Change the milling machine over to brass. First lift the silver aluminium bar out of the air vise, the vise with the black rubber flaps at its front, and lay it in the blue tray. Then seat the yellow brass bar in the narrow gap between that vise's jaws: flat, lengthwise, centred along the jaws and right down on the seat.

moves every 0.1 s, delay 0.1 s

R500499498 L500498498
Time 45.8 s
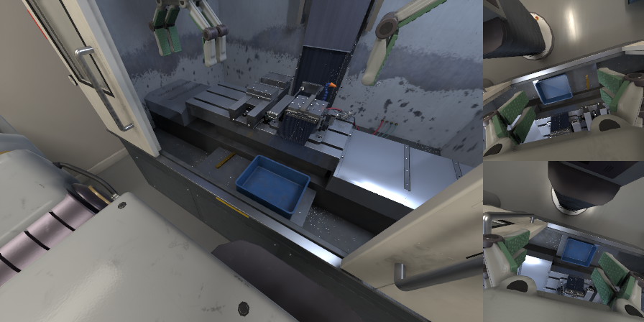C546 R552522293500600500416500554112e621504232 L476531349499600499416500554112e391504306

hold
L500499500500499499500
L499500502500497498500
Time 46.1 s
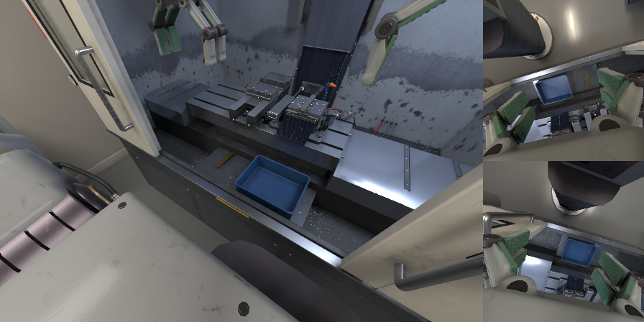C546 R552522293500600500416500554112e621503232 L476531349499600499416500554112e391504306

L498501504500495496500
L497501506500493495500e495506500
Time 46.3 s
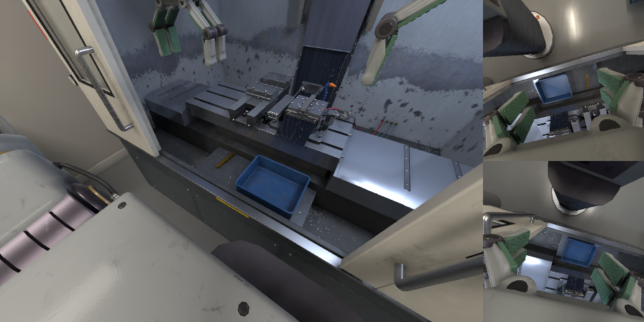C546 R552522293500600500416500554112e621503232 L476531349501600499415501553112e390504306

L496502509499492494500e494507499
L496503511499490492500e493510501
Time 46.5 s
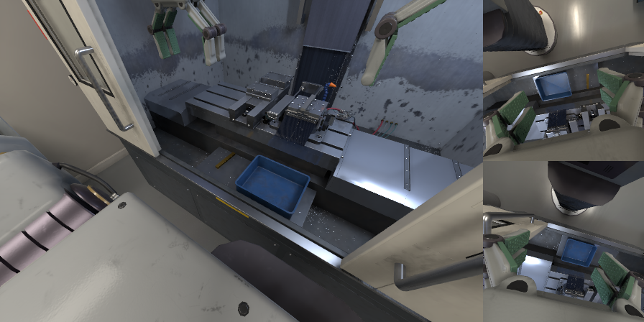C546 R551522294500600500416500554112e621503232 L475532351505600499412505548112e388506306

L497504513498488491500e491514502
L496505515498487490500e491516502
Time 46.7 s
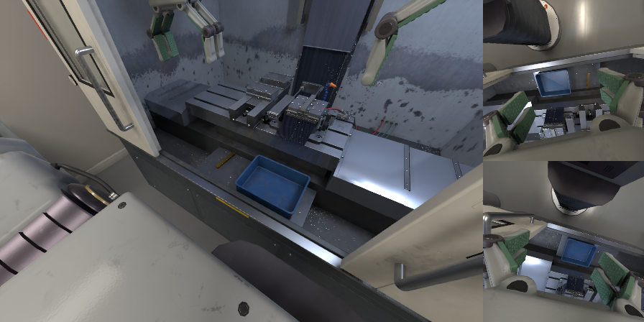C546 R551522293500600500416500554112e621504232 L475533354511599498410510542112e386509306

L496507517497486489500e490518502
L497508518497485488500e490520503
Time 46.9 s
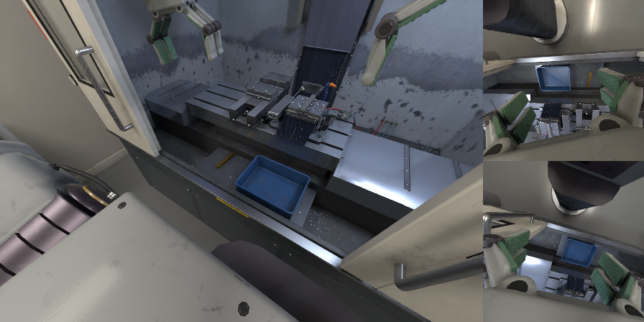C546 R552522293500600500416500554112e621504232 L474534357518598498407518532112e384513306

L498509520496484488500e490522505
L499511520495484487500e491525506
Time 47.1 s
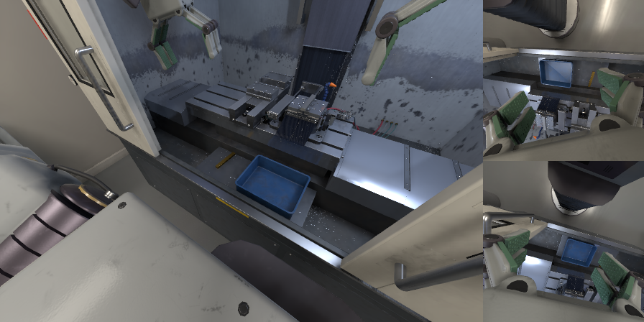C546 R552522293500600500416500554112e621503232 L473536362527596498406527521112e382517307

L501512521494484487500e492525506
R501499498 L504514522493483487500e494527508
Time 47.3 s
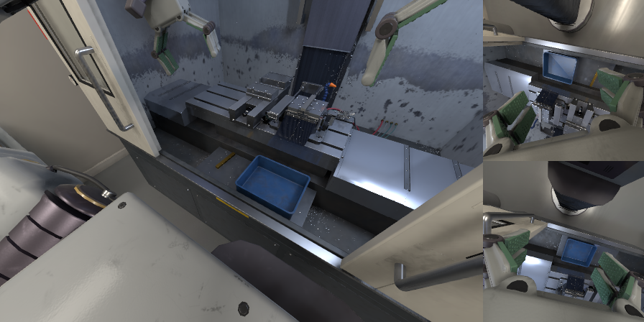C546 R552522293500600500416500554112e621504232 L473539367537593498407537508112e379523308

L507515522492483487500e496527509
L509516521491484487500e498527510
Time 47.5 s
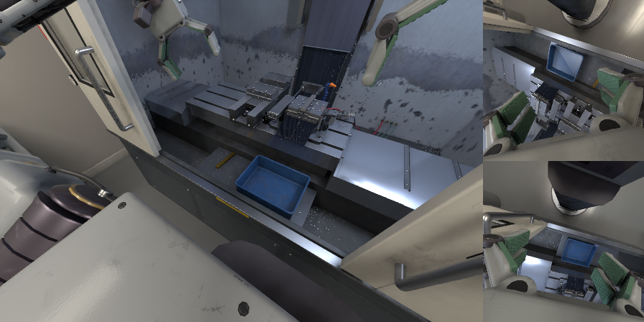C546 R552522293500600500416500554112e621504232 L473542372546589498412546494112e378529310

L512516520490485487500e499528511
L516516519490486487500e502529514
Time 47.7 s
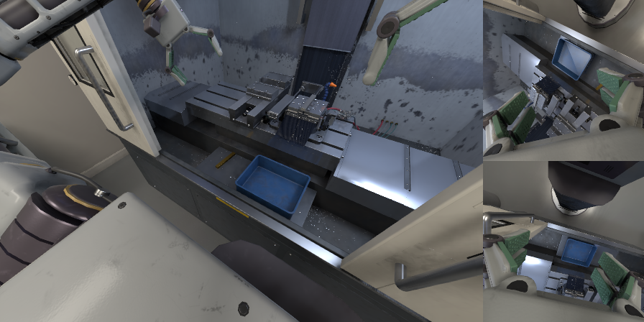C546 R552522293500600500416500554112e621504232 L475546377555583498418554479112e377535311

L519517518489487488500e504527514
L521517516489487489500e506528516
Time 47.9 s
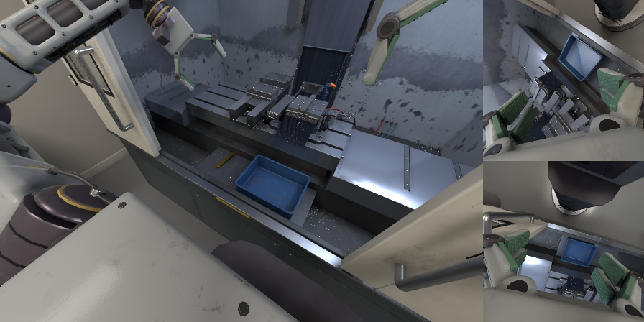C546 R552522293500600500416500554112e621504232 L479550382563577498427559466112e378541314

L524516515489488489500
L528514513489489490500
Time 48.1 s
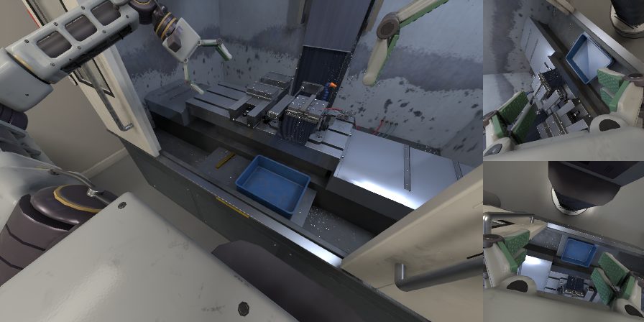C546 R552522293500600500416500554112e621504232 L483554386570572498436561454112e379546317

L529515511489491491500
Re499501503 L529513509489492492500e513521516
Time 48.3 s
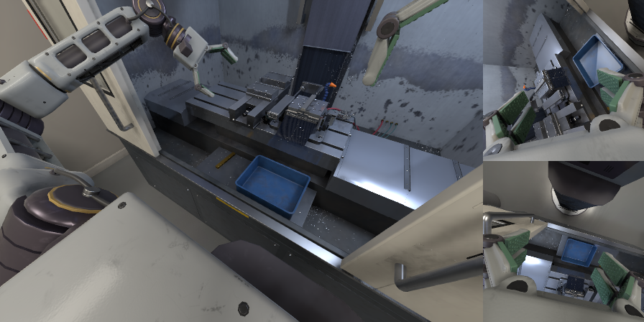C546 R552522293500600500416500554112e621504232 L489557389575566498445562444112e381552320

L529511507489492493500e513515515
L532510506489492493500e515516516
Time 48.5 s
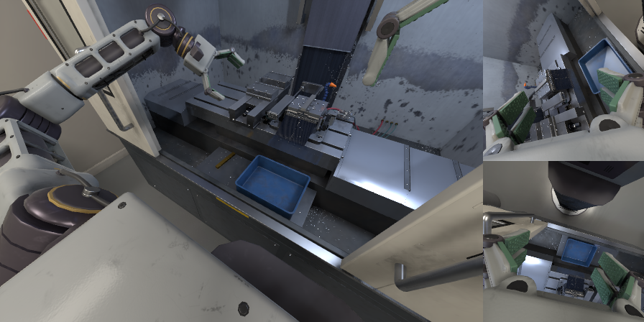C546 R552522293500600500416500554112e621504232 L495561391579561497451560436112e383556323

L531510503491494494500e515515515
L527508502493495495500e514511513
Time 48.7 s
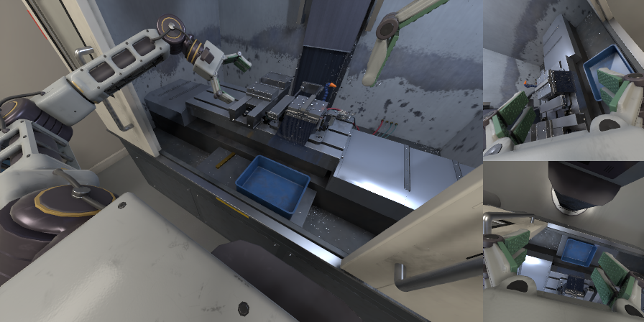C546 R552522293500600500416500554112e621504232 L502563393582557497459556428112e386560327

L524506500493496496500e512509511
L521505499494497497500e511506510
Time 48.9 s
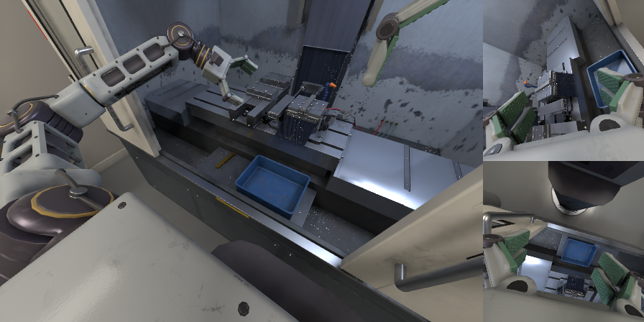C546 R552522293500600500416500554112e621504232 L508566394584554497463553423112e389562329

L518503499495497497500
L516501499496498498500
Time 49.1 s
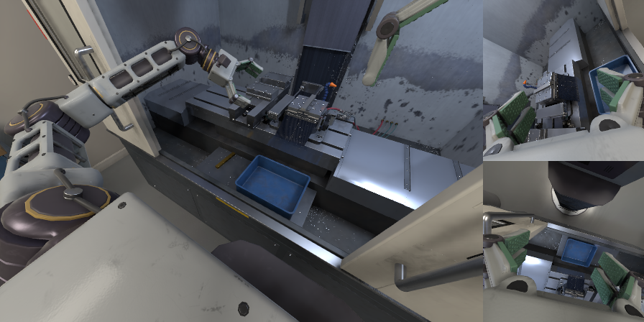C546 R552522293500600500416500554112e621504232 L512567394586552496466550420112e391562331

L512501498497498499500
L508500498499499499500
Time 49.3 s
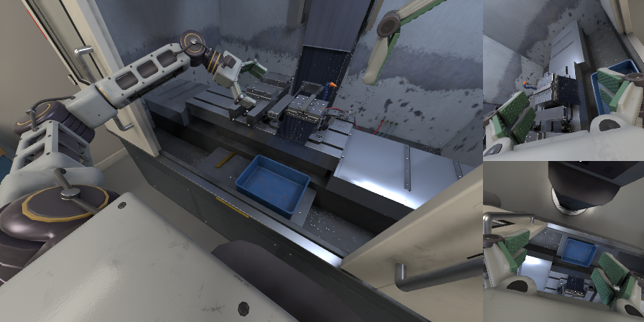C546 R552521293500600500416500554112e621504232 L516567395587550496468547418112e393564333

L504499498
L501499498500500499500
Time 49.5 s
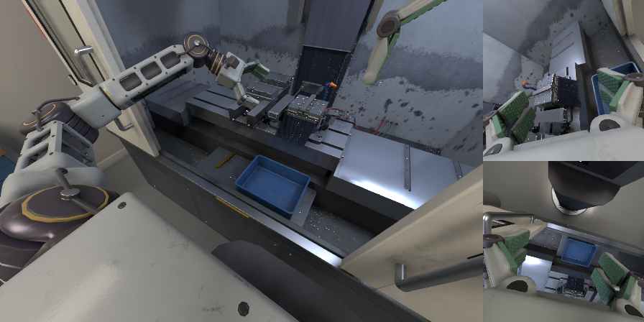C546 R552522293500600500416500554112e621504232 L518568395587549496470546417112e393564333

hold
hold
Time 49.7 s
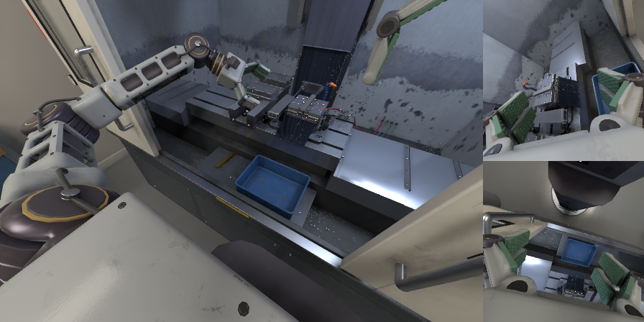C546 R552522293500600500416500554112e621504232 L518568395587549496470547417112e394565333

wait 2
L501498498
L501497497
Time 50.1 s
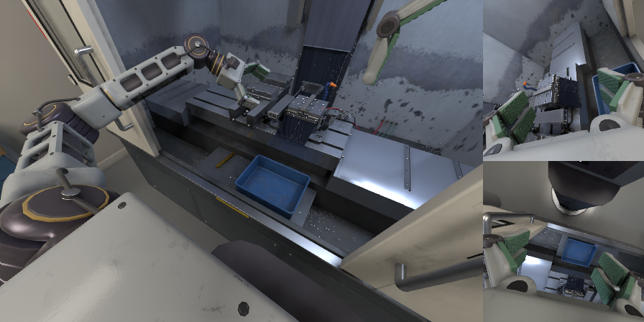C546 R552522293500600500416500554112e621504232 L518568395587548496470547417112e393565333

L500497496
L500497497
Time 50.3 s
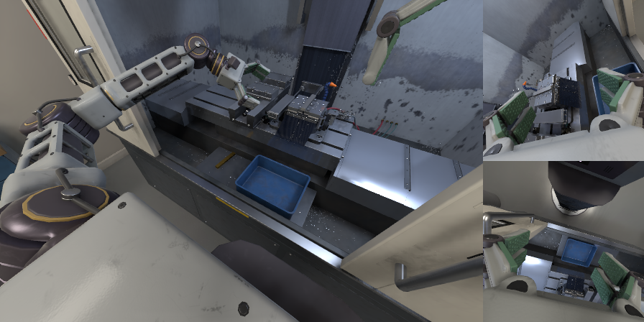C546 R552522293500600500416500554112e621504232 L518568394587549496470546417112e394565333

hold
hold
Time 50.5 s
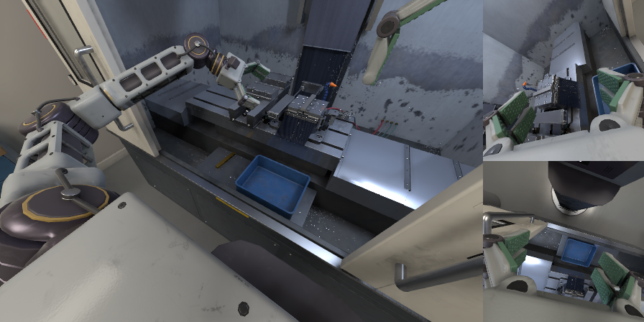C546 R552522293500600500416500554112e621504232 L518568394587549496470547417112e393564333

L506499502498495502497
L513500506497490503490
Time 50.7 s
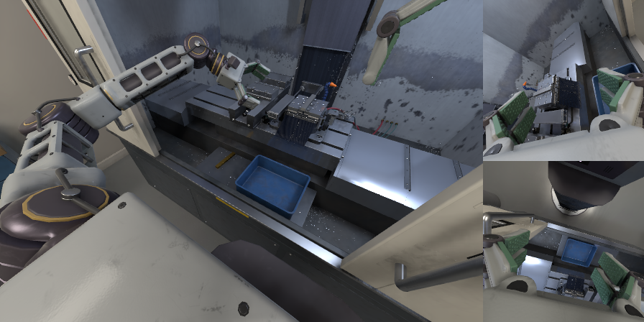C546 R552522293500600500416500554112e621504232 L518568394587549496471546416112e393564333

L521502509495485504500
L526503513493481505487
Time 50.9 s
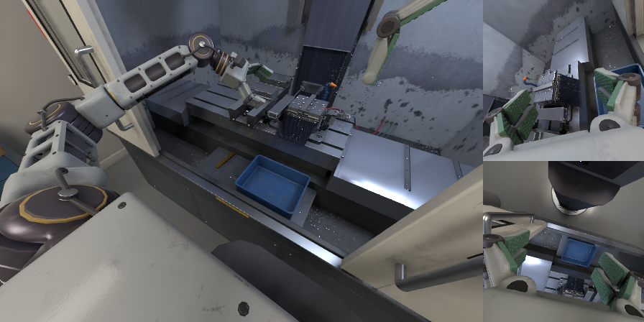C546 R552522293500600500416500554112e621504232 L522568396586551503477543412102e395565335

L528503514492478506500
L529503514492477505500
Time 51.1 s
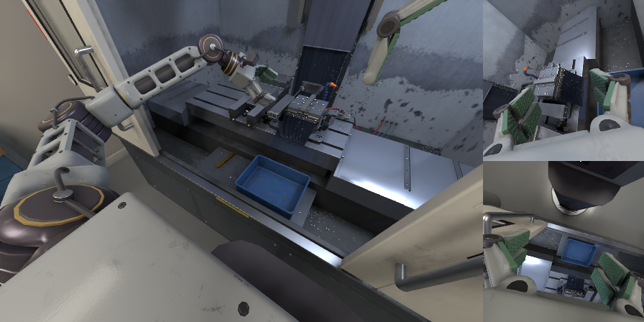C546 R552522293500600500416500554112e621504232 L528570400582555512489536407093e399566338

L529502514492477504492
L528502515491477504500e533496518
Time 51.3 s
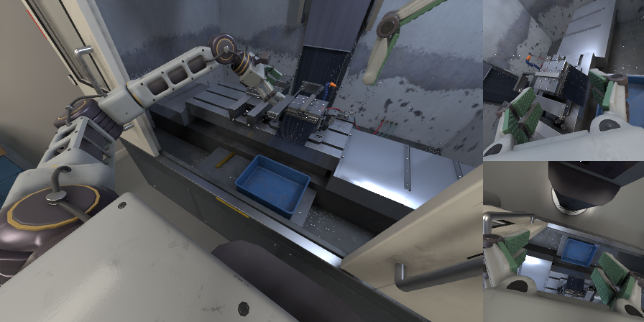C546 R552522293500600500416500554112e621504232 L534571403577559522504530405091e405566341

L529503515491475503500e537495518
L530503515491474503492e544498518
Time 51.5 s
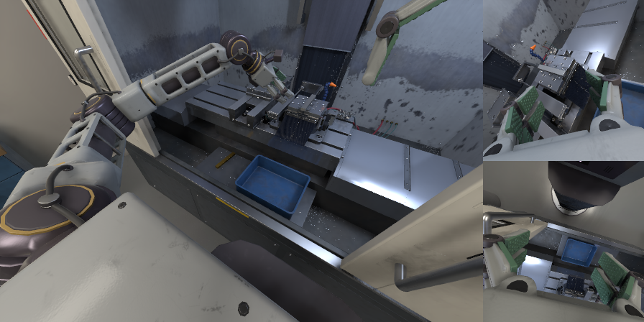C546 R551522293500600500416500554112e621504232 L540572407571563530520523405085e412566345

L533504517490472503500
L536504518489470502491
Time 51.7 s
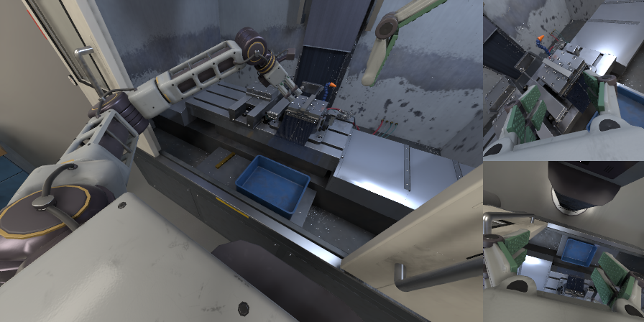C546 R551522293500600500416500554112e621504232 L547573411563568538538517409077e420565349

L536504517489470501500
L534504516490471501494
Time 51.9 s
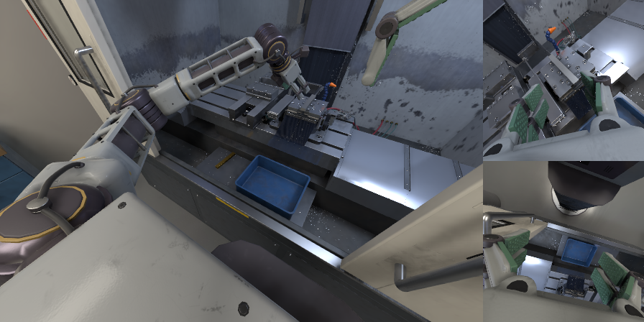C546 R551522293500600500416500554112e621504232 L555574415553572545557510418069e432564353

L528503513492475500500
L522502510494480500500
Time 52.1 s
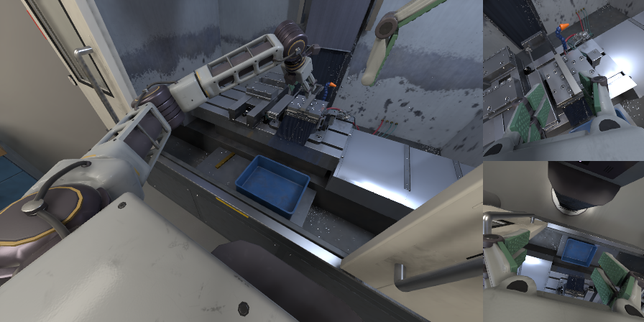C546 R551522293500600500416500554112e620503232 L561576419542576549572504431064e445562354

L514500506496486500500
L509499503498491500500
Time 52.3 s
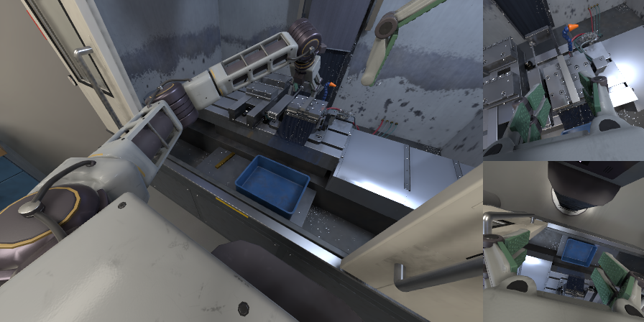C546 R551522293500600500416500554112e620503232 L566576422536578551581501441064e454561354

L503500501
L500499499500499499503
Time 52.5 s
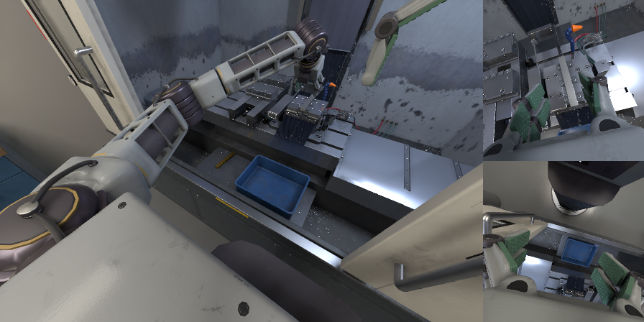C546 R551522293500600500416500554112e620503232 L567577422533579552584501446064e459560354

L499498499500500499503
L500498499500500500496
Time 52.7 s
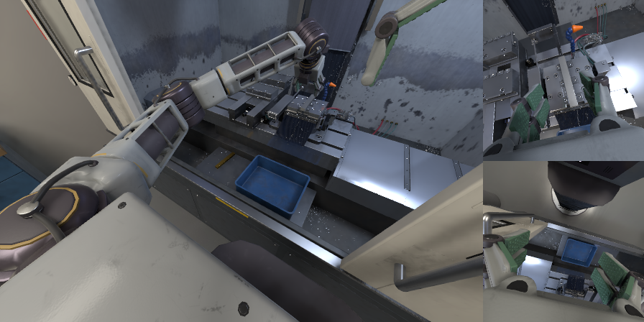C546 R551522293500600500416500554112e620503232 L567577423533579552584500446067e459560354

hold
hold
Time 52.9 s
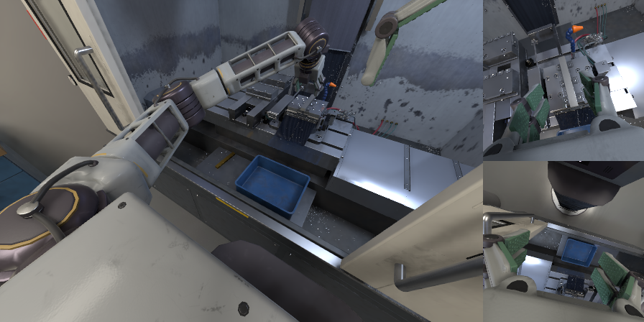C546 R551522293500600500416500554112e620503232 L567577423533579552584500446063e460560354

hold
hold
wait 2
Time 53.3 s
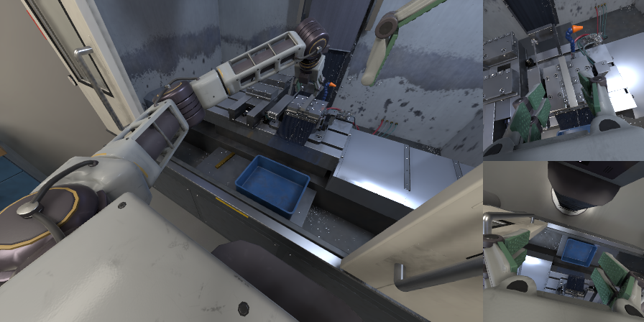C546 R551522293500600500416500554112e620503232 L567577423533579552584500446062e460560354

L499498499
hold
L499498499
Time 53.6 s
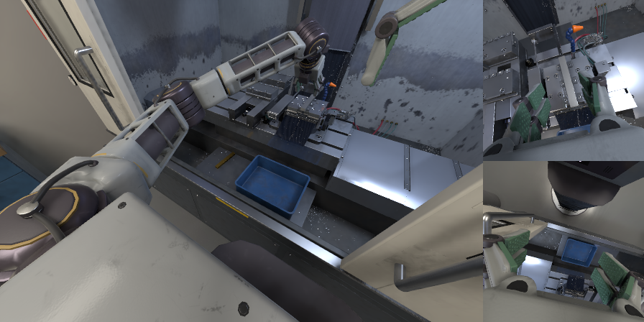C546 R551522293500600500416500554112e620503232 L567577423533579552584500446062e460560354

hold
hold
L500499500500500500493
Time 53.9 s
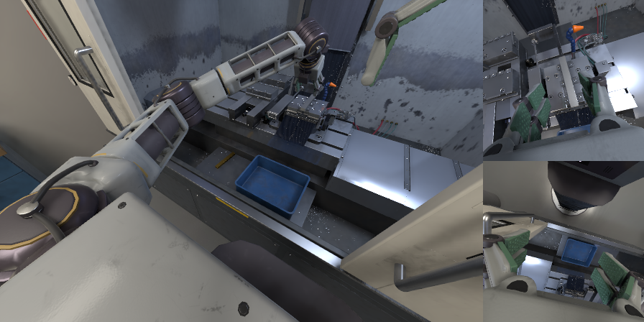C546 R551522293500600500416500554112e620503232 L567577423533579552584500446062e460560354

L504502504
L509507508500500500486
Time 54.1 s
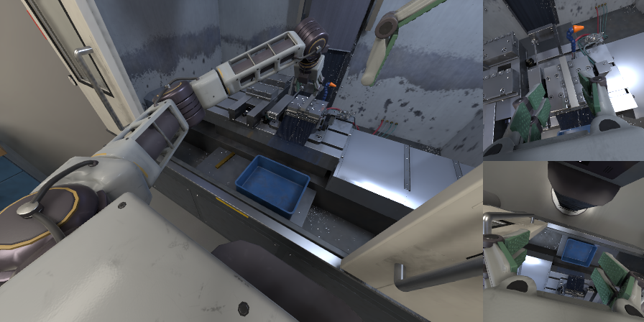C546 R551522293500600500416500554112e620503232 L567577424533579552584500446059e460560354

L515514515
L519519520501500500492
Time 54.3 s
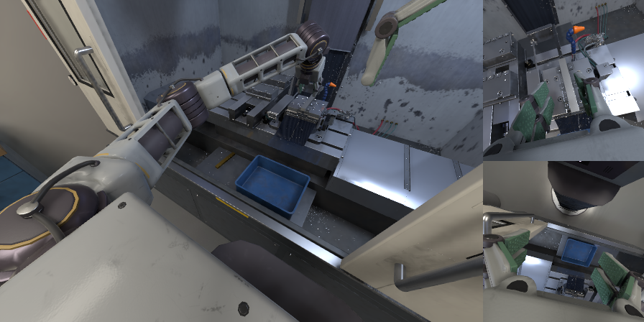C546 R551522293500600500416500554112e620503232 L570579426533579551584500446048e462560354

L518521518
L513521513501500500495
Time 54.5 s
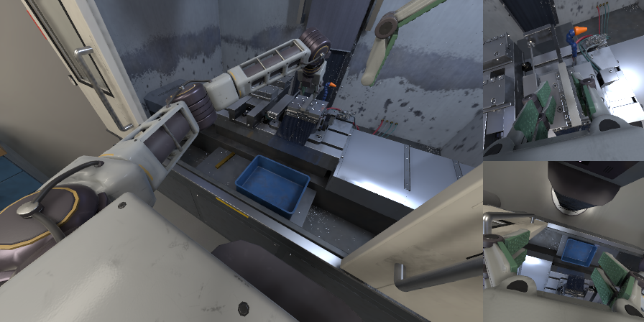C546 R551522293500600500416500554112e620503232 L574584431533579552584500446041e468560353

L506516507
L501510502
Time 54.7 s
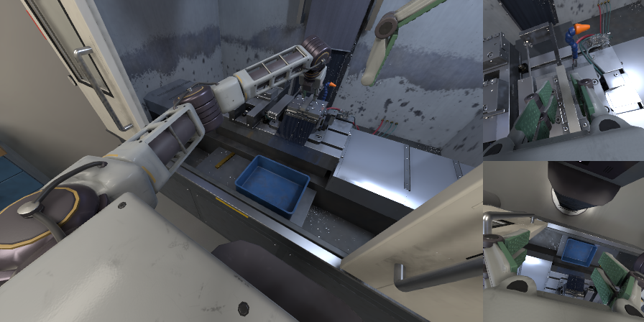C546 R551522293500600500416500554112e620503232 L577589434533579552584501446037e472561351

L499505499
L499502498
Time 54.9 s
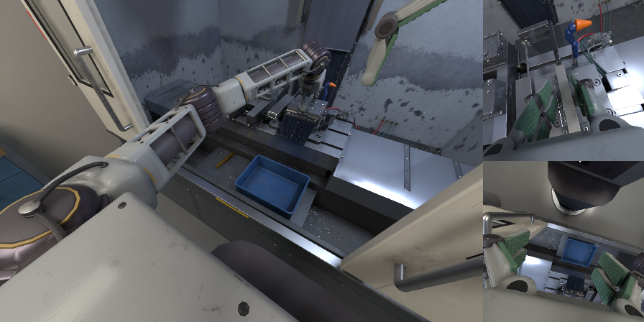C546 R551522293500600500416500554112e620503232 L577591434533579552584501446037e473562351

hold
L500499499500500500503
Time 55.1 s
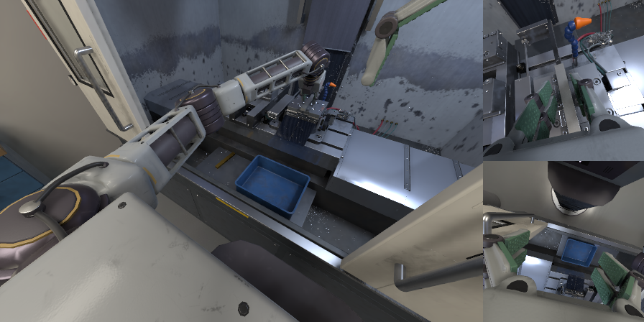C546 R551522293500600500416500554112e620503232 L577592434533579552584501446037e473563351

L500498499500500500463
hold
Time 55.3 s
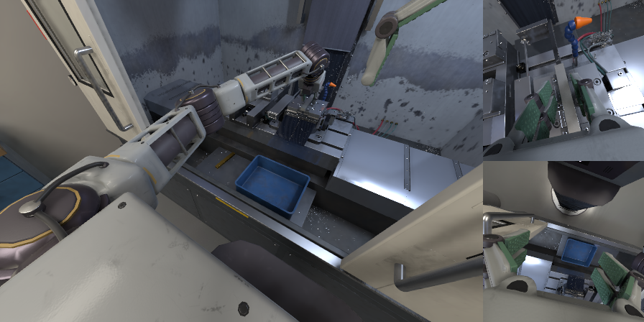C546 R551522293500600500416500554112e620503232 L577592435533579552584501446039e473563351

hold
hold
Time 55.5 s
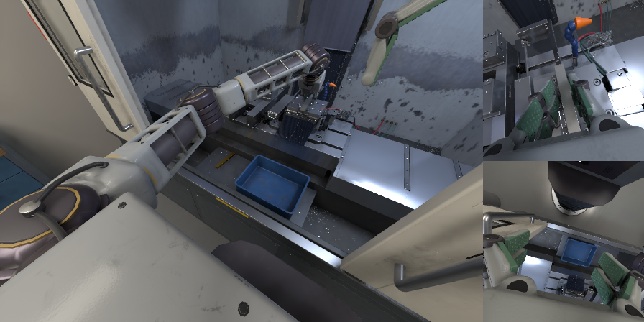C546 R551522293500600500416500554112e620503232 L577592434533579552584501446020e473563351

hold
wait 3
L499491498
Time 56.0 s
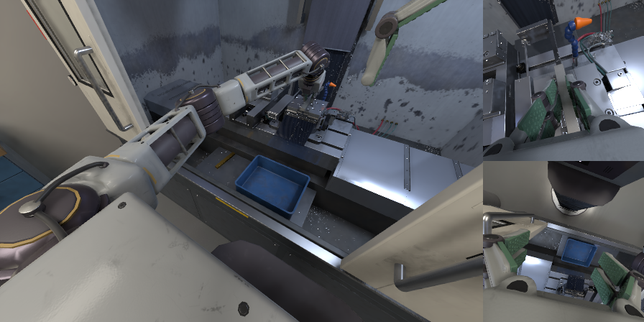C546 R551522293500600500416500554112e620503232 L577592434533579552584501446019e473563351

L497484495
L489482484
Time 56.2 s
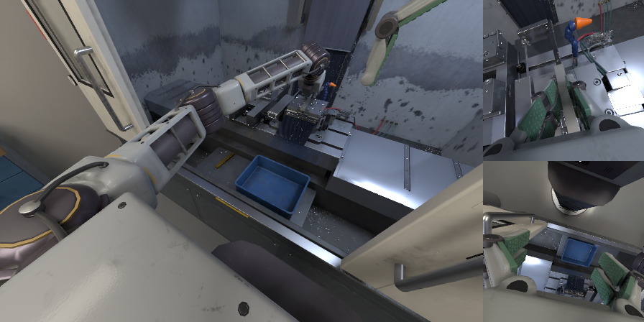C546 R551522293500600500416500554112e620503232 L577591434533579552584501446019e473562351

L481485473
L475490467
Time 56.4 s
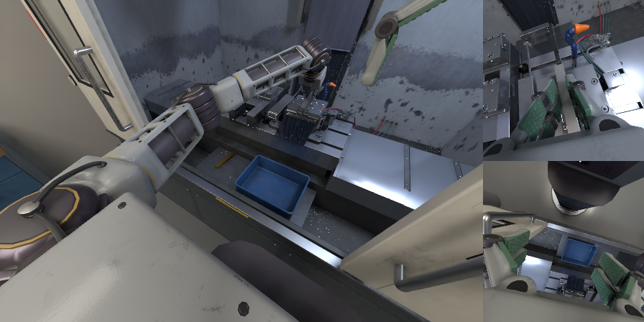C546 R551522293500600500416500554112e620503231 L575587432533579552584501446019e470562352

L473494464499500500500
L472496462
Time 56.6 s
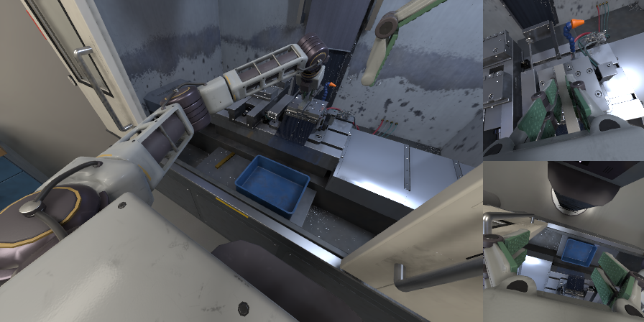C546 R551522293500600500416500554112e620503232 L570585425533578553584501446019e461563354

L470497459
L469500458
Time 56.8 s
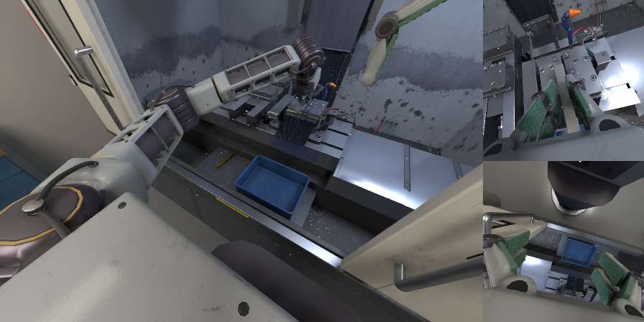C546 R551522293500600500416500554112e620503232 L564584417533578553584500446019e453564354

L469505459
L470513461499501500500
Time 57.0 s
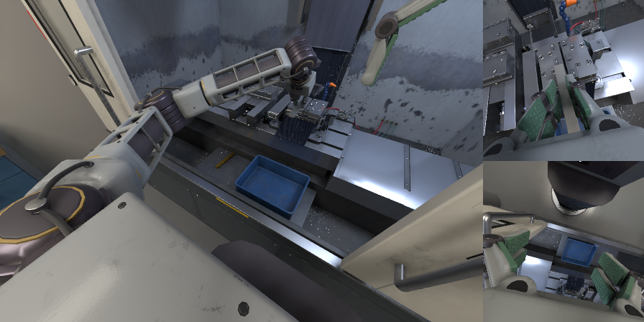C546 R551522293500600500416500554112e620503232 L557584408533578553584500446019e444566354

L470521464499502500500
L472529468499502501500
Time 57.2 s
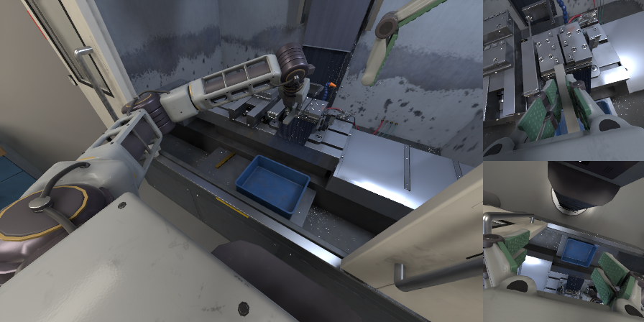C546 R551522293500600500416500554112e620504232 L551587399534578552584500445019e435567353

L476536472499503501500
L480541477500503500500
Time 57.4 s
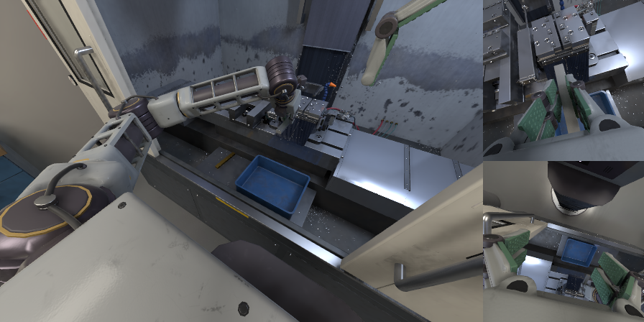C546 R551522293500600500416500554112e621504232 L545593392535578551583500444019e427570351

L483545481500503500500
L487547484e482510491
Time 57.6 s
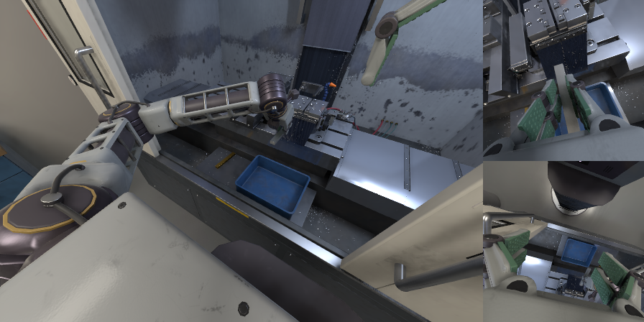C546 R551522293500600500416500554112e621504232 L540602387536578551582500442019e421572348

L491548487500502501500e489510493
L494548490500503501500e493511494
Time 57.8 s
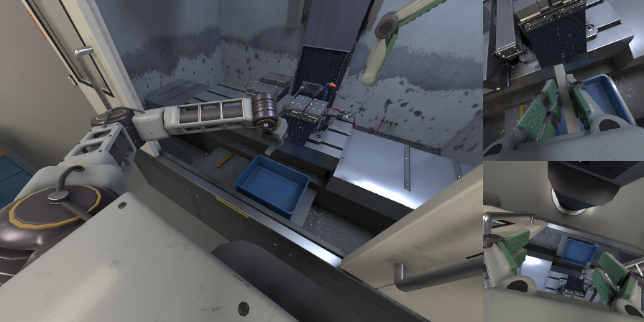C546 R551522293500600500416500554112e621504232 L537613384537578550581500441019e416574346

L496546492
L496540494500502500500
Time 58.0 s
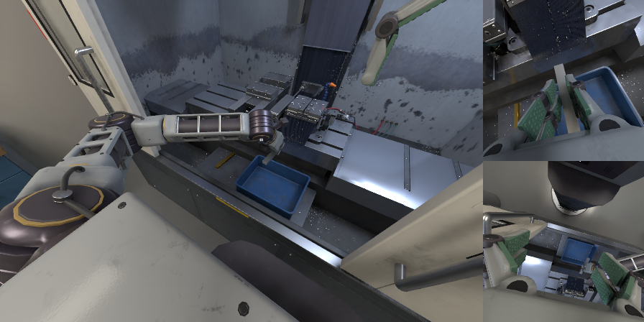C546 R551522293500600500416500554112e621504232 L536624382537579549579501439019e414577344

L497534494
L498524495500501500500
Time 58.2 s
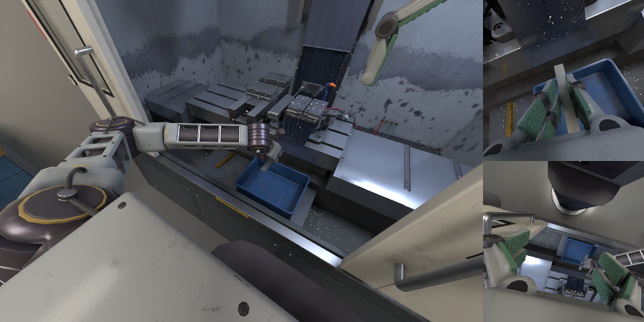C546 R551522293500600500416500554112e621504232 L535633381538579548578501438019e413579343

L499516496
L499507497
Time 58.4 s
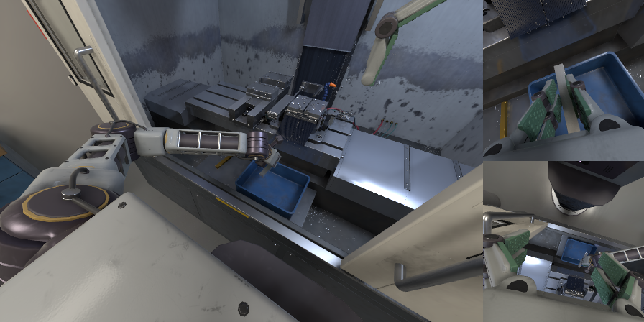C546 R551522293500600500416500554112e621504232 L534640380538579548578500437019e413581342

hold
hold
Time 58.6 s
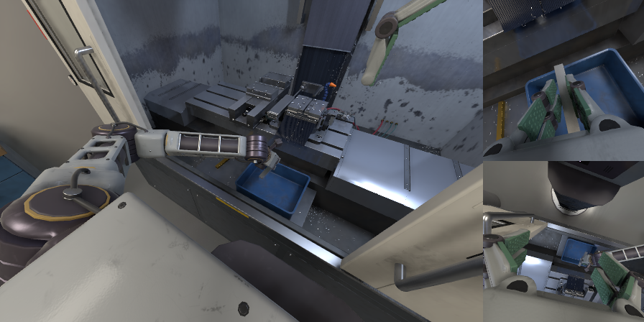C546 R551522293500600500416500554112e621504232 L534642380538579548578500437019e413582342

hold
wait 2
L501498499
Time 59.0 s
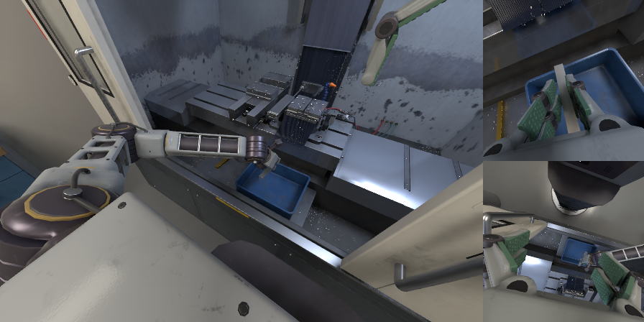C546 R551522293500600500416500554112e621504232 L534642380538579548578500437019e413582342

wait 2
L501499498
L501506498
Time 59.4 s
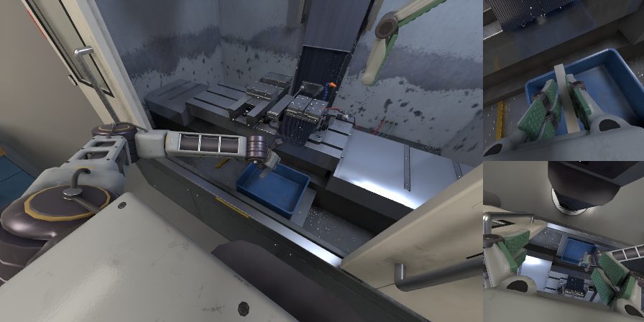C546 R551522293500600500416500554112e621504232 L534642380538579548578500437019e413582342

L501515498
L501528498
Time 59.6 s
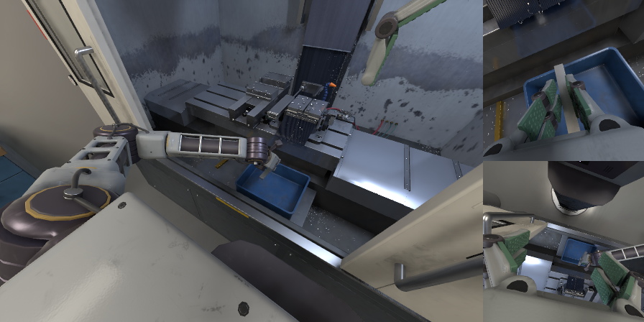C546 R551522293500600500416500554112e621504232 L535644380538579548578500437019e414583342

L502540497
L502546496e509517497
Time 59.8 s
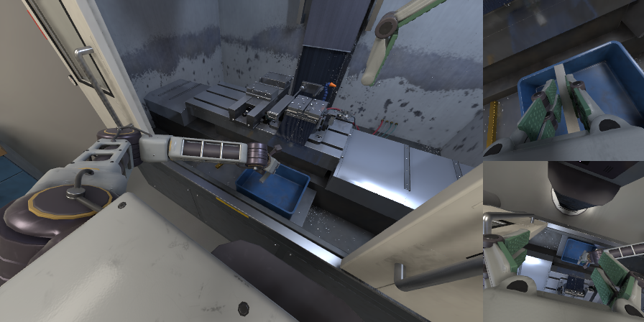C546 R551522293500600500416500554112e621504232 L535652380538579548578500437019e414585342

L502545496500501499500e510516497
L501537496e508514497
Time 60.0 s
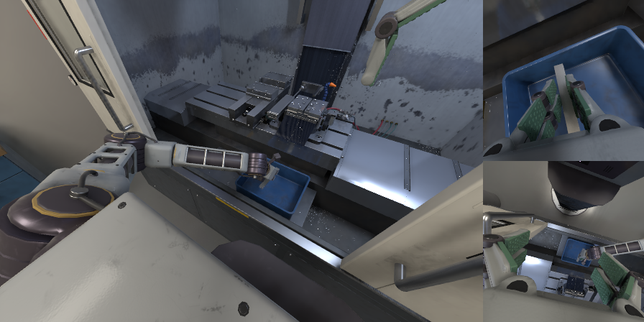C546 R551522293500600500416500554112e621504232 L535662379538579548578500437019e416589341

L500528497
L499520498
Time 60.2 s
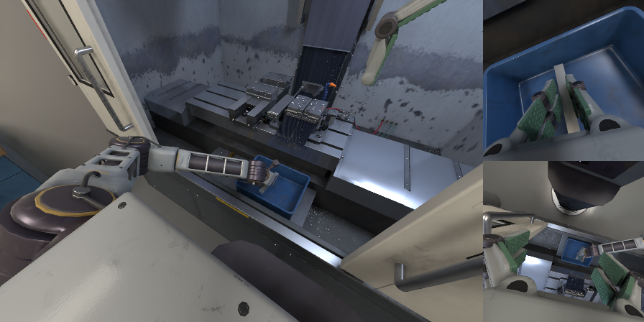C546 R551522293500600500416500554112e621503232 L536670379539579548577500437019e418592340

L500512498
L500505498
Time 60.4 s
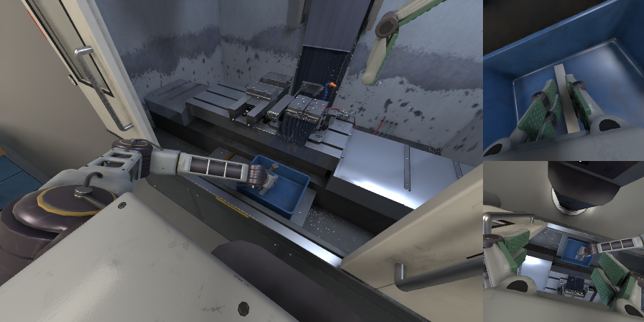C546 R551522293500600500416500554112e621503232 L536674379539579548577500437019e419594339

hold
hold
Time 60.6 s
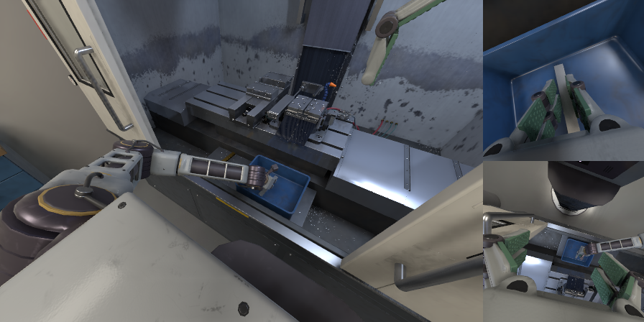C546 R551522293500600500416500554112e621503232 L536675379539579548577500437019e419595339

L500498499
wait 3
L500498499500500500525
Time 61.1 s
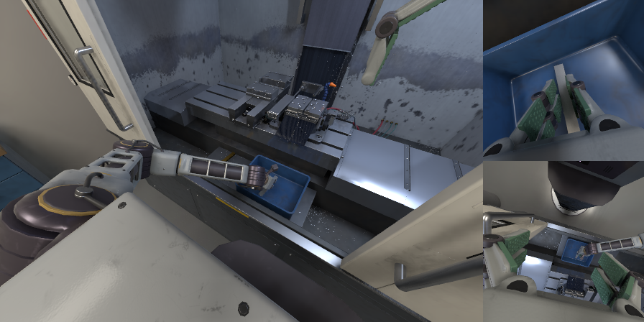C546 R551522293500600500416500554112e621504232 L536675378539579548577500437019e419595339

hold
hold
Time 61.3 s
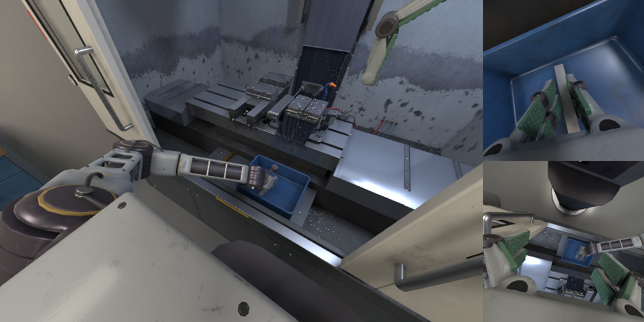C546 R551522293500600500416500554112e621504232 L536675378539579547577499437026e419595339

hold
hold
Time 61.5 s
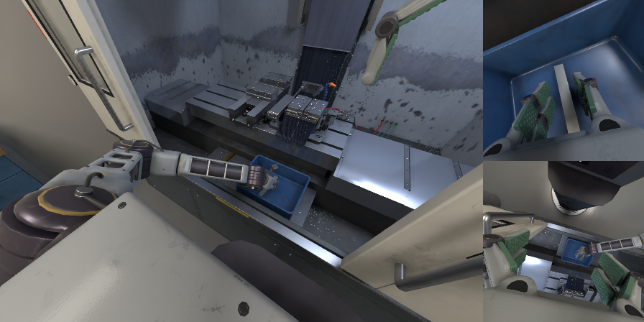C546 R551522293500600500416500554112e621504232 L536675378539579547577499437044e419595339

hold
L499496499
L497490501
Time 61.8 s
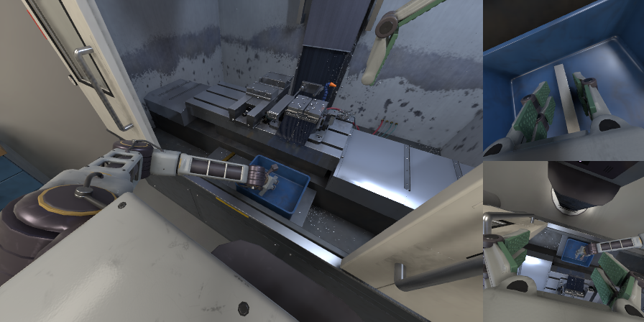C546 R551522293500600500416500554112e621504232 L536675378539579547577499437044e419595339

L494480504
L489467506
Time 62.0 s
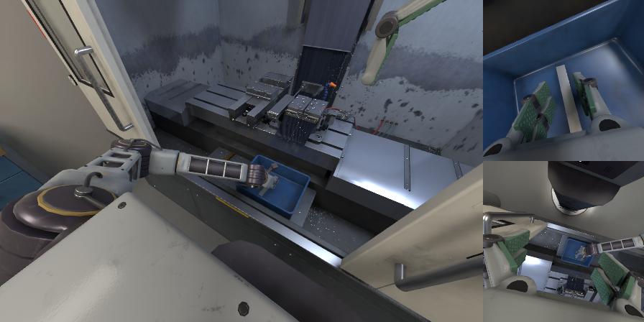C546 R551522293500600500416500554112e620504232 L535672379539579547577499437044e418594339

L484459509
L479456514
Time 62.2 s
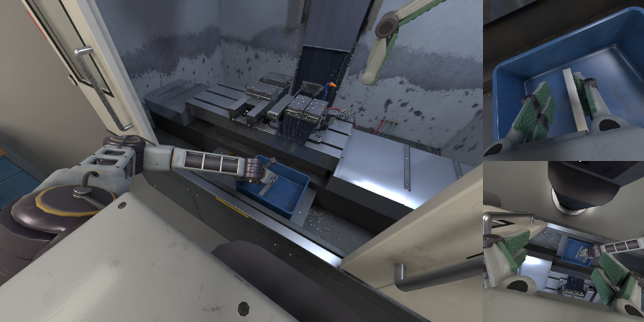C546 R551522293500600500416500554112e620504232 L532665381539579548577499437044e415591339

L473460518500500501506
L466470525
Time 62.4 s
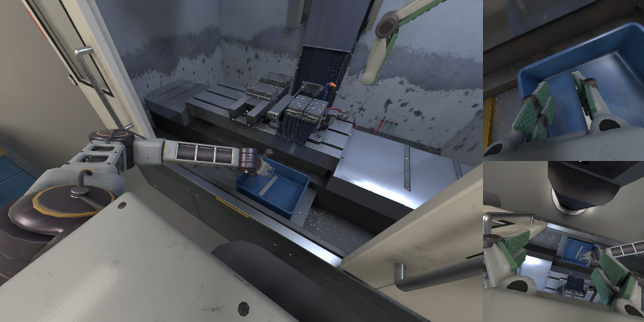C546 R551522293500600500416500554112e621504232 L527655384539579548577500437044e410585339

L461483530500500500500e476475493
L459491532
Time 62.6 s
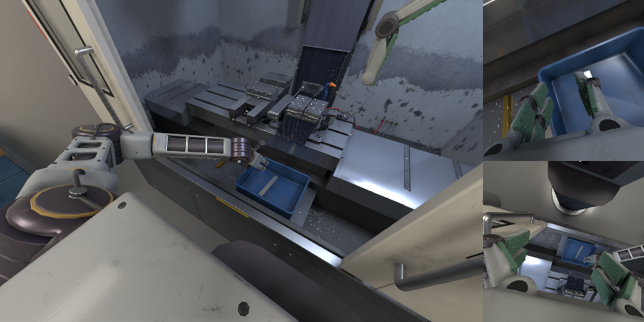C546 R551522293500600500416500554112e621504232 L519650390539579548577500437050e404580338

L458496533
L458499533
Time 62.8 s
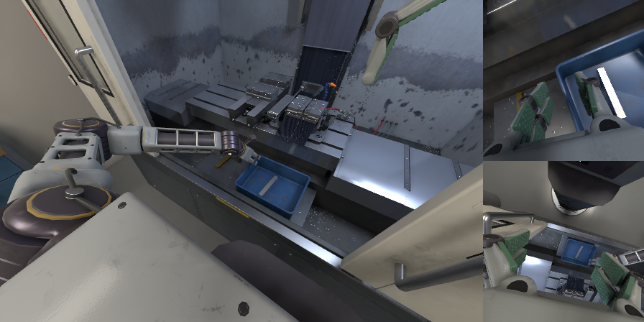C546 R551522293500600500416500554112e621504232 L510649398539579548577500437050e399575336

L458501532500500500505
L459507531
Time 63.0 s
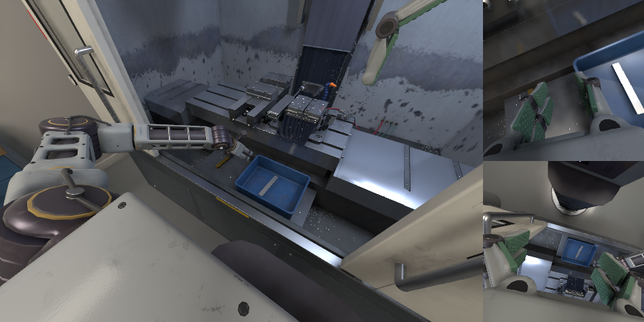C546 R552522293500600500416500554112e621504232 L501650405539579548577500437050e395572333

L462515528500500500506
L466525525
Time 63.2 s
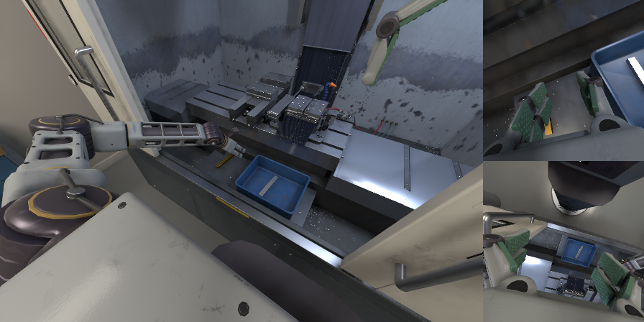C546 R552522293500600500416500554112e621504232 L492652412539579547577500437056e392570331

L472529520
L480527515
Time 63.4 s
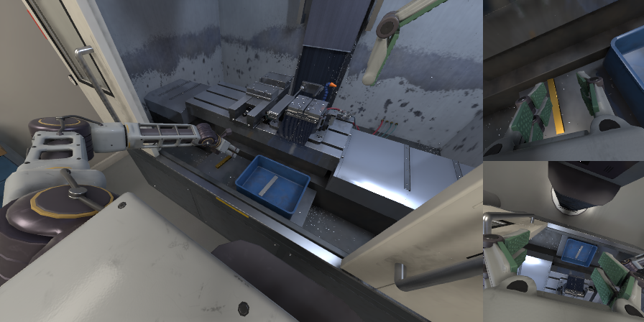C546 R552522293500600500416500554112e621504232 L485659418539579547577499436056e392570331

L485521510
L490515506
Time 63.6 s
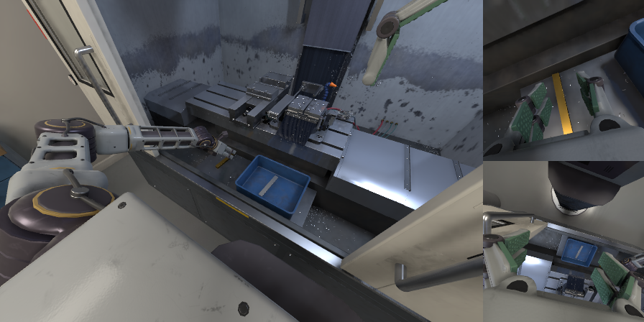C546 R552522293500600500416500554112e621504232 L481665421539579547577499436056e393572331

L494508503501499501504
hold
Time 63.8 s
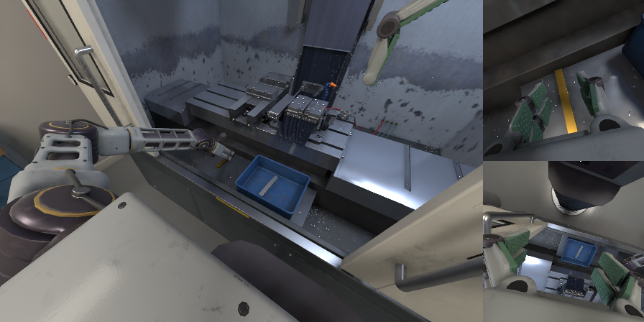C546 R552522293500600500416500554112e621504232 L479668422539579547577500437057e394573331

L500499499500500500500
L500498499500500500497
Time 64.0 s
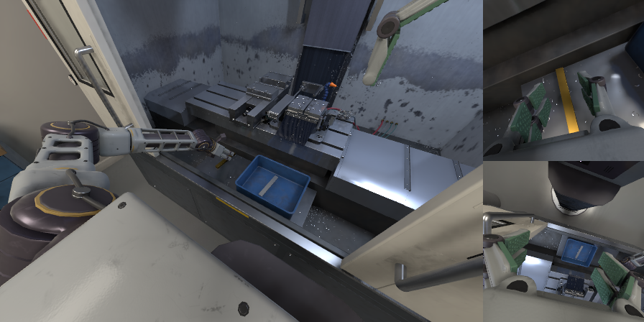C546 R552522293500600500416500554112e621504232 L478668422539579548578500437060e394574332

hold
L500498498
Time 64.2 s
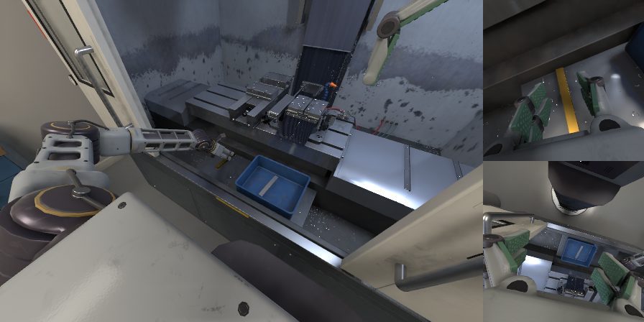C546 R552522293500600500416500554112e621504232 L478668423539579548578500437057e394574332

hold
hold
L501502501500500500492
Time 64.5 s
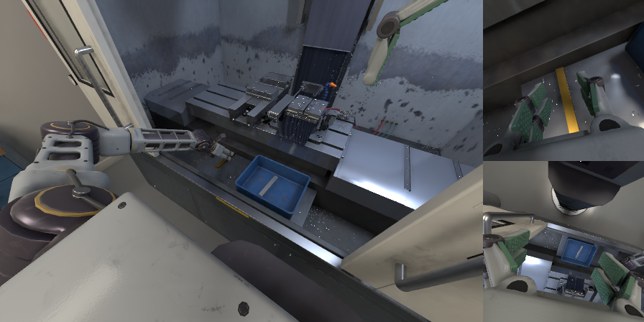C546 R552522293500600500416500554112e621504232 L478668422539579548578500437057e394574332

L501508503500500500485
L501512503
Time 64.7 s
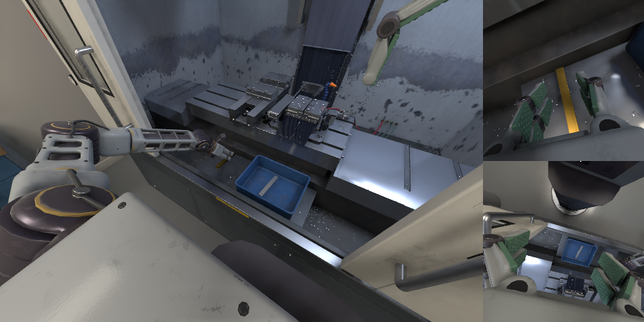C546 R552522293500600500416500554112e621504232 L478669423539579548578500437050e394574332

L502512502500500500493e509506505
L501509501e508504505
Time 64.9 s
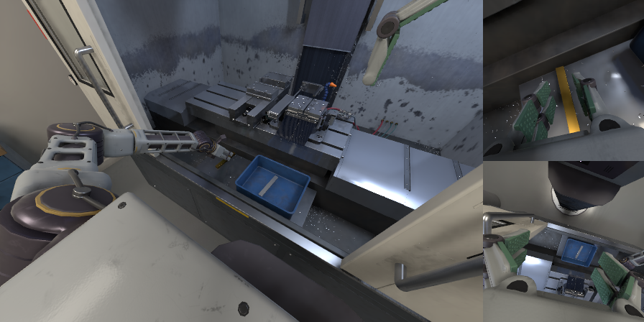C546 R552522293500600500416500554112e621504232 L478672424539579548578500437042e396576333

L501505500
L501502499
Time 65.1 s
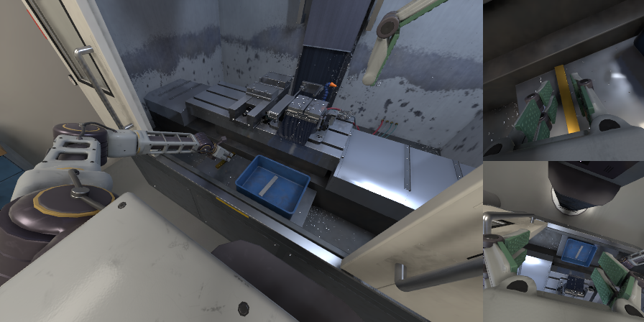C546 R552522293500600500416500554112e621504232 L479675424539579547578500437036e397577334

L501500499
hold
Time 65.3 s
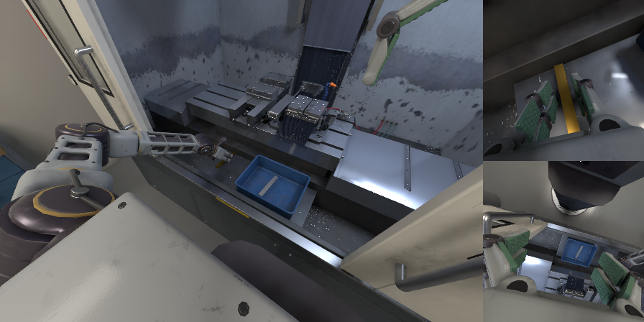C546 R552522293500600500416500554112e621504232 L479676425539579548578500437036e398577334

L500498498501500500503
L500498498501500500464
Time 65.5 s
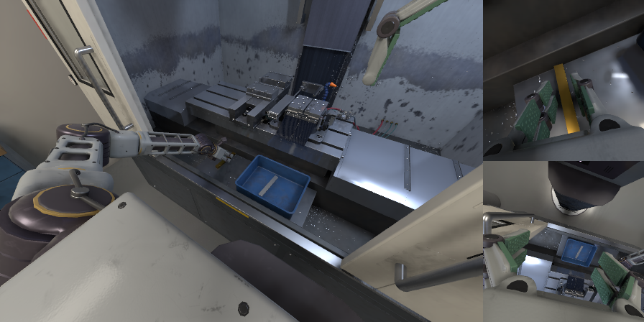C546 R552522293500600500416500554112e621504232 L479676425539579548578500437036e398577334

L500498499500500500500
hold
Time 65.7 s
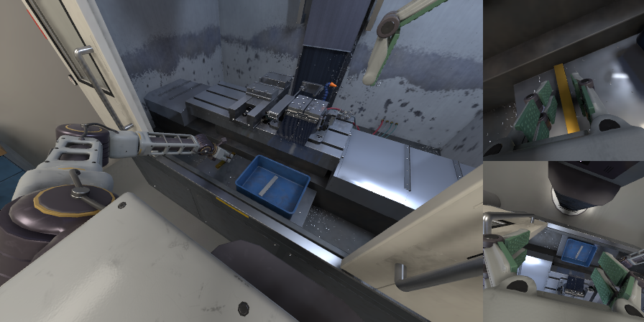C546 R552522293500600500416500554112e621504232 L479676425539579548578500437033e398577334

hold
hold
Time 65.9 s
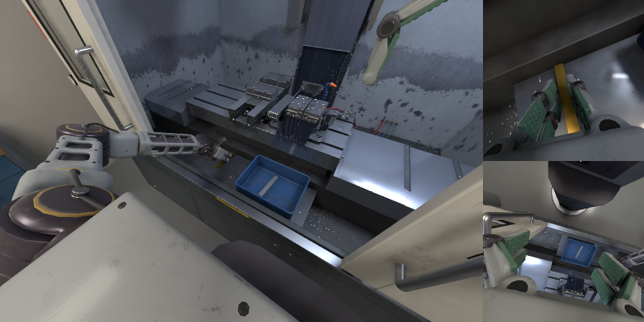C546 R552522293500600500416500554112e621504232 L479676425539579548578500437020e398577334

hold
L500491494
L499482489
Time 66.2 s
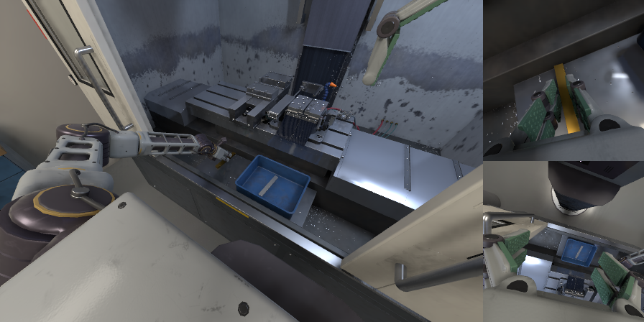C546 R552522293500600500416500554112e621504232 L479676425539579548578500437020e398577334

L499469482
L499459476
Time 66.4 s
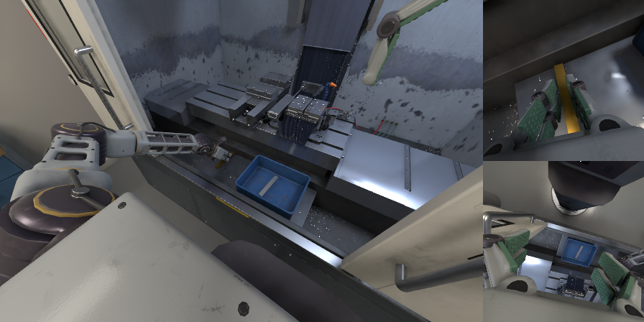C546 R552522293500600500416500554112e621504231 L479673422539579548578500437020e396575332

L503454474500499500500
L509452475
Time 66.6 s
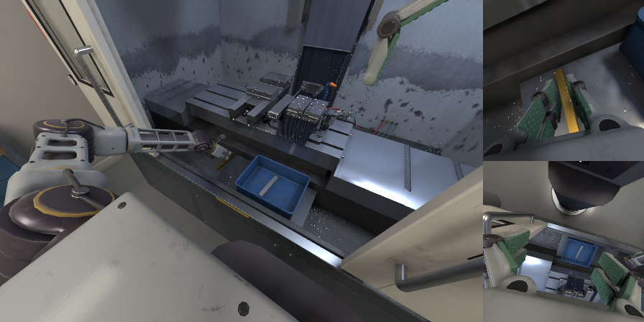C546 R552522293500600500416500554112e621504231 L478664418539579548578500437020e391571330

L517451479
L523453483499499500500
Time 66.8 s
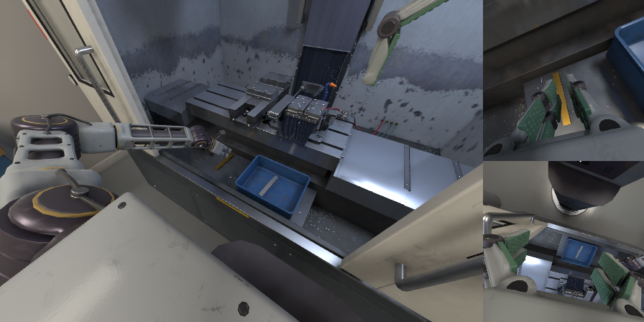C546 R552522293500600500416500554112e621504232 L480654413538578549578500438020e387566327

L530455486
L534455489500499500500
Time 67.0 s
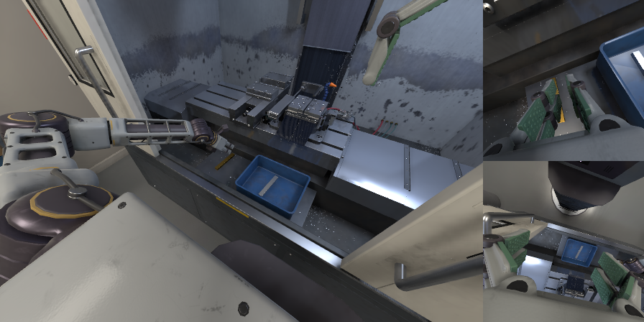C546 R552522293500600500416500554112e621504232 L485644409538579549579500438020e386564326

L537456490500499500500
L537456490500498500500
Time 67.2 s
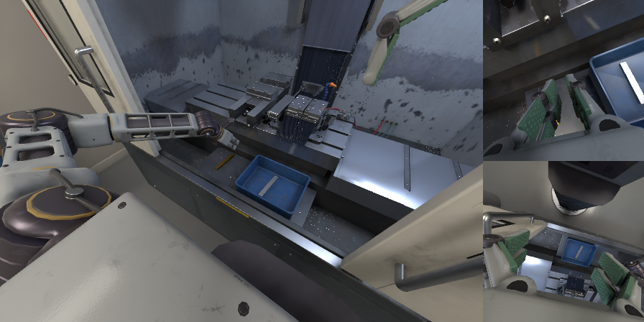C546 R552522293500600500416500554112e621504232 L492635407538579549579500439020e387564327

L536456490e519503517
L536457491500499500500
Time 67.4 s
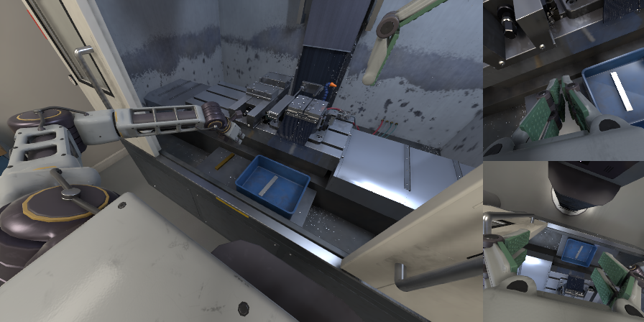C546 R552522293500600500416500554112e621504232 L500626405537579549580500440000e390565330

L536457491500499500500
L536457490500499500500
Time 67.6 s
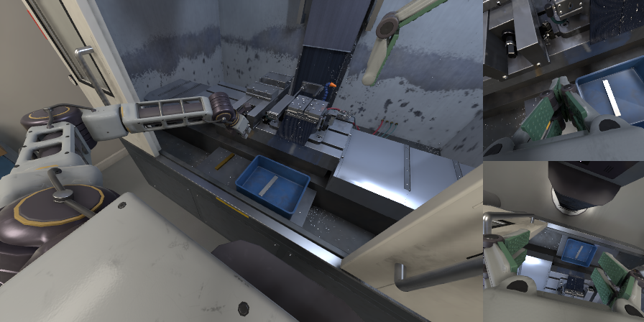C546 R552522293500600500416500554112e621504232 L507617404536579550581500441000e395565334

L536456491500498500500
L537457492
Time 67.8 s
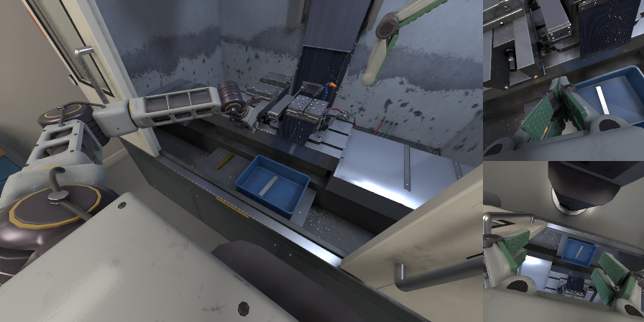C546 R552522293500600500416500554112e621504232 L515608402536579550581500441000e400566338

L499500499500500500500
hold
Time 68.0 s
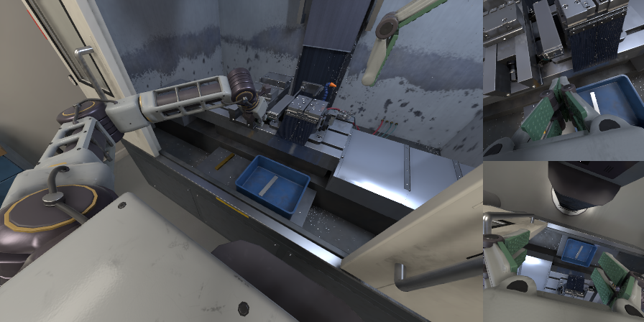C546 R552522293500600500416500554112e621504232 L523598401535579550582500443000e408567343

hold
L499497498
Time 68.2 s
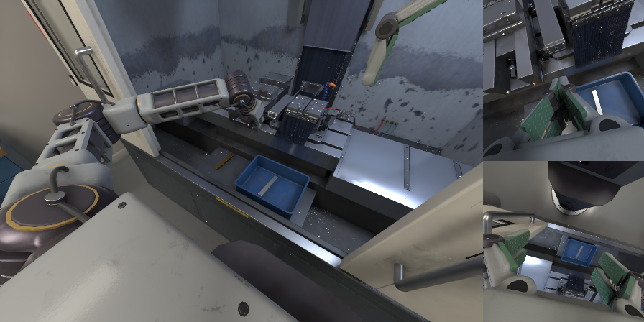C546 R551522293500600500416500554112e620504232 L518604401535579550582500442000e403567340

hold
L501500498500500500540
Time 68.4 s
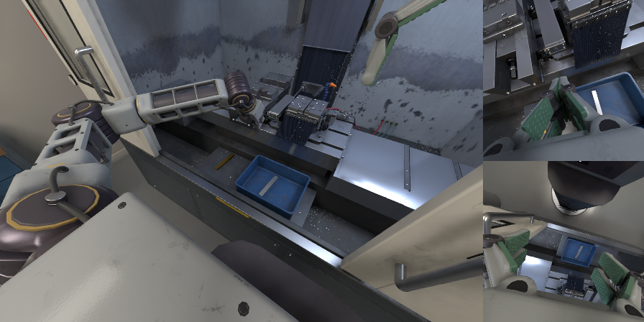C546 R551522293500600500416500554112e621504232 L519603401536579550582500442000e404567340

L497503500500500500540
L491508503500500500540
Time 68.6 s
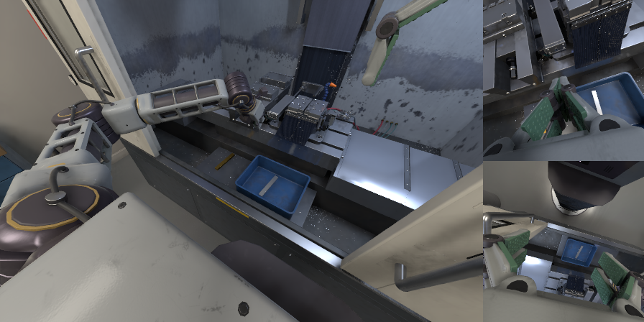C546 R552522293500600500416500554112e621504232 L519603401536579550581500442000e403567340

L483517508500500500540
L476526511501501500526
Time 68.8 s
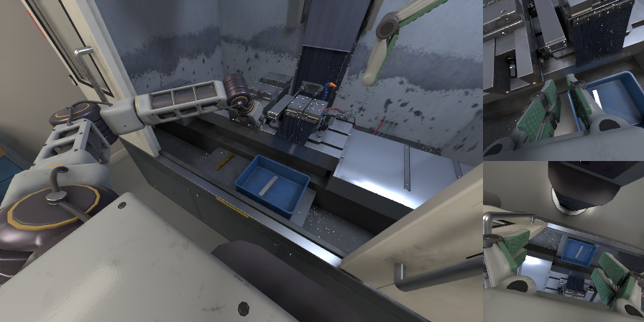C546 R551522293500600500416500554112e621504232 L517605402536579550582500442032e402567339

L471533514
L468536515500501500500
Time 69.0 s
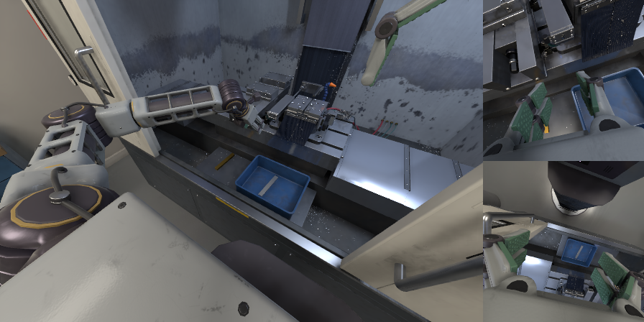C546 R551522293500600500416500554112e621504232 L512611405536579550581500442058e398567337

L468536516500501500500
L468537516
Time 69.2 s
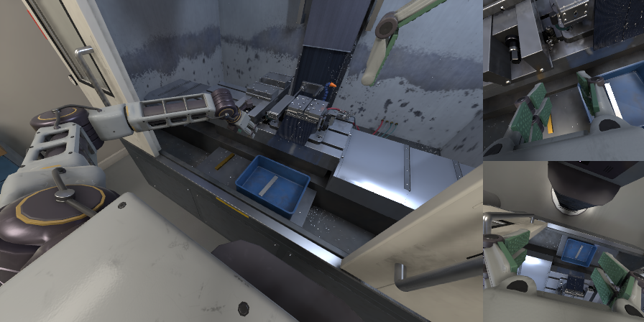C546 R551522293500600500416500554112e621504232 L505620408536579550581500441058e395567334

L468537515501501500500
L467537515
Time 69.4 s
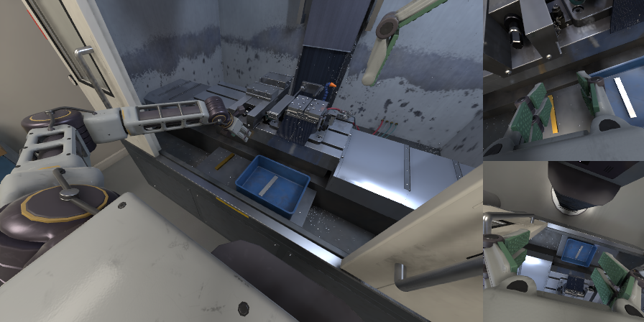C546 R552522293500600500416500554112e621504232 L498628412536579549581500441058e392567332

L468539515500501500500
L472541513
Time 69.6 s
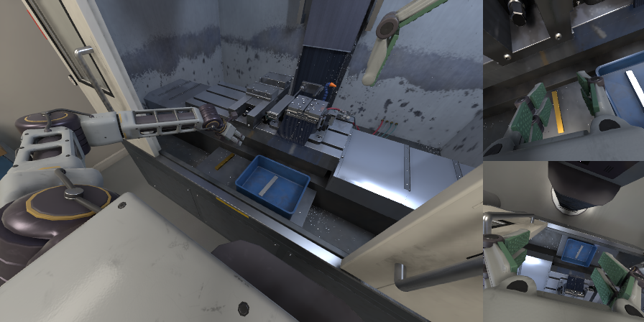C546 R552522293500600500416500554112e621504232 L491637416537579550580500440058e390567330

L477542511
L482542508e508511505
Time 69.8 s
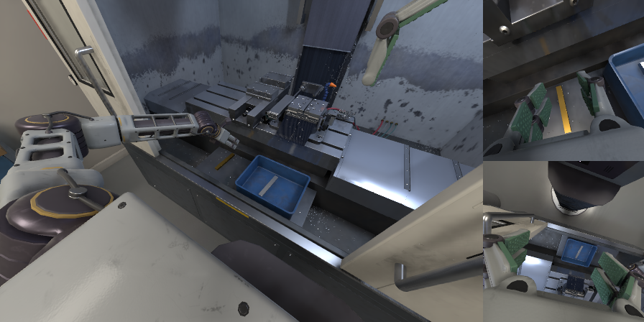C546 R552522293500600500416500554112e621504232 L485646419537579549580500439058e390568329

L487538506e509510506
L492532503
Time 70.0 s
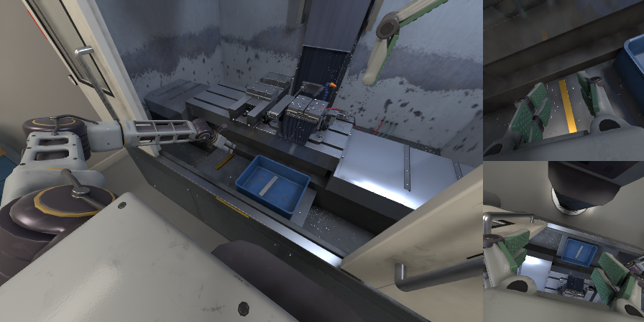C546 R552522293500600500416500554112e621504232 L480656421537579549580500439058e391570330

L496523501
L497515500
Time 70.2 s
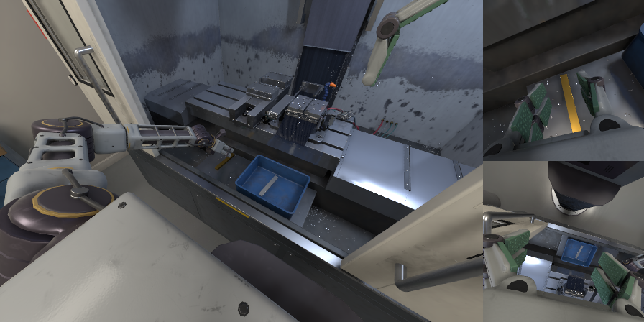C546 R552522293500600500416500554112e621504232 L478664422538579549580500439058e393572331

L498507499
hold
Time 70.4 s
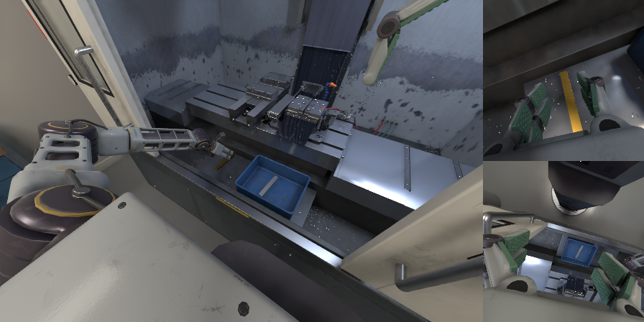C546 R552522293500600500416500554112e621504232 L477668423537579549580500439058e394574331

hold
L501502497500501500492
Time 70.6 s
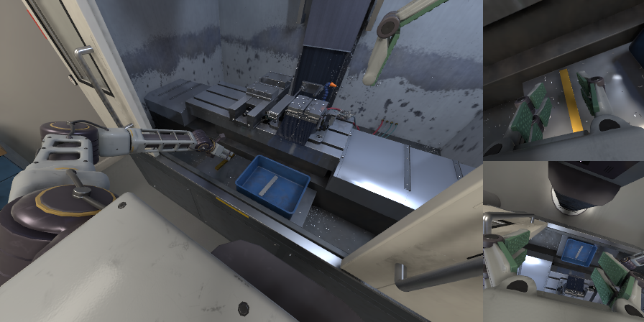C546 R552522293500600500416500554112e621504232 L477669423537579549580500440058e394574331

L502507495500501500484
L502512496
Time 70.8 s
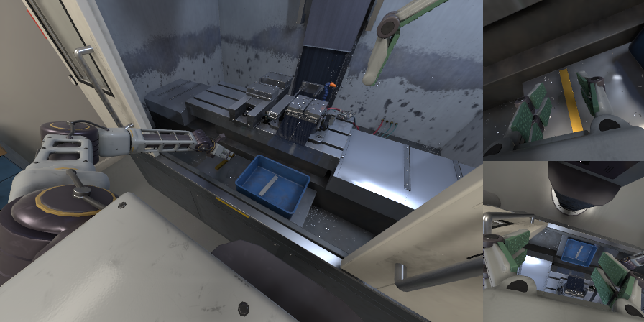C546 R552522293500600500416500554112e621504232 L477669423538579549579500439057e394574332

L502512498501500501492
L501510499
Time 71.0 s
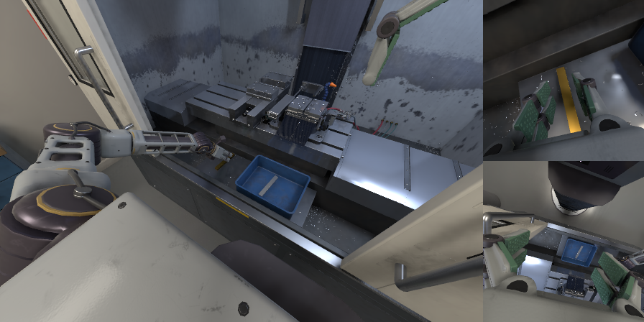C546 R552522293500600500416500554112e621504232 L478672422538579549579500439042e395575332

L501505499
L501502500
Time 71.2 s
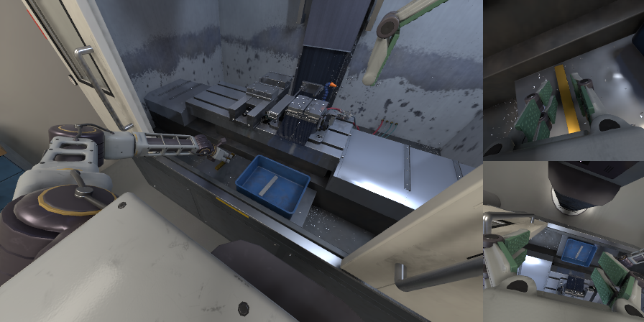C546 R552522293500600500416500554112e621504232 L478675422537579549579501439036e396577332

hold
L500499499
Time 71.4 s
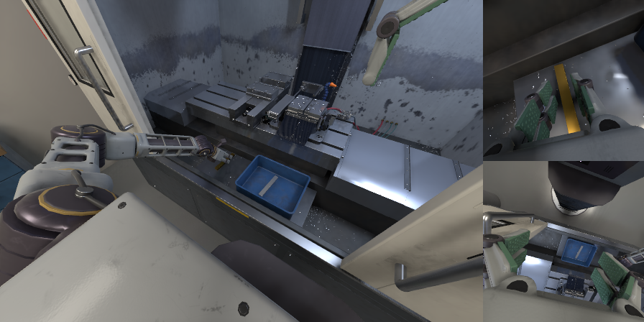C546 R552522293500600500416500554112e621504232 L478676422537579549579501439036e396578332

L500498498500500500464
hold
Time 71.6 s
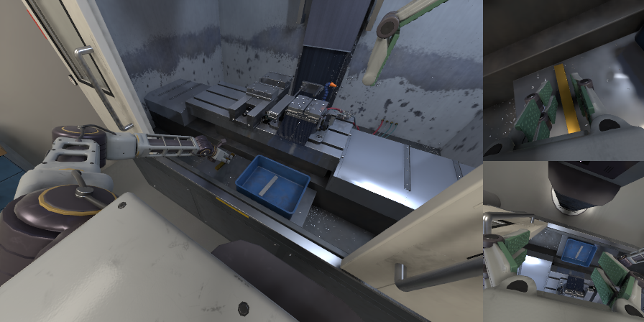C546 R552522293500600500416500554112e621504232 L478676422537579549579501439036e396578332

hold
L500498499
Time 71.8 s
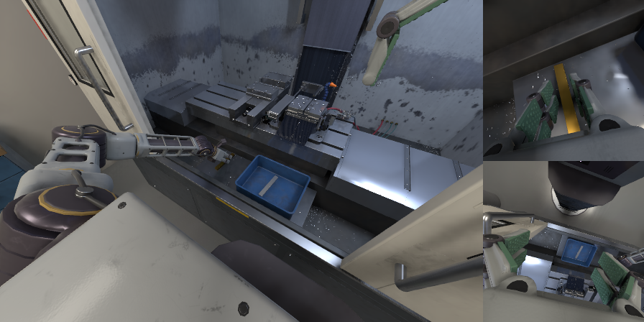C546 R552522293500600500416500554112e621504232 L478676422537579549579501439025e396578332

hold
hold
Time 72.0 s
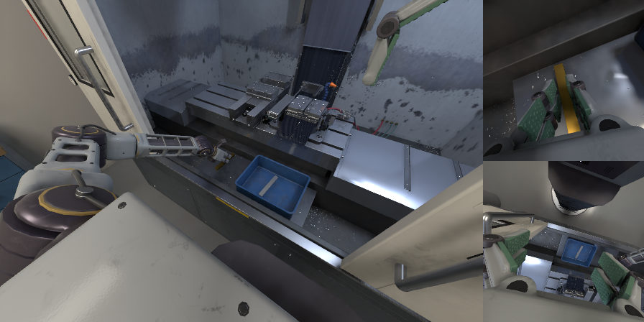C546 R552522293500600500416500554112e621504232 L478676422537579549579501439020e396578333

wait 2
L500495499
L500491498
L501482494
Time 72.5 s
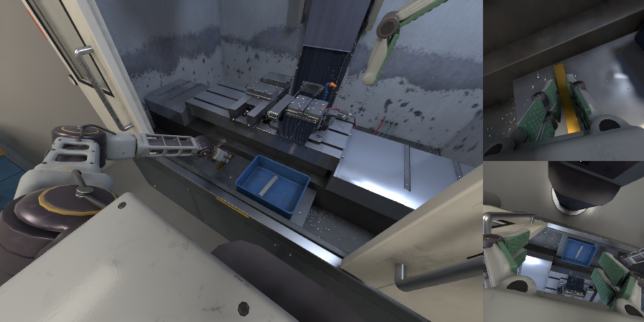C546 R552522293500600500416500554112e621504232 L478676422537579549579501439020e396577332

L500474489
L500463481500499500500
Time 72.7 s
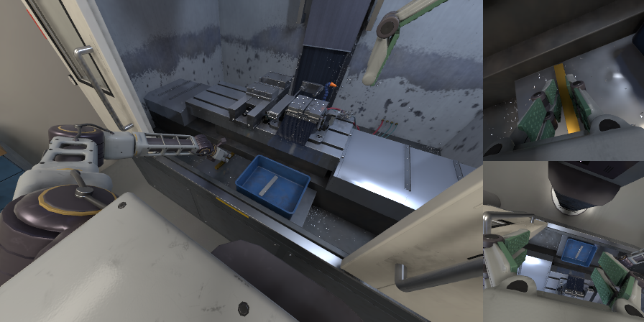C546 R552522293500600500416500554112e621504231 L478673421537579549579501439020e395576331

L501456476
L507452476
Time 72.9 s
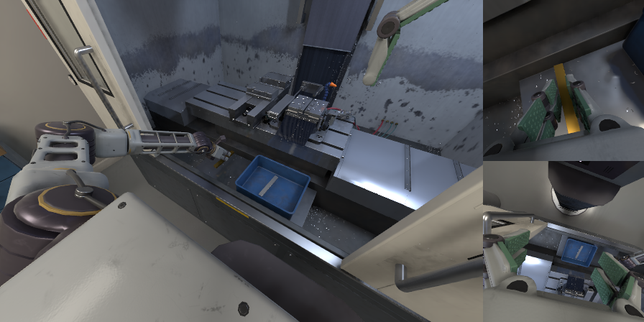C546 R552522293500600500416500554112e621504231 L478666417537579549579501439020e391572329

L515451479500500499500
L524453483
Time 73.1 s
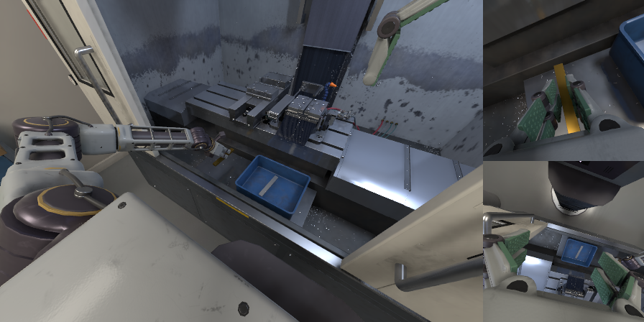C546 R552522293500600500416500554112e621504232 L479656413537579549580501440020e387567327

L529455486500499500500
L533456489
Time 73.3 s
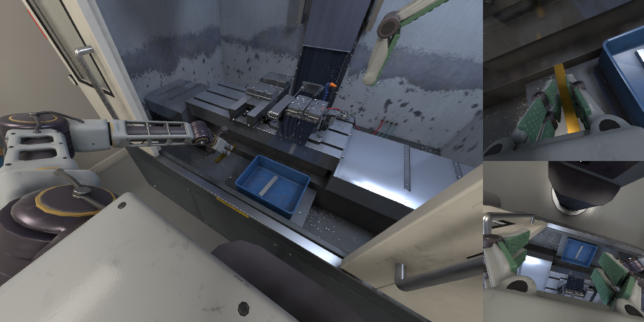C546 R552522293500600500416500554112e621504232 L484646409537579549580500440020e386565326

L535456491
L536456491500499499500
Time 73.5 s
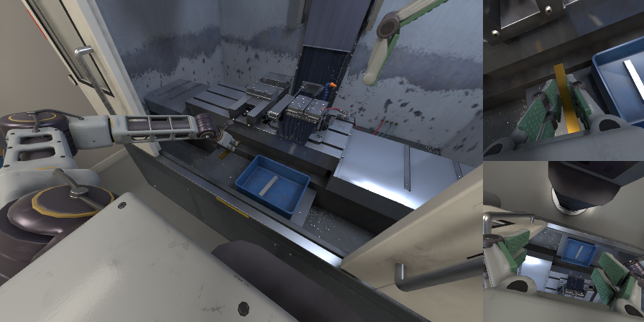C546 R552522293500600500416500554112e621504232 L490637407536579550581501441020e387565327

L536456490e518504516
L536456490e522504518
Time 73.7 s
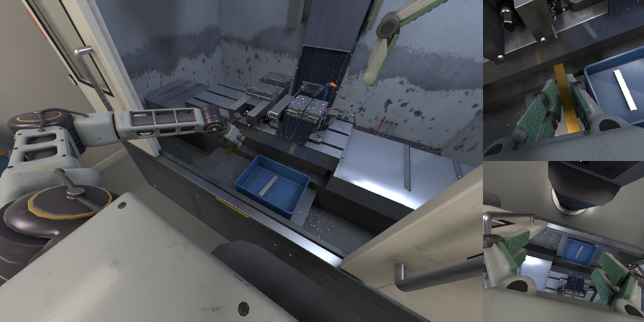C546 R552522293500600500416500554112e621504232 L498628405536579550581501441020e390566330

L536456491e525506519
L535457490500499500500e526506519
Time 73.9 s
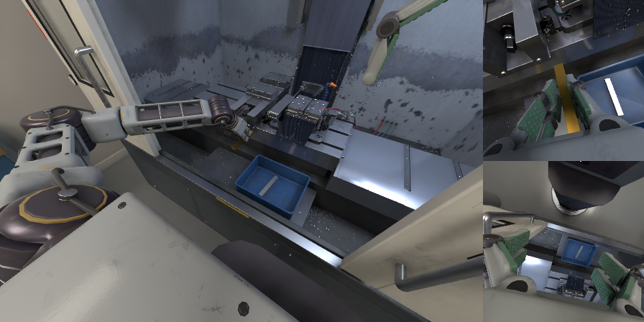C546 R552522293500600500416500554112e621504232 L506619404536579550581501442020e394566333

L535458490e529503520
L535457491
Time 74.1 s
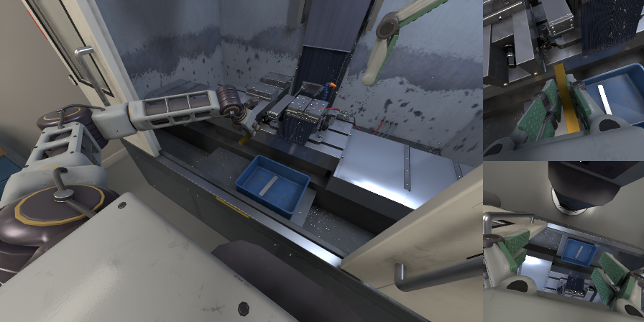C546 R552522293500600500416500554112e621504232 L513611402535579550582500442020e399568337

L537458493501499499500
L539461498
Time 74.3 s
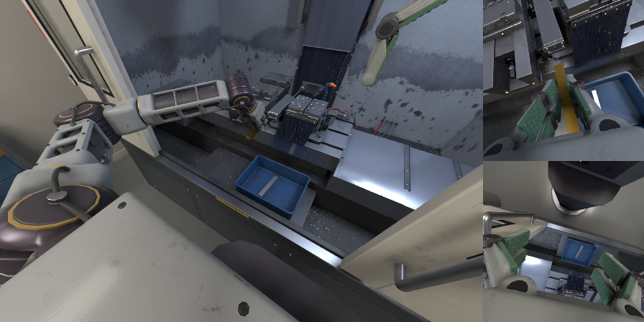C546 R552522293500600500416500554112e621504232 L521602400535579550582501442020e405568341

L541465503500499500500
L544471511500499500500
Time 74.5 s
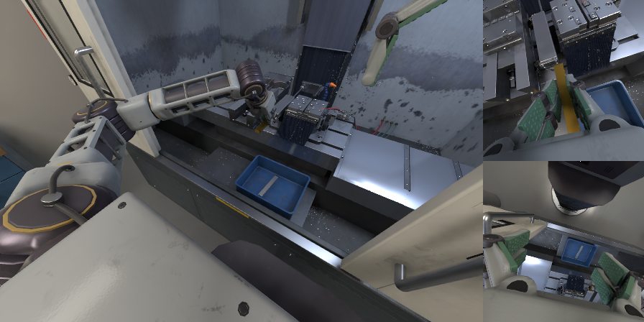C546 R551522293500600500416500554112e621504232 L529594400535579551582500443020e414568346

L545478518
L544485524
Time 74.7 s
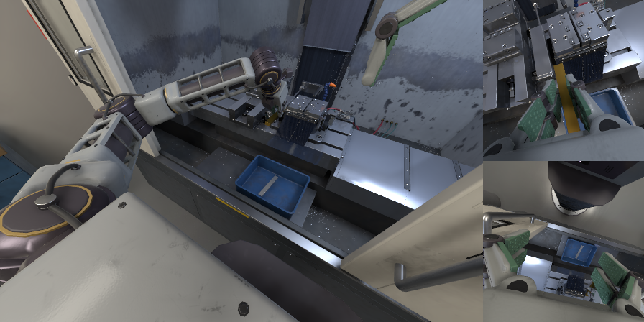C546 R551522293500600500416500554112e621504232 L539588403534579550583500444020e425567350

L543490528501499499500
L541495530
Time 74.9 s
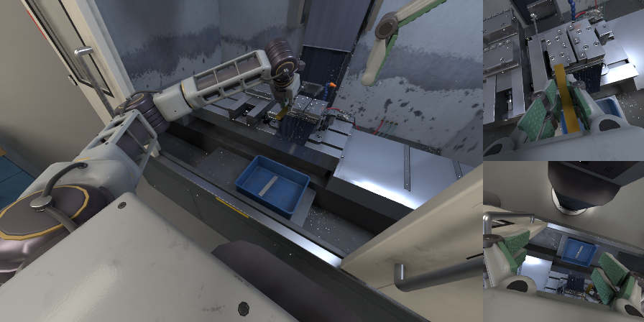C546 R551522293500600500416500554112e620504232 L549585409534579550583500444020e436567353

L540496531
L538497530
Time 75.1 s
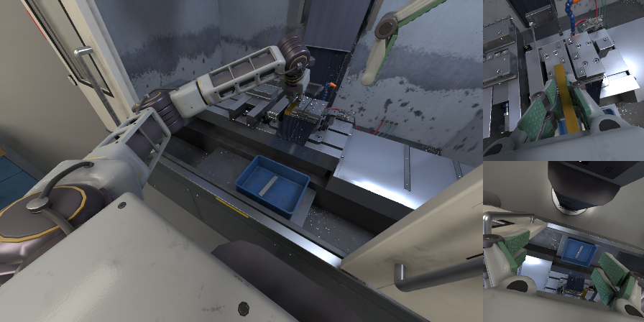C546 R551522293500600500416500554112e620503232 L558584415534579551583500445020e447566354

L535498527
L529502524
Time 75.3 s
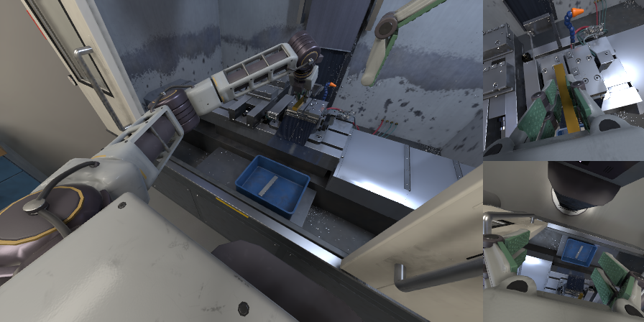C546 R551522293500600500416500554112e620503232 L566584423534579551583500445020e458564354

L521507520
L513508515
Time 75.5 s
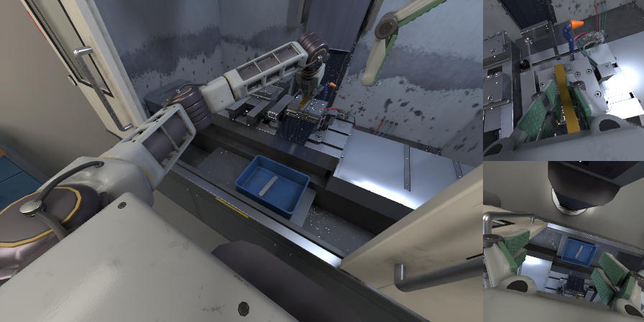C546 R551522293500600500416500554112e620503232 L573585428534579551583500445020e467562353

L506507509501499500500
L501504504
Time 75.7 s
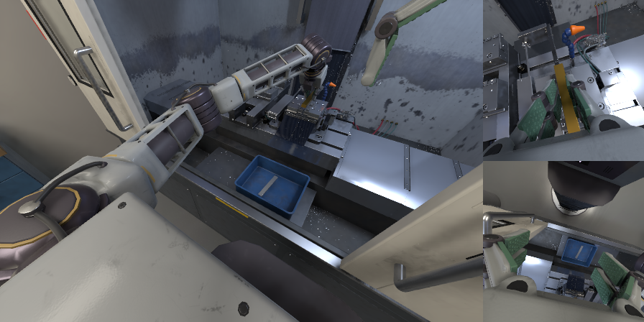C546 R551522293500600500416500554112e620503231 L577587432534579551583500445020e472562351

hold
hold
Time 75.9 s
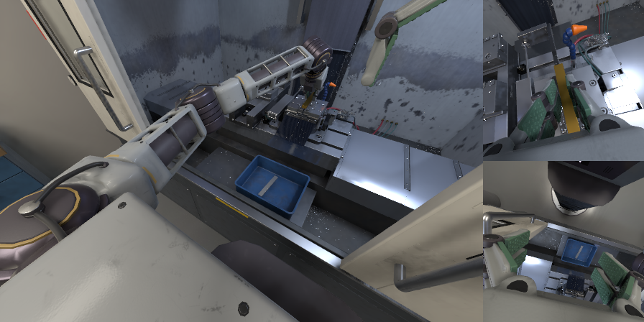C546 R551522293500600500416500554112e620503231 L577588433533579551584500445020e474562351

hold
L499498498
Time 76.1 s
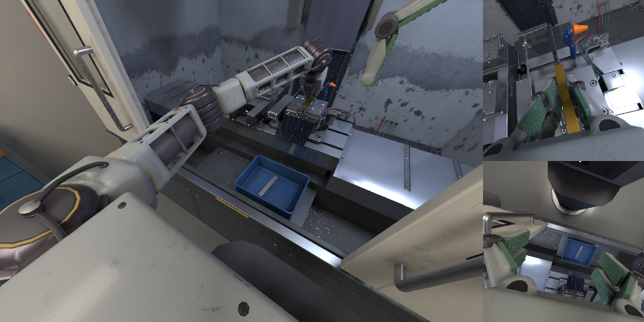C546 R551522293500600500416500554112e620503231 L577589433533579552584500445020e474562351

hold
L499498498
hold
L498498498
hold
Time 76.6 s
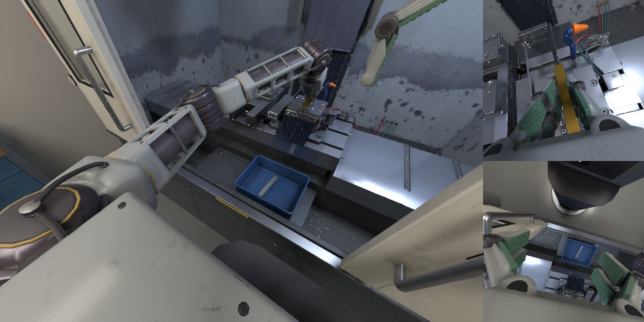C546 R551522293500600500416500554112e620503231 L577589433533579552584500445020e474562351

hold
hold
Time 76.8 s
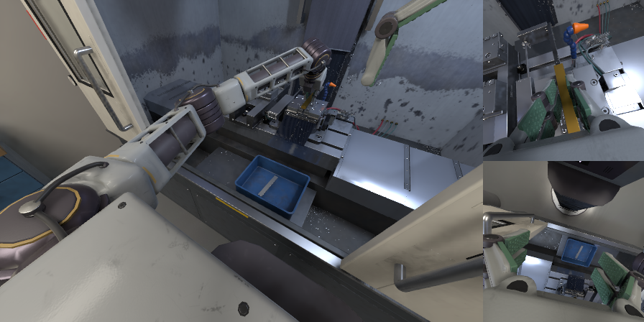C546 R551522293500600500416500554112e620503231 L577589433533579552584500445020e473562351

L500498498
L500500498
L499502498
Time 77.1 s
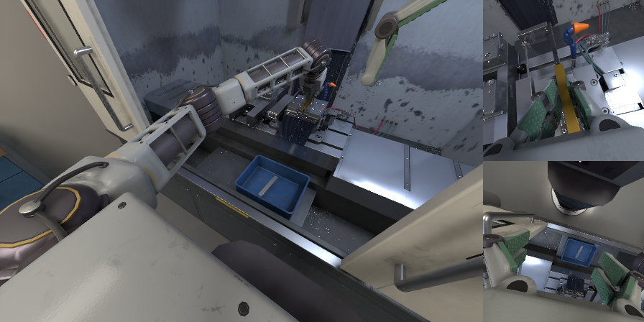C546 R551522293500600500416500554112e620503231 L577589433533579552584500445020e473562351

L499502499
L499502499
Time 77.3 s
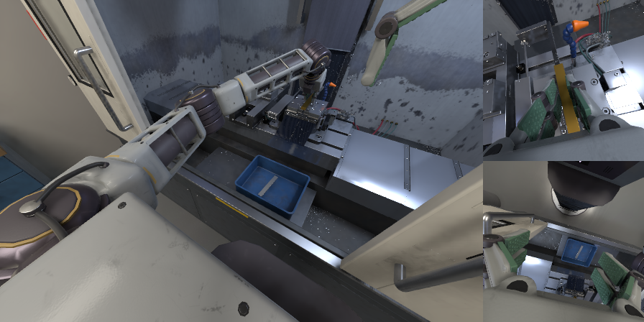C546 R551522293500600500416500554112e620503231 L577591433533579552584501445020e473563351

L499502498
L499497498
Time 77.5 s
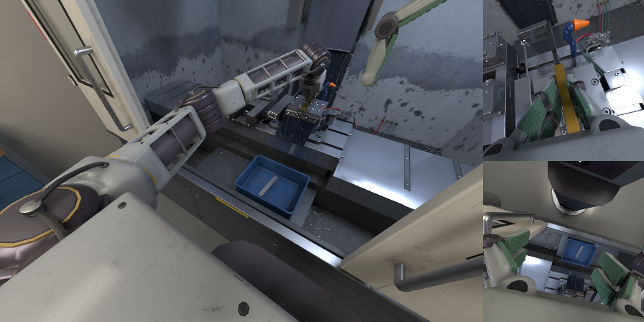C546 R551522293500600500416500554112e620503232 L577591434534579552584500445020e473563351

hold
hold
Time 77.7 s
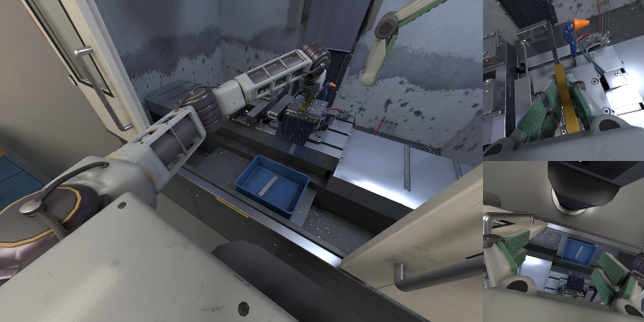C546 R551522293500600500416500554112e620503232 L577591434533579552584500445020e473563351

hold
hold
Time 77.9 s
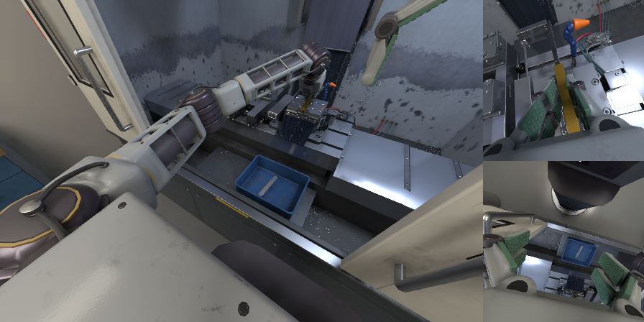C546 R551522293500600500416500554112e620503231 L577591434533579552584500445020e473563351

hold
L499497498
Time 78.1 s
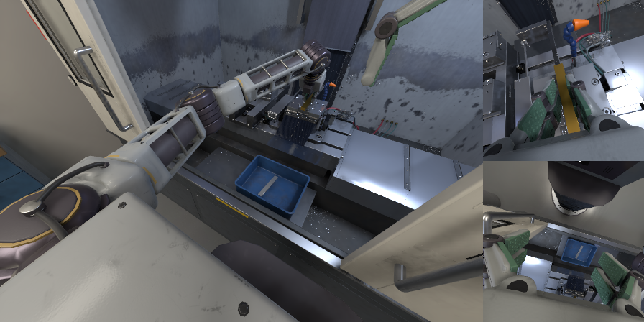C546 R551522293500600500416500554112e620503231 L577591434533579552584501445020e473563351

L499497498
L499495498
hold
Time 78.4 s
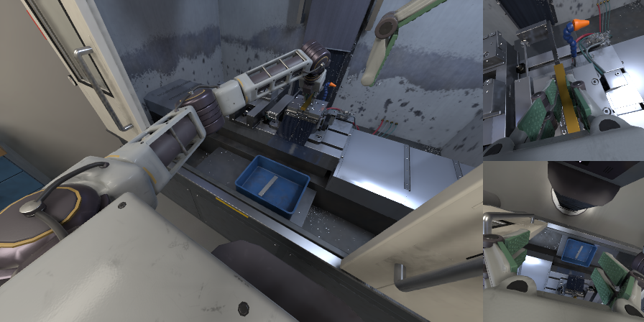C546 R551522293500600500416500554112e620503232 L577591434533579552584500445020e473563351

hold
L499498499
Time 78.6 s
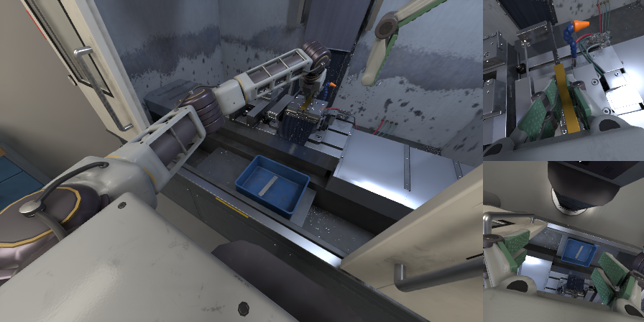C546 R551522293500600500416500554112e620503231 L577590434533579552584500445020e473563351

L499499499
L499500498
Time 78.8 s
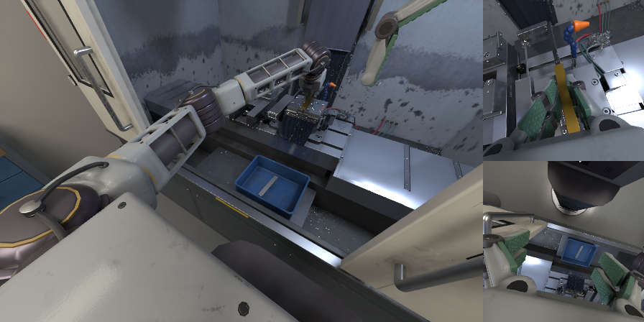C546 R551522293500600500416500554112e620503231 L577590434533579552584500445020e473563351

L499501498
L499501498
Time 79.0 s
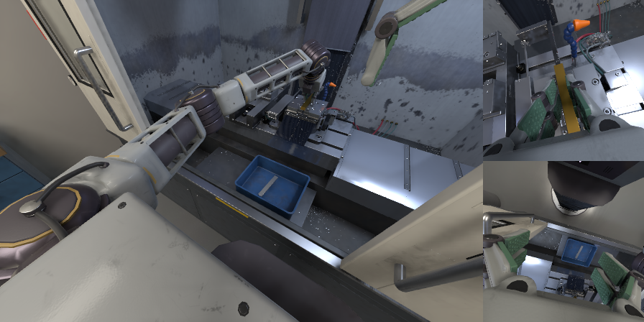C546 R551522293500600500416500554112e620503231 L577591434533579552584500445020e473563351

L499501498
L499500498
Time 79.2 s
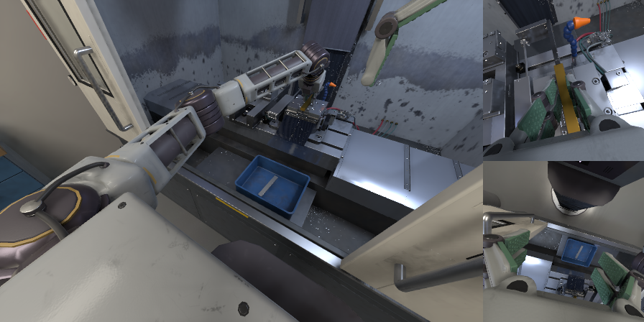C546 R551522293500600500416500554112e620503231 L577592434533579552584500445020e473563351

L499502498
L499498498
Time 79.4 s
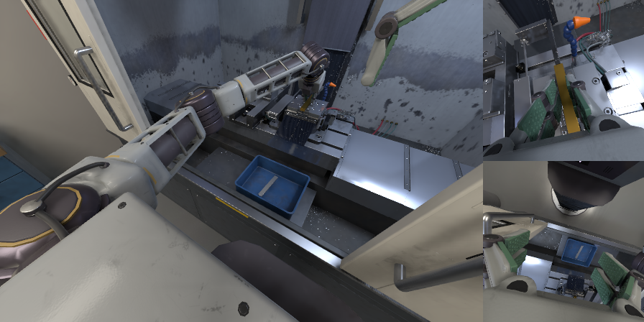C546 R551522293500600500416500554112e620503232 L577592434533579552584501445020e473564351

hold
hold
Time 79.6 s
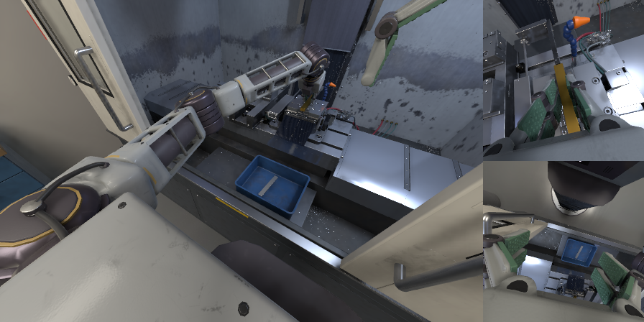C546 R551522293500600500416500554112e620503232 L577592434533579552584501445020e473564351

hold
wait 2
L499498499500500500528
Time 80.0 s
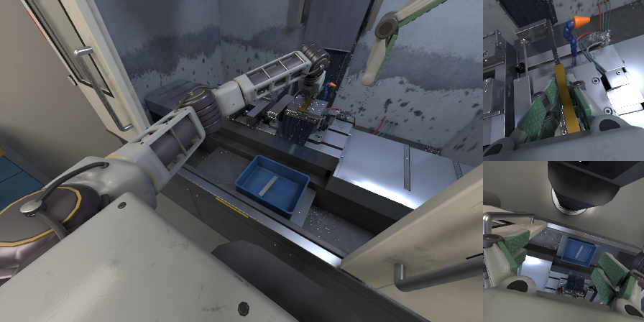C546 R551522293500600500416500554112e620504232 L577592434533579552584500445020e473564351

hold
hold
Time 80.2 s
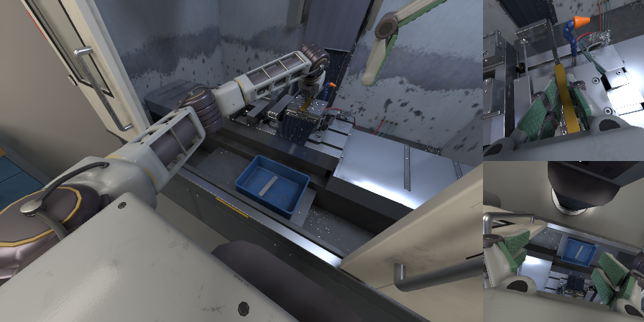C546 R551522293500600500416500554112e620503232 L577592434533579552584501445022e473564351

L500498498
hold
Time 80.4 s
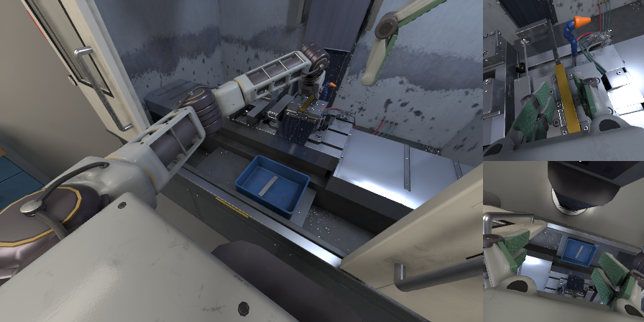C546 R551522293500600500416500554112e620503232 L577592434533579552584500445048e473564351

L499494498
L499488497
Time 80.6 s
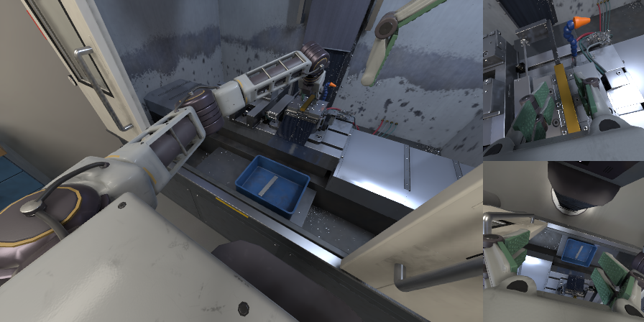C546 R551522293500600500416500554112e620503232 L577592434533579552584500445048e473563351

L495481491
L490475483
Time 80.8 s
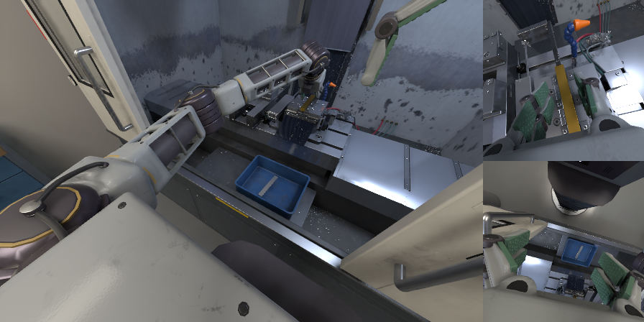C546 R551522293500600500416500554112e620503232 L577590434533579552584500445048e473563351

L485472477
L482474473
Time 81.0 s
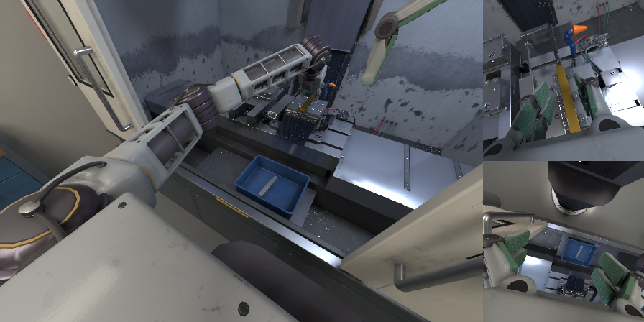C546 R551522293500600500416500554112e620503232 L575585430533579552584501445048e469562352

L482478474
L485482478
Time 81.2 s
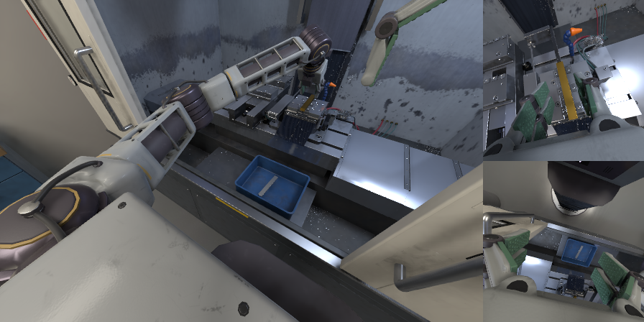C546 R551522293500600500416500554112e620503232 L571579425534578552584501445048e464561354

L490487483
L494491487
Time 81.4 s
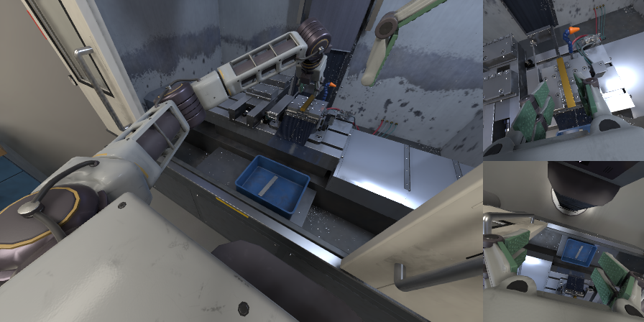C546 R551522293500600500416500554112e621504232 L568575420534578552584501445048e460560354

L497494492
L498496496
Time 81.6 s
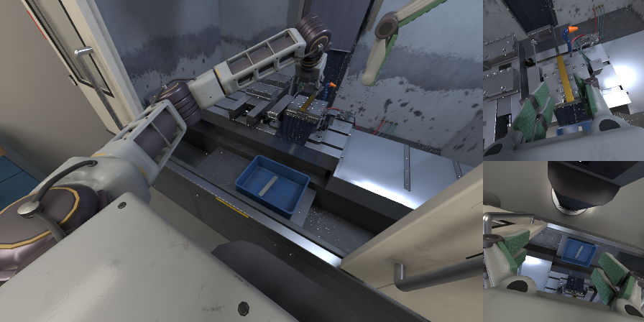C546 R551522293500600500416500554112e620504232 L566574418534579552584501445048e458560354

hold
hold
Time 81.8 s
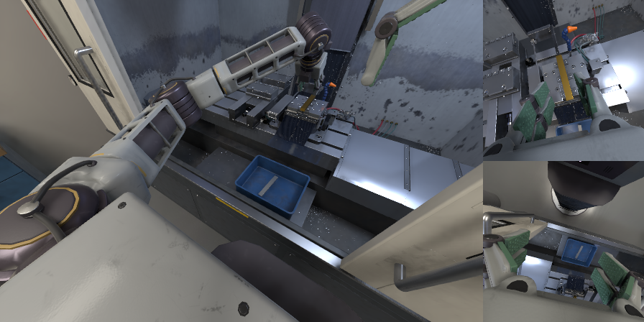C546 R551522293500600500416500554112e620504232 L566573417533579552584501445048e457560354

hold
hold
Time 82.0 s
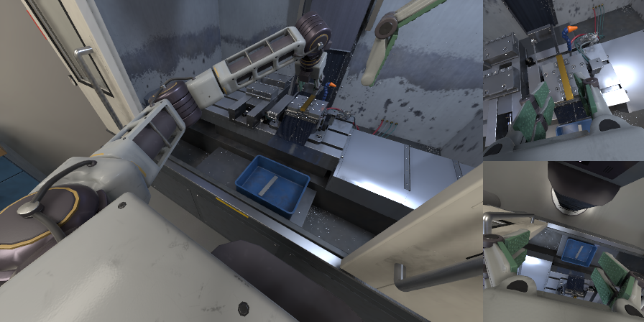C546 R551522293500600500416500554112e620504232 L566573417533579552584501445048e457560354

hold
hold
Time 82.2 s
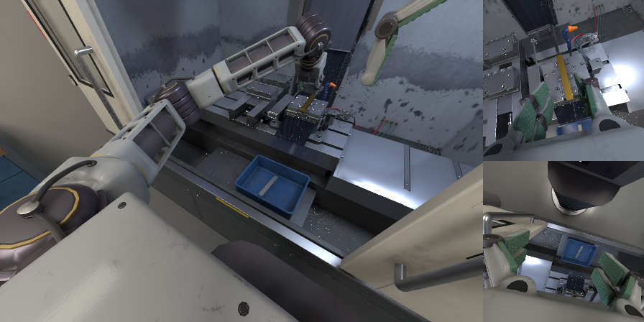C546 R551522293500600500416500554112e620504232 L566573417533579552584501445048e457560354

hold
hold
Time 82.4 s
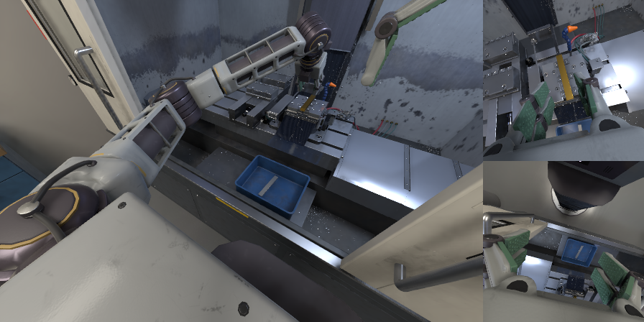C546 R551522293500600500416500554112e620504232 L566573417533579552584501445048e457560354

hold
hold
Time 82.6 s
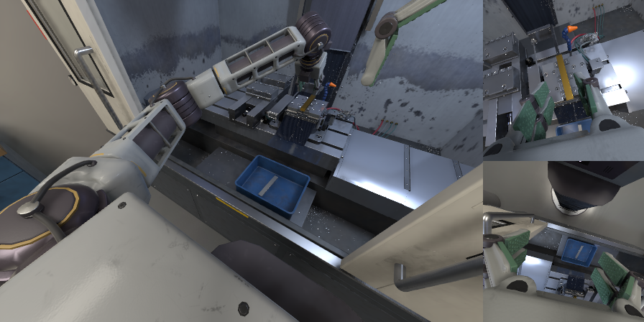C546 R551522293500600500416500554112e620504232 L566573417533579552584501445048e457560354

done
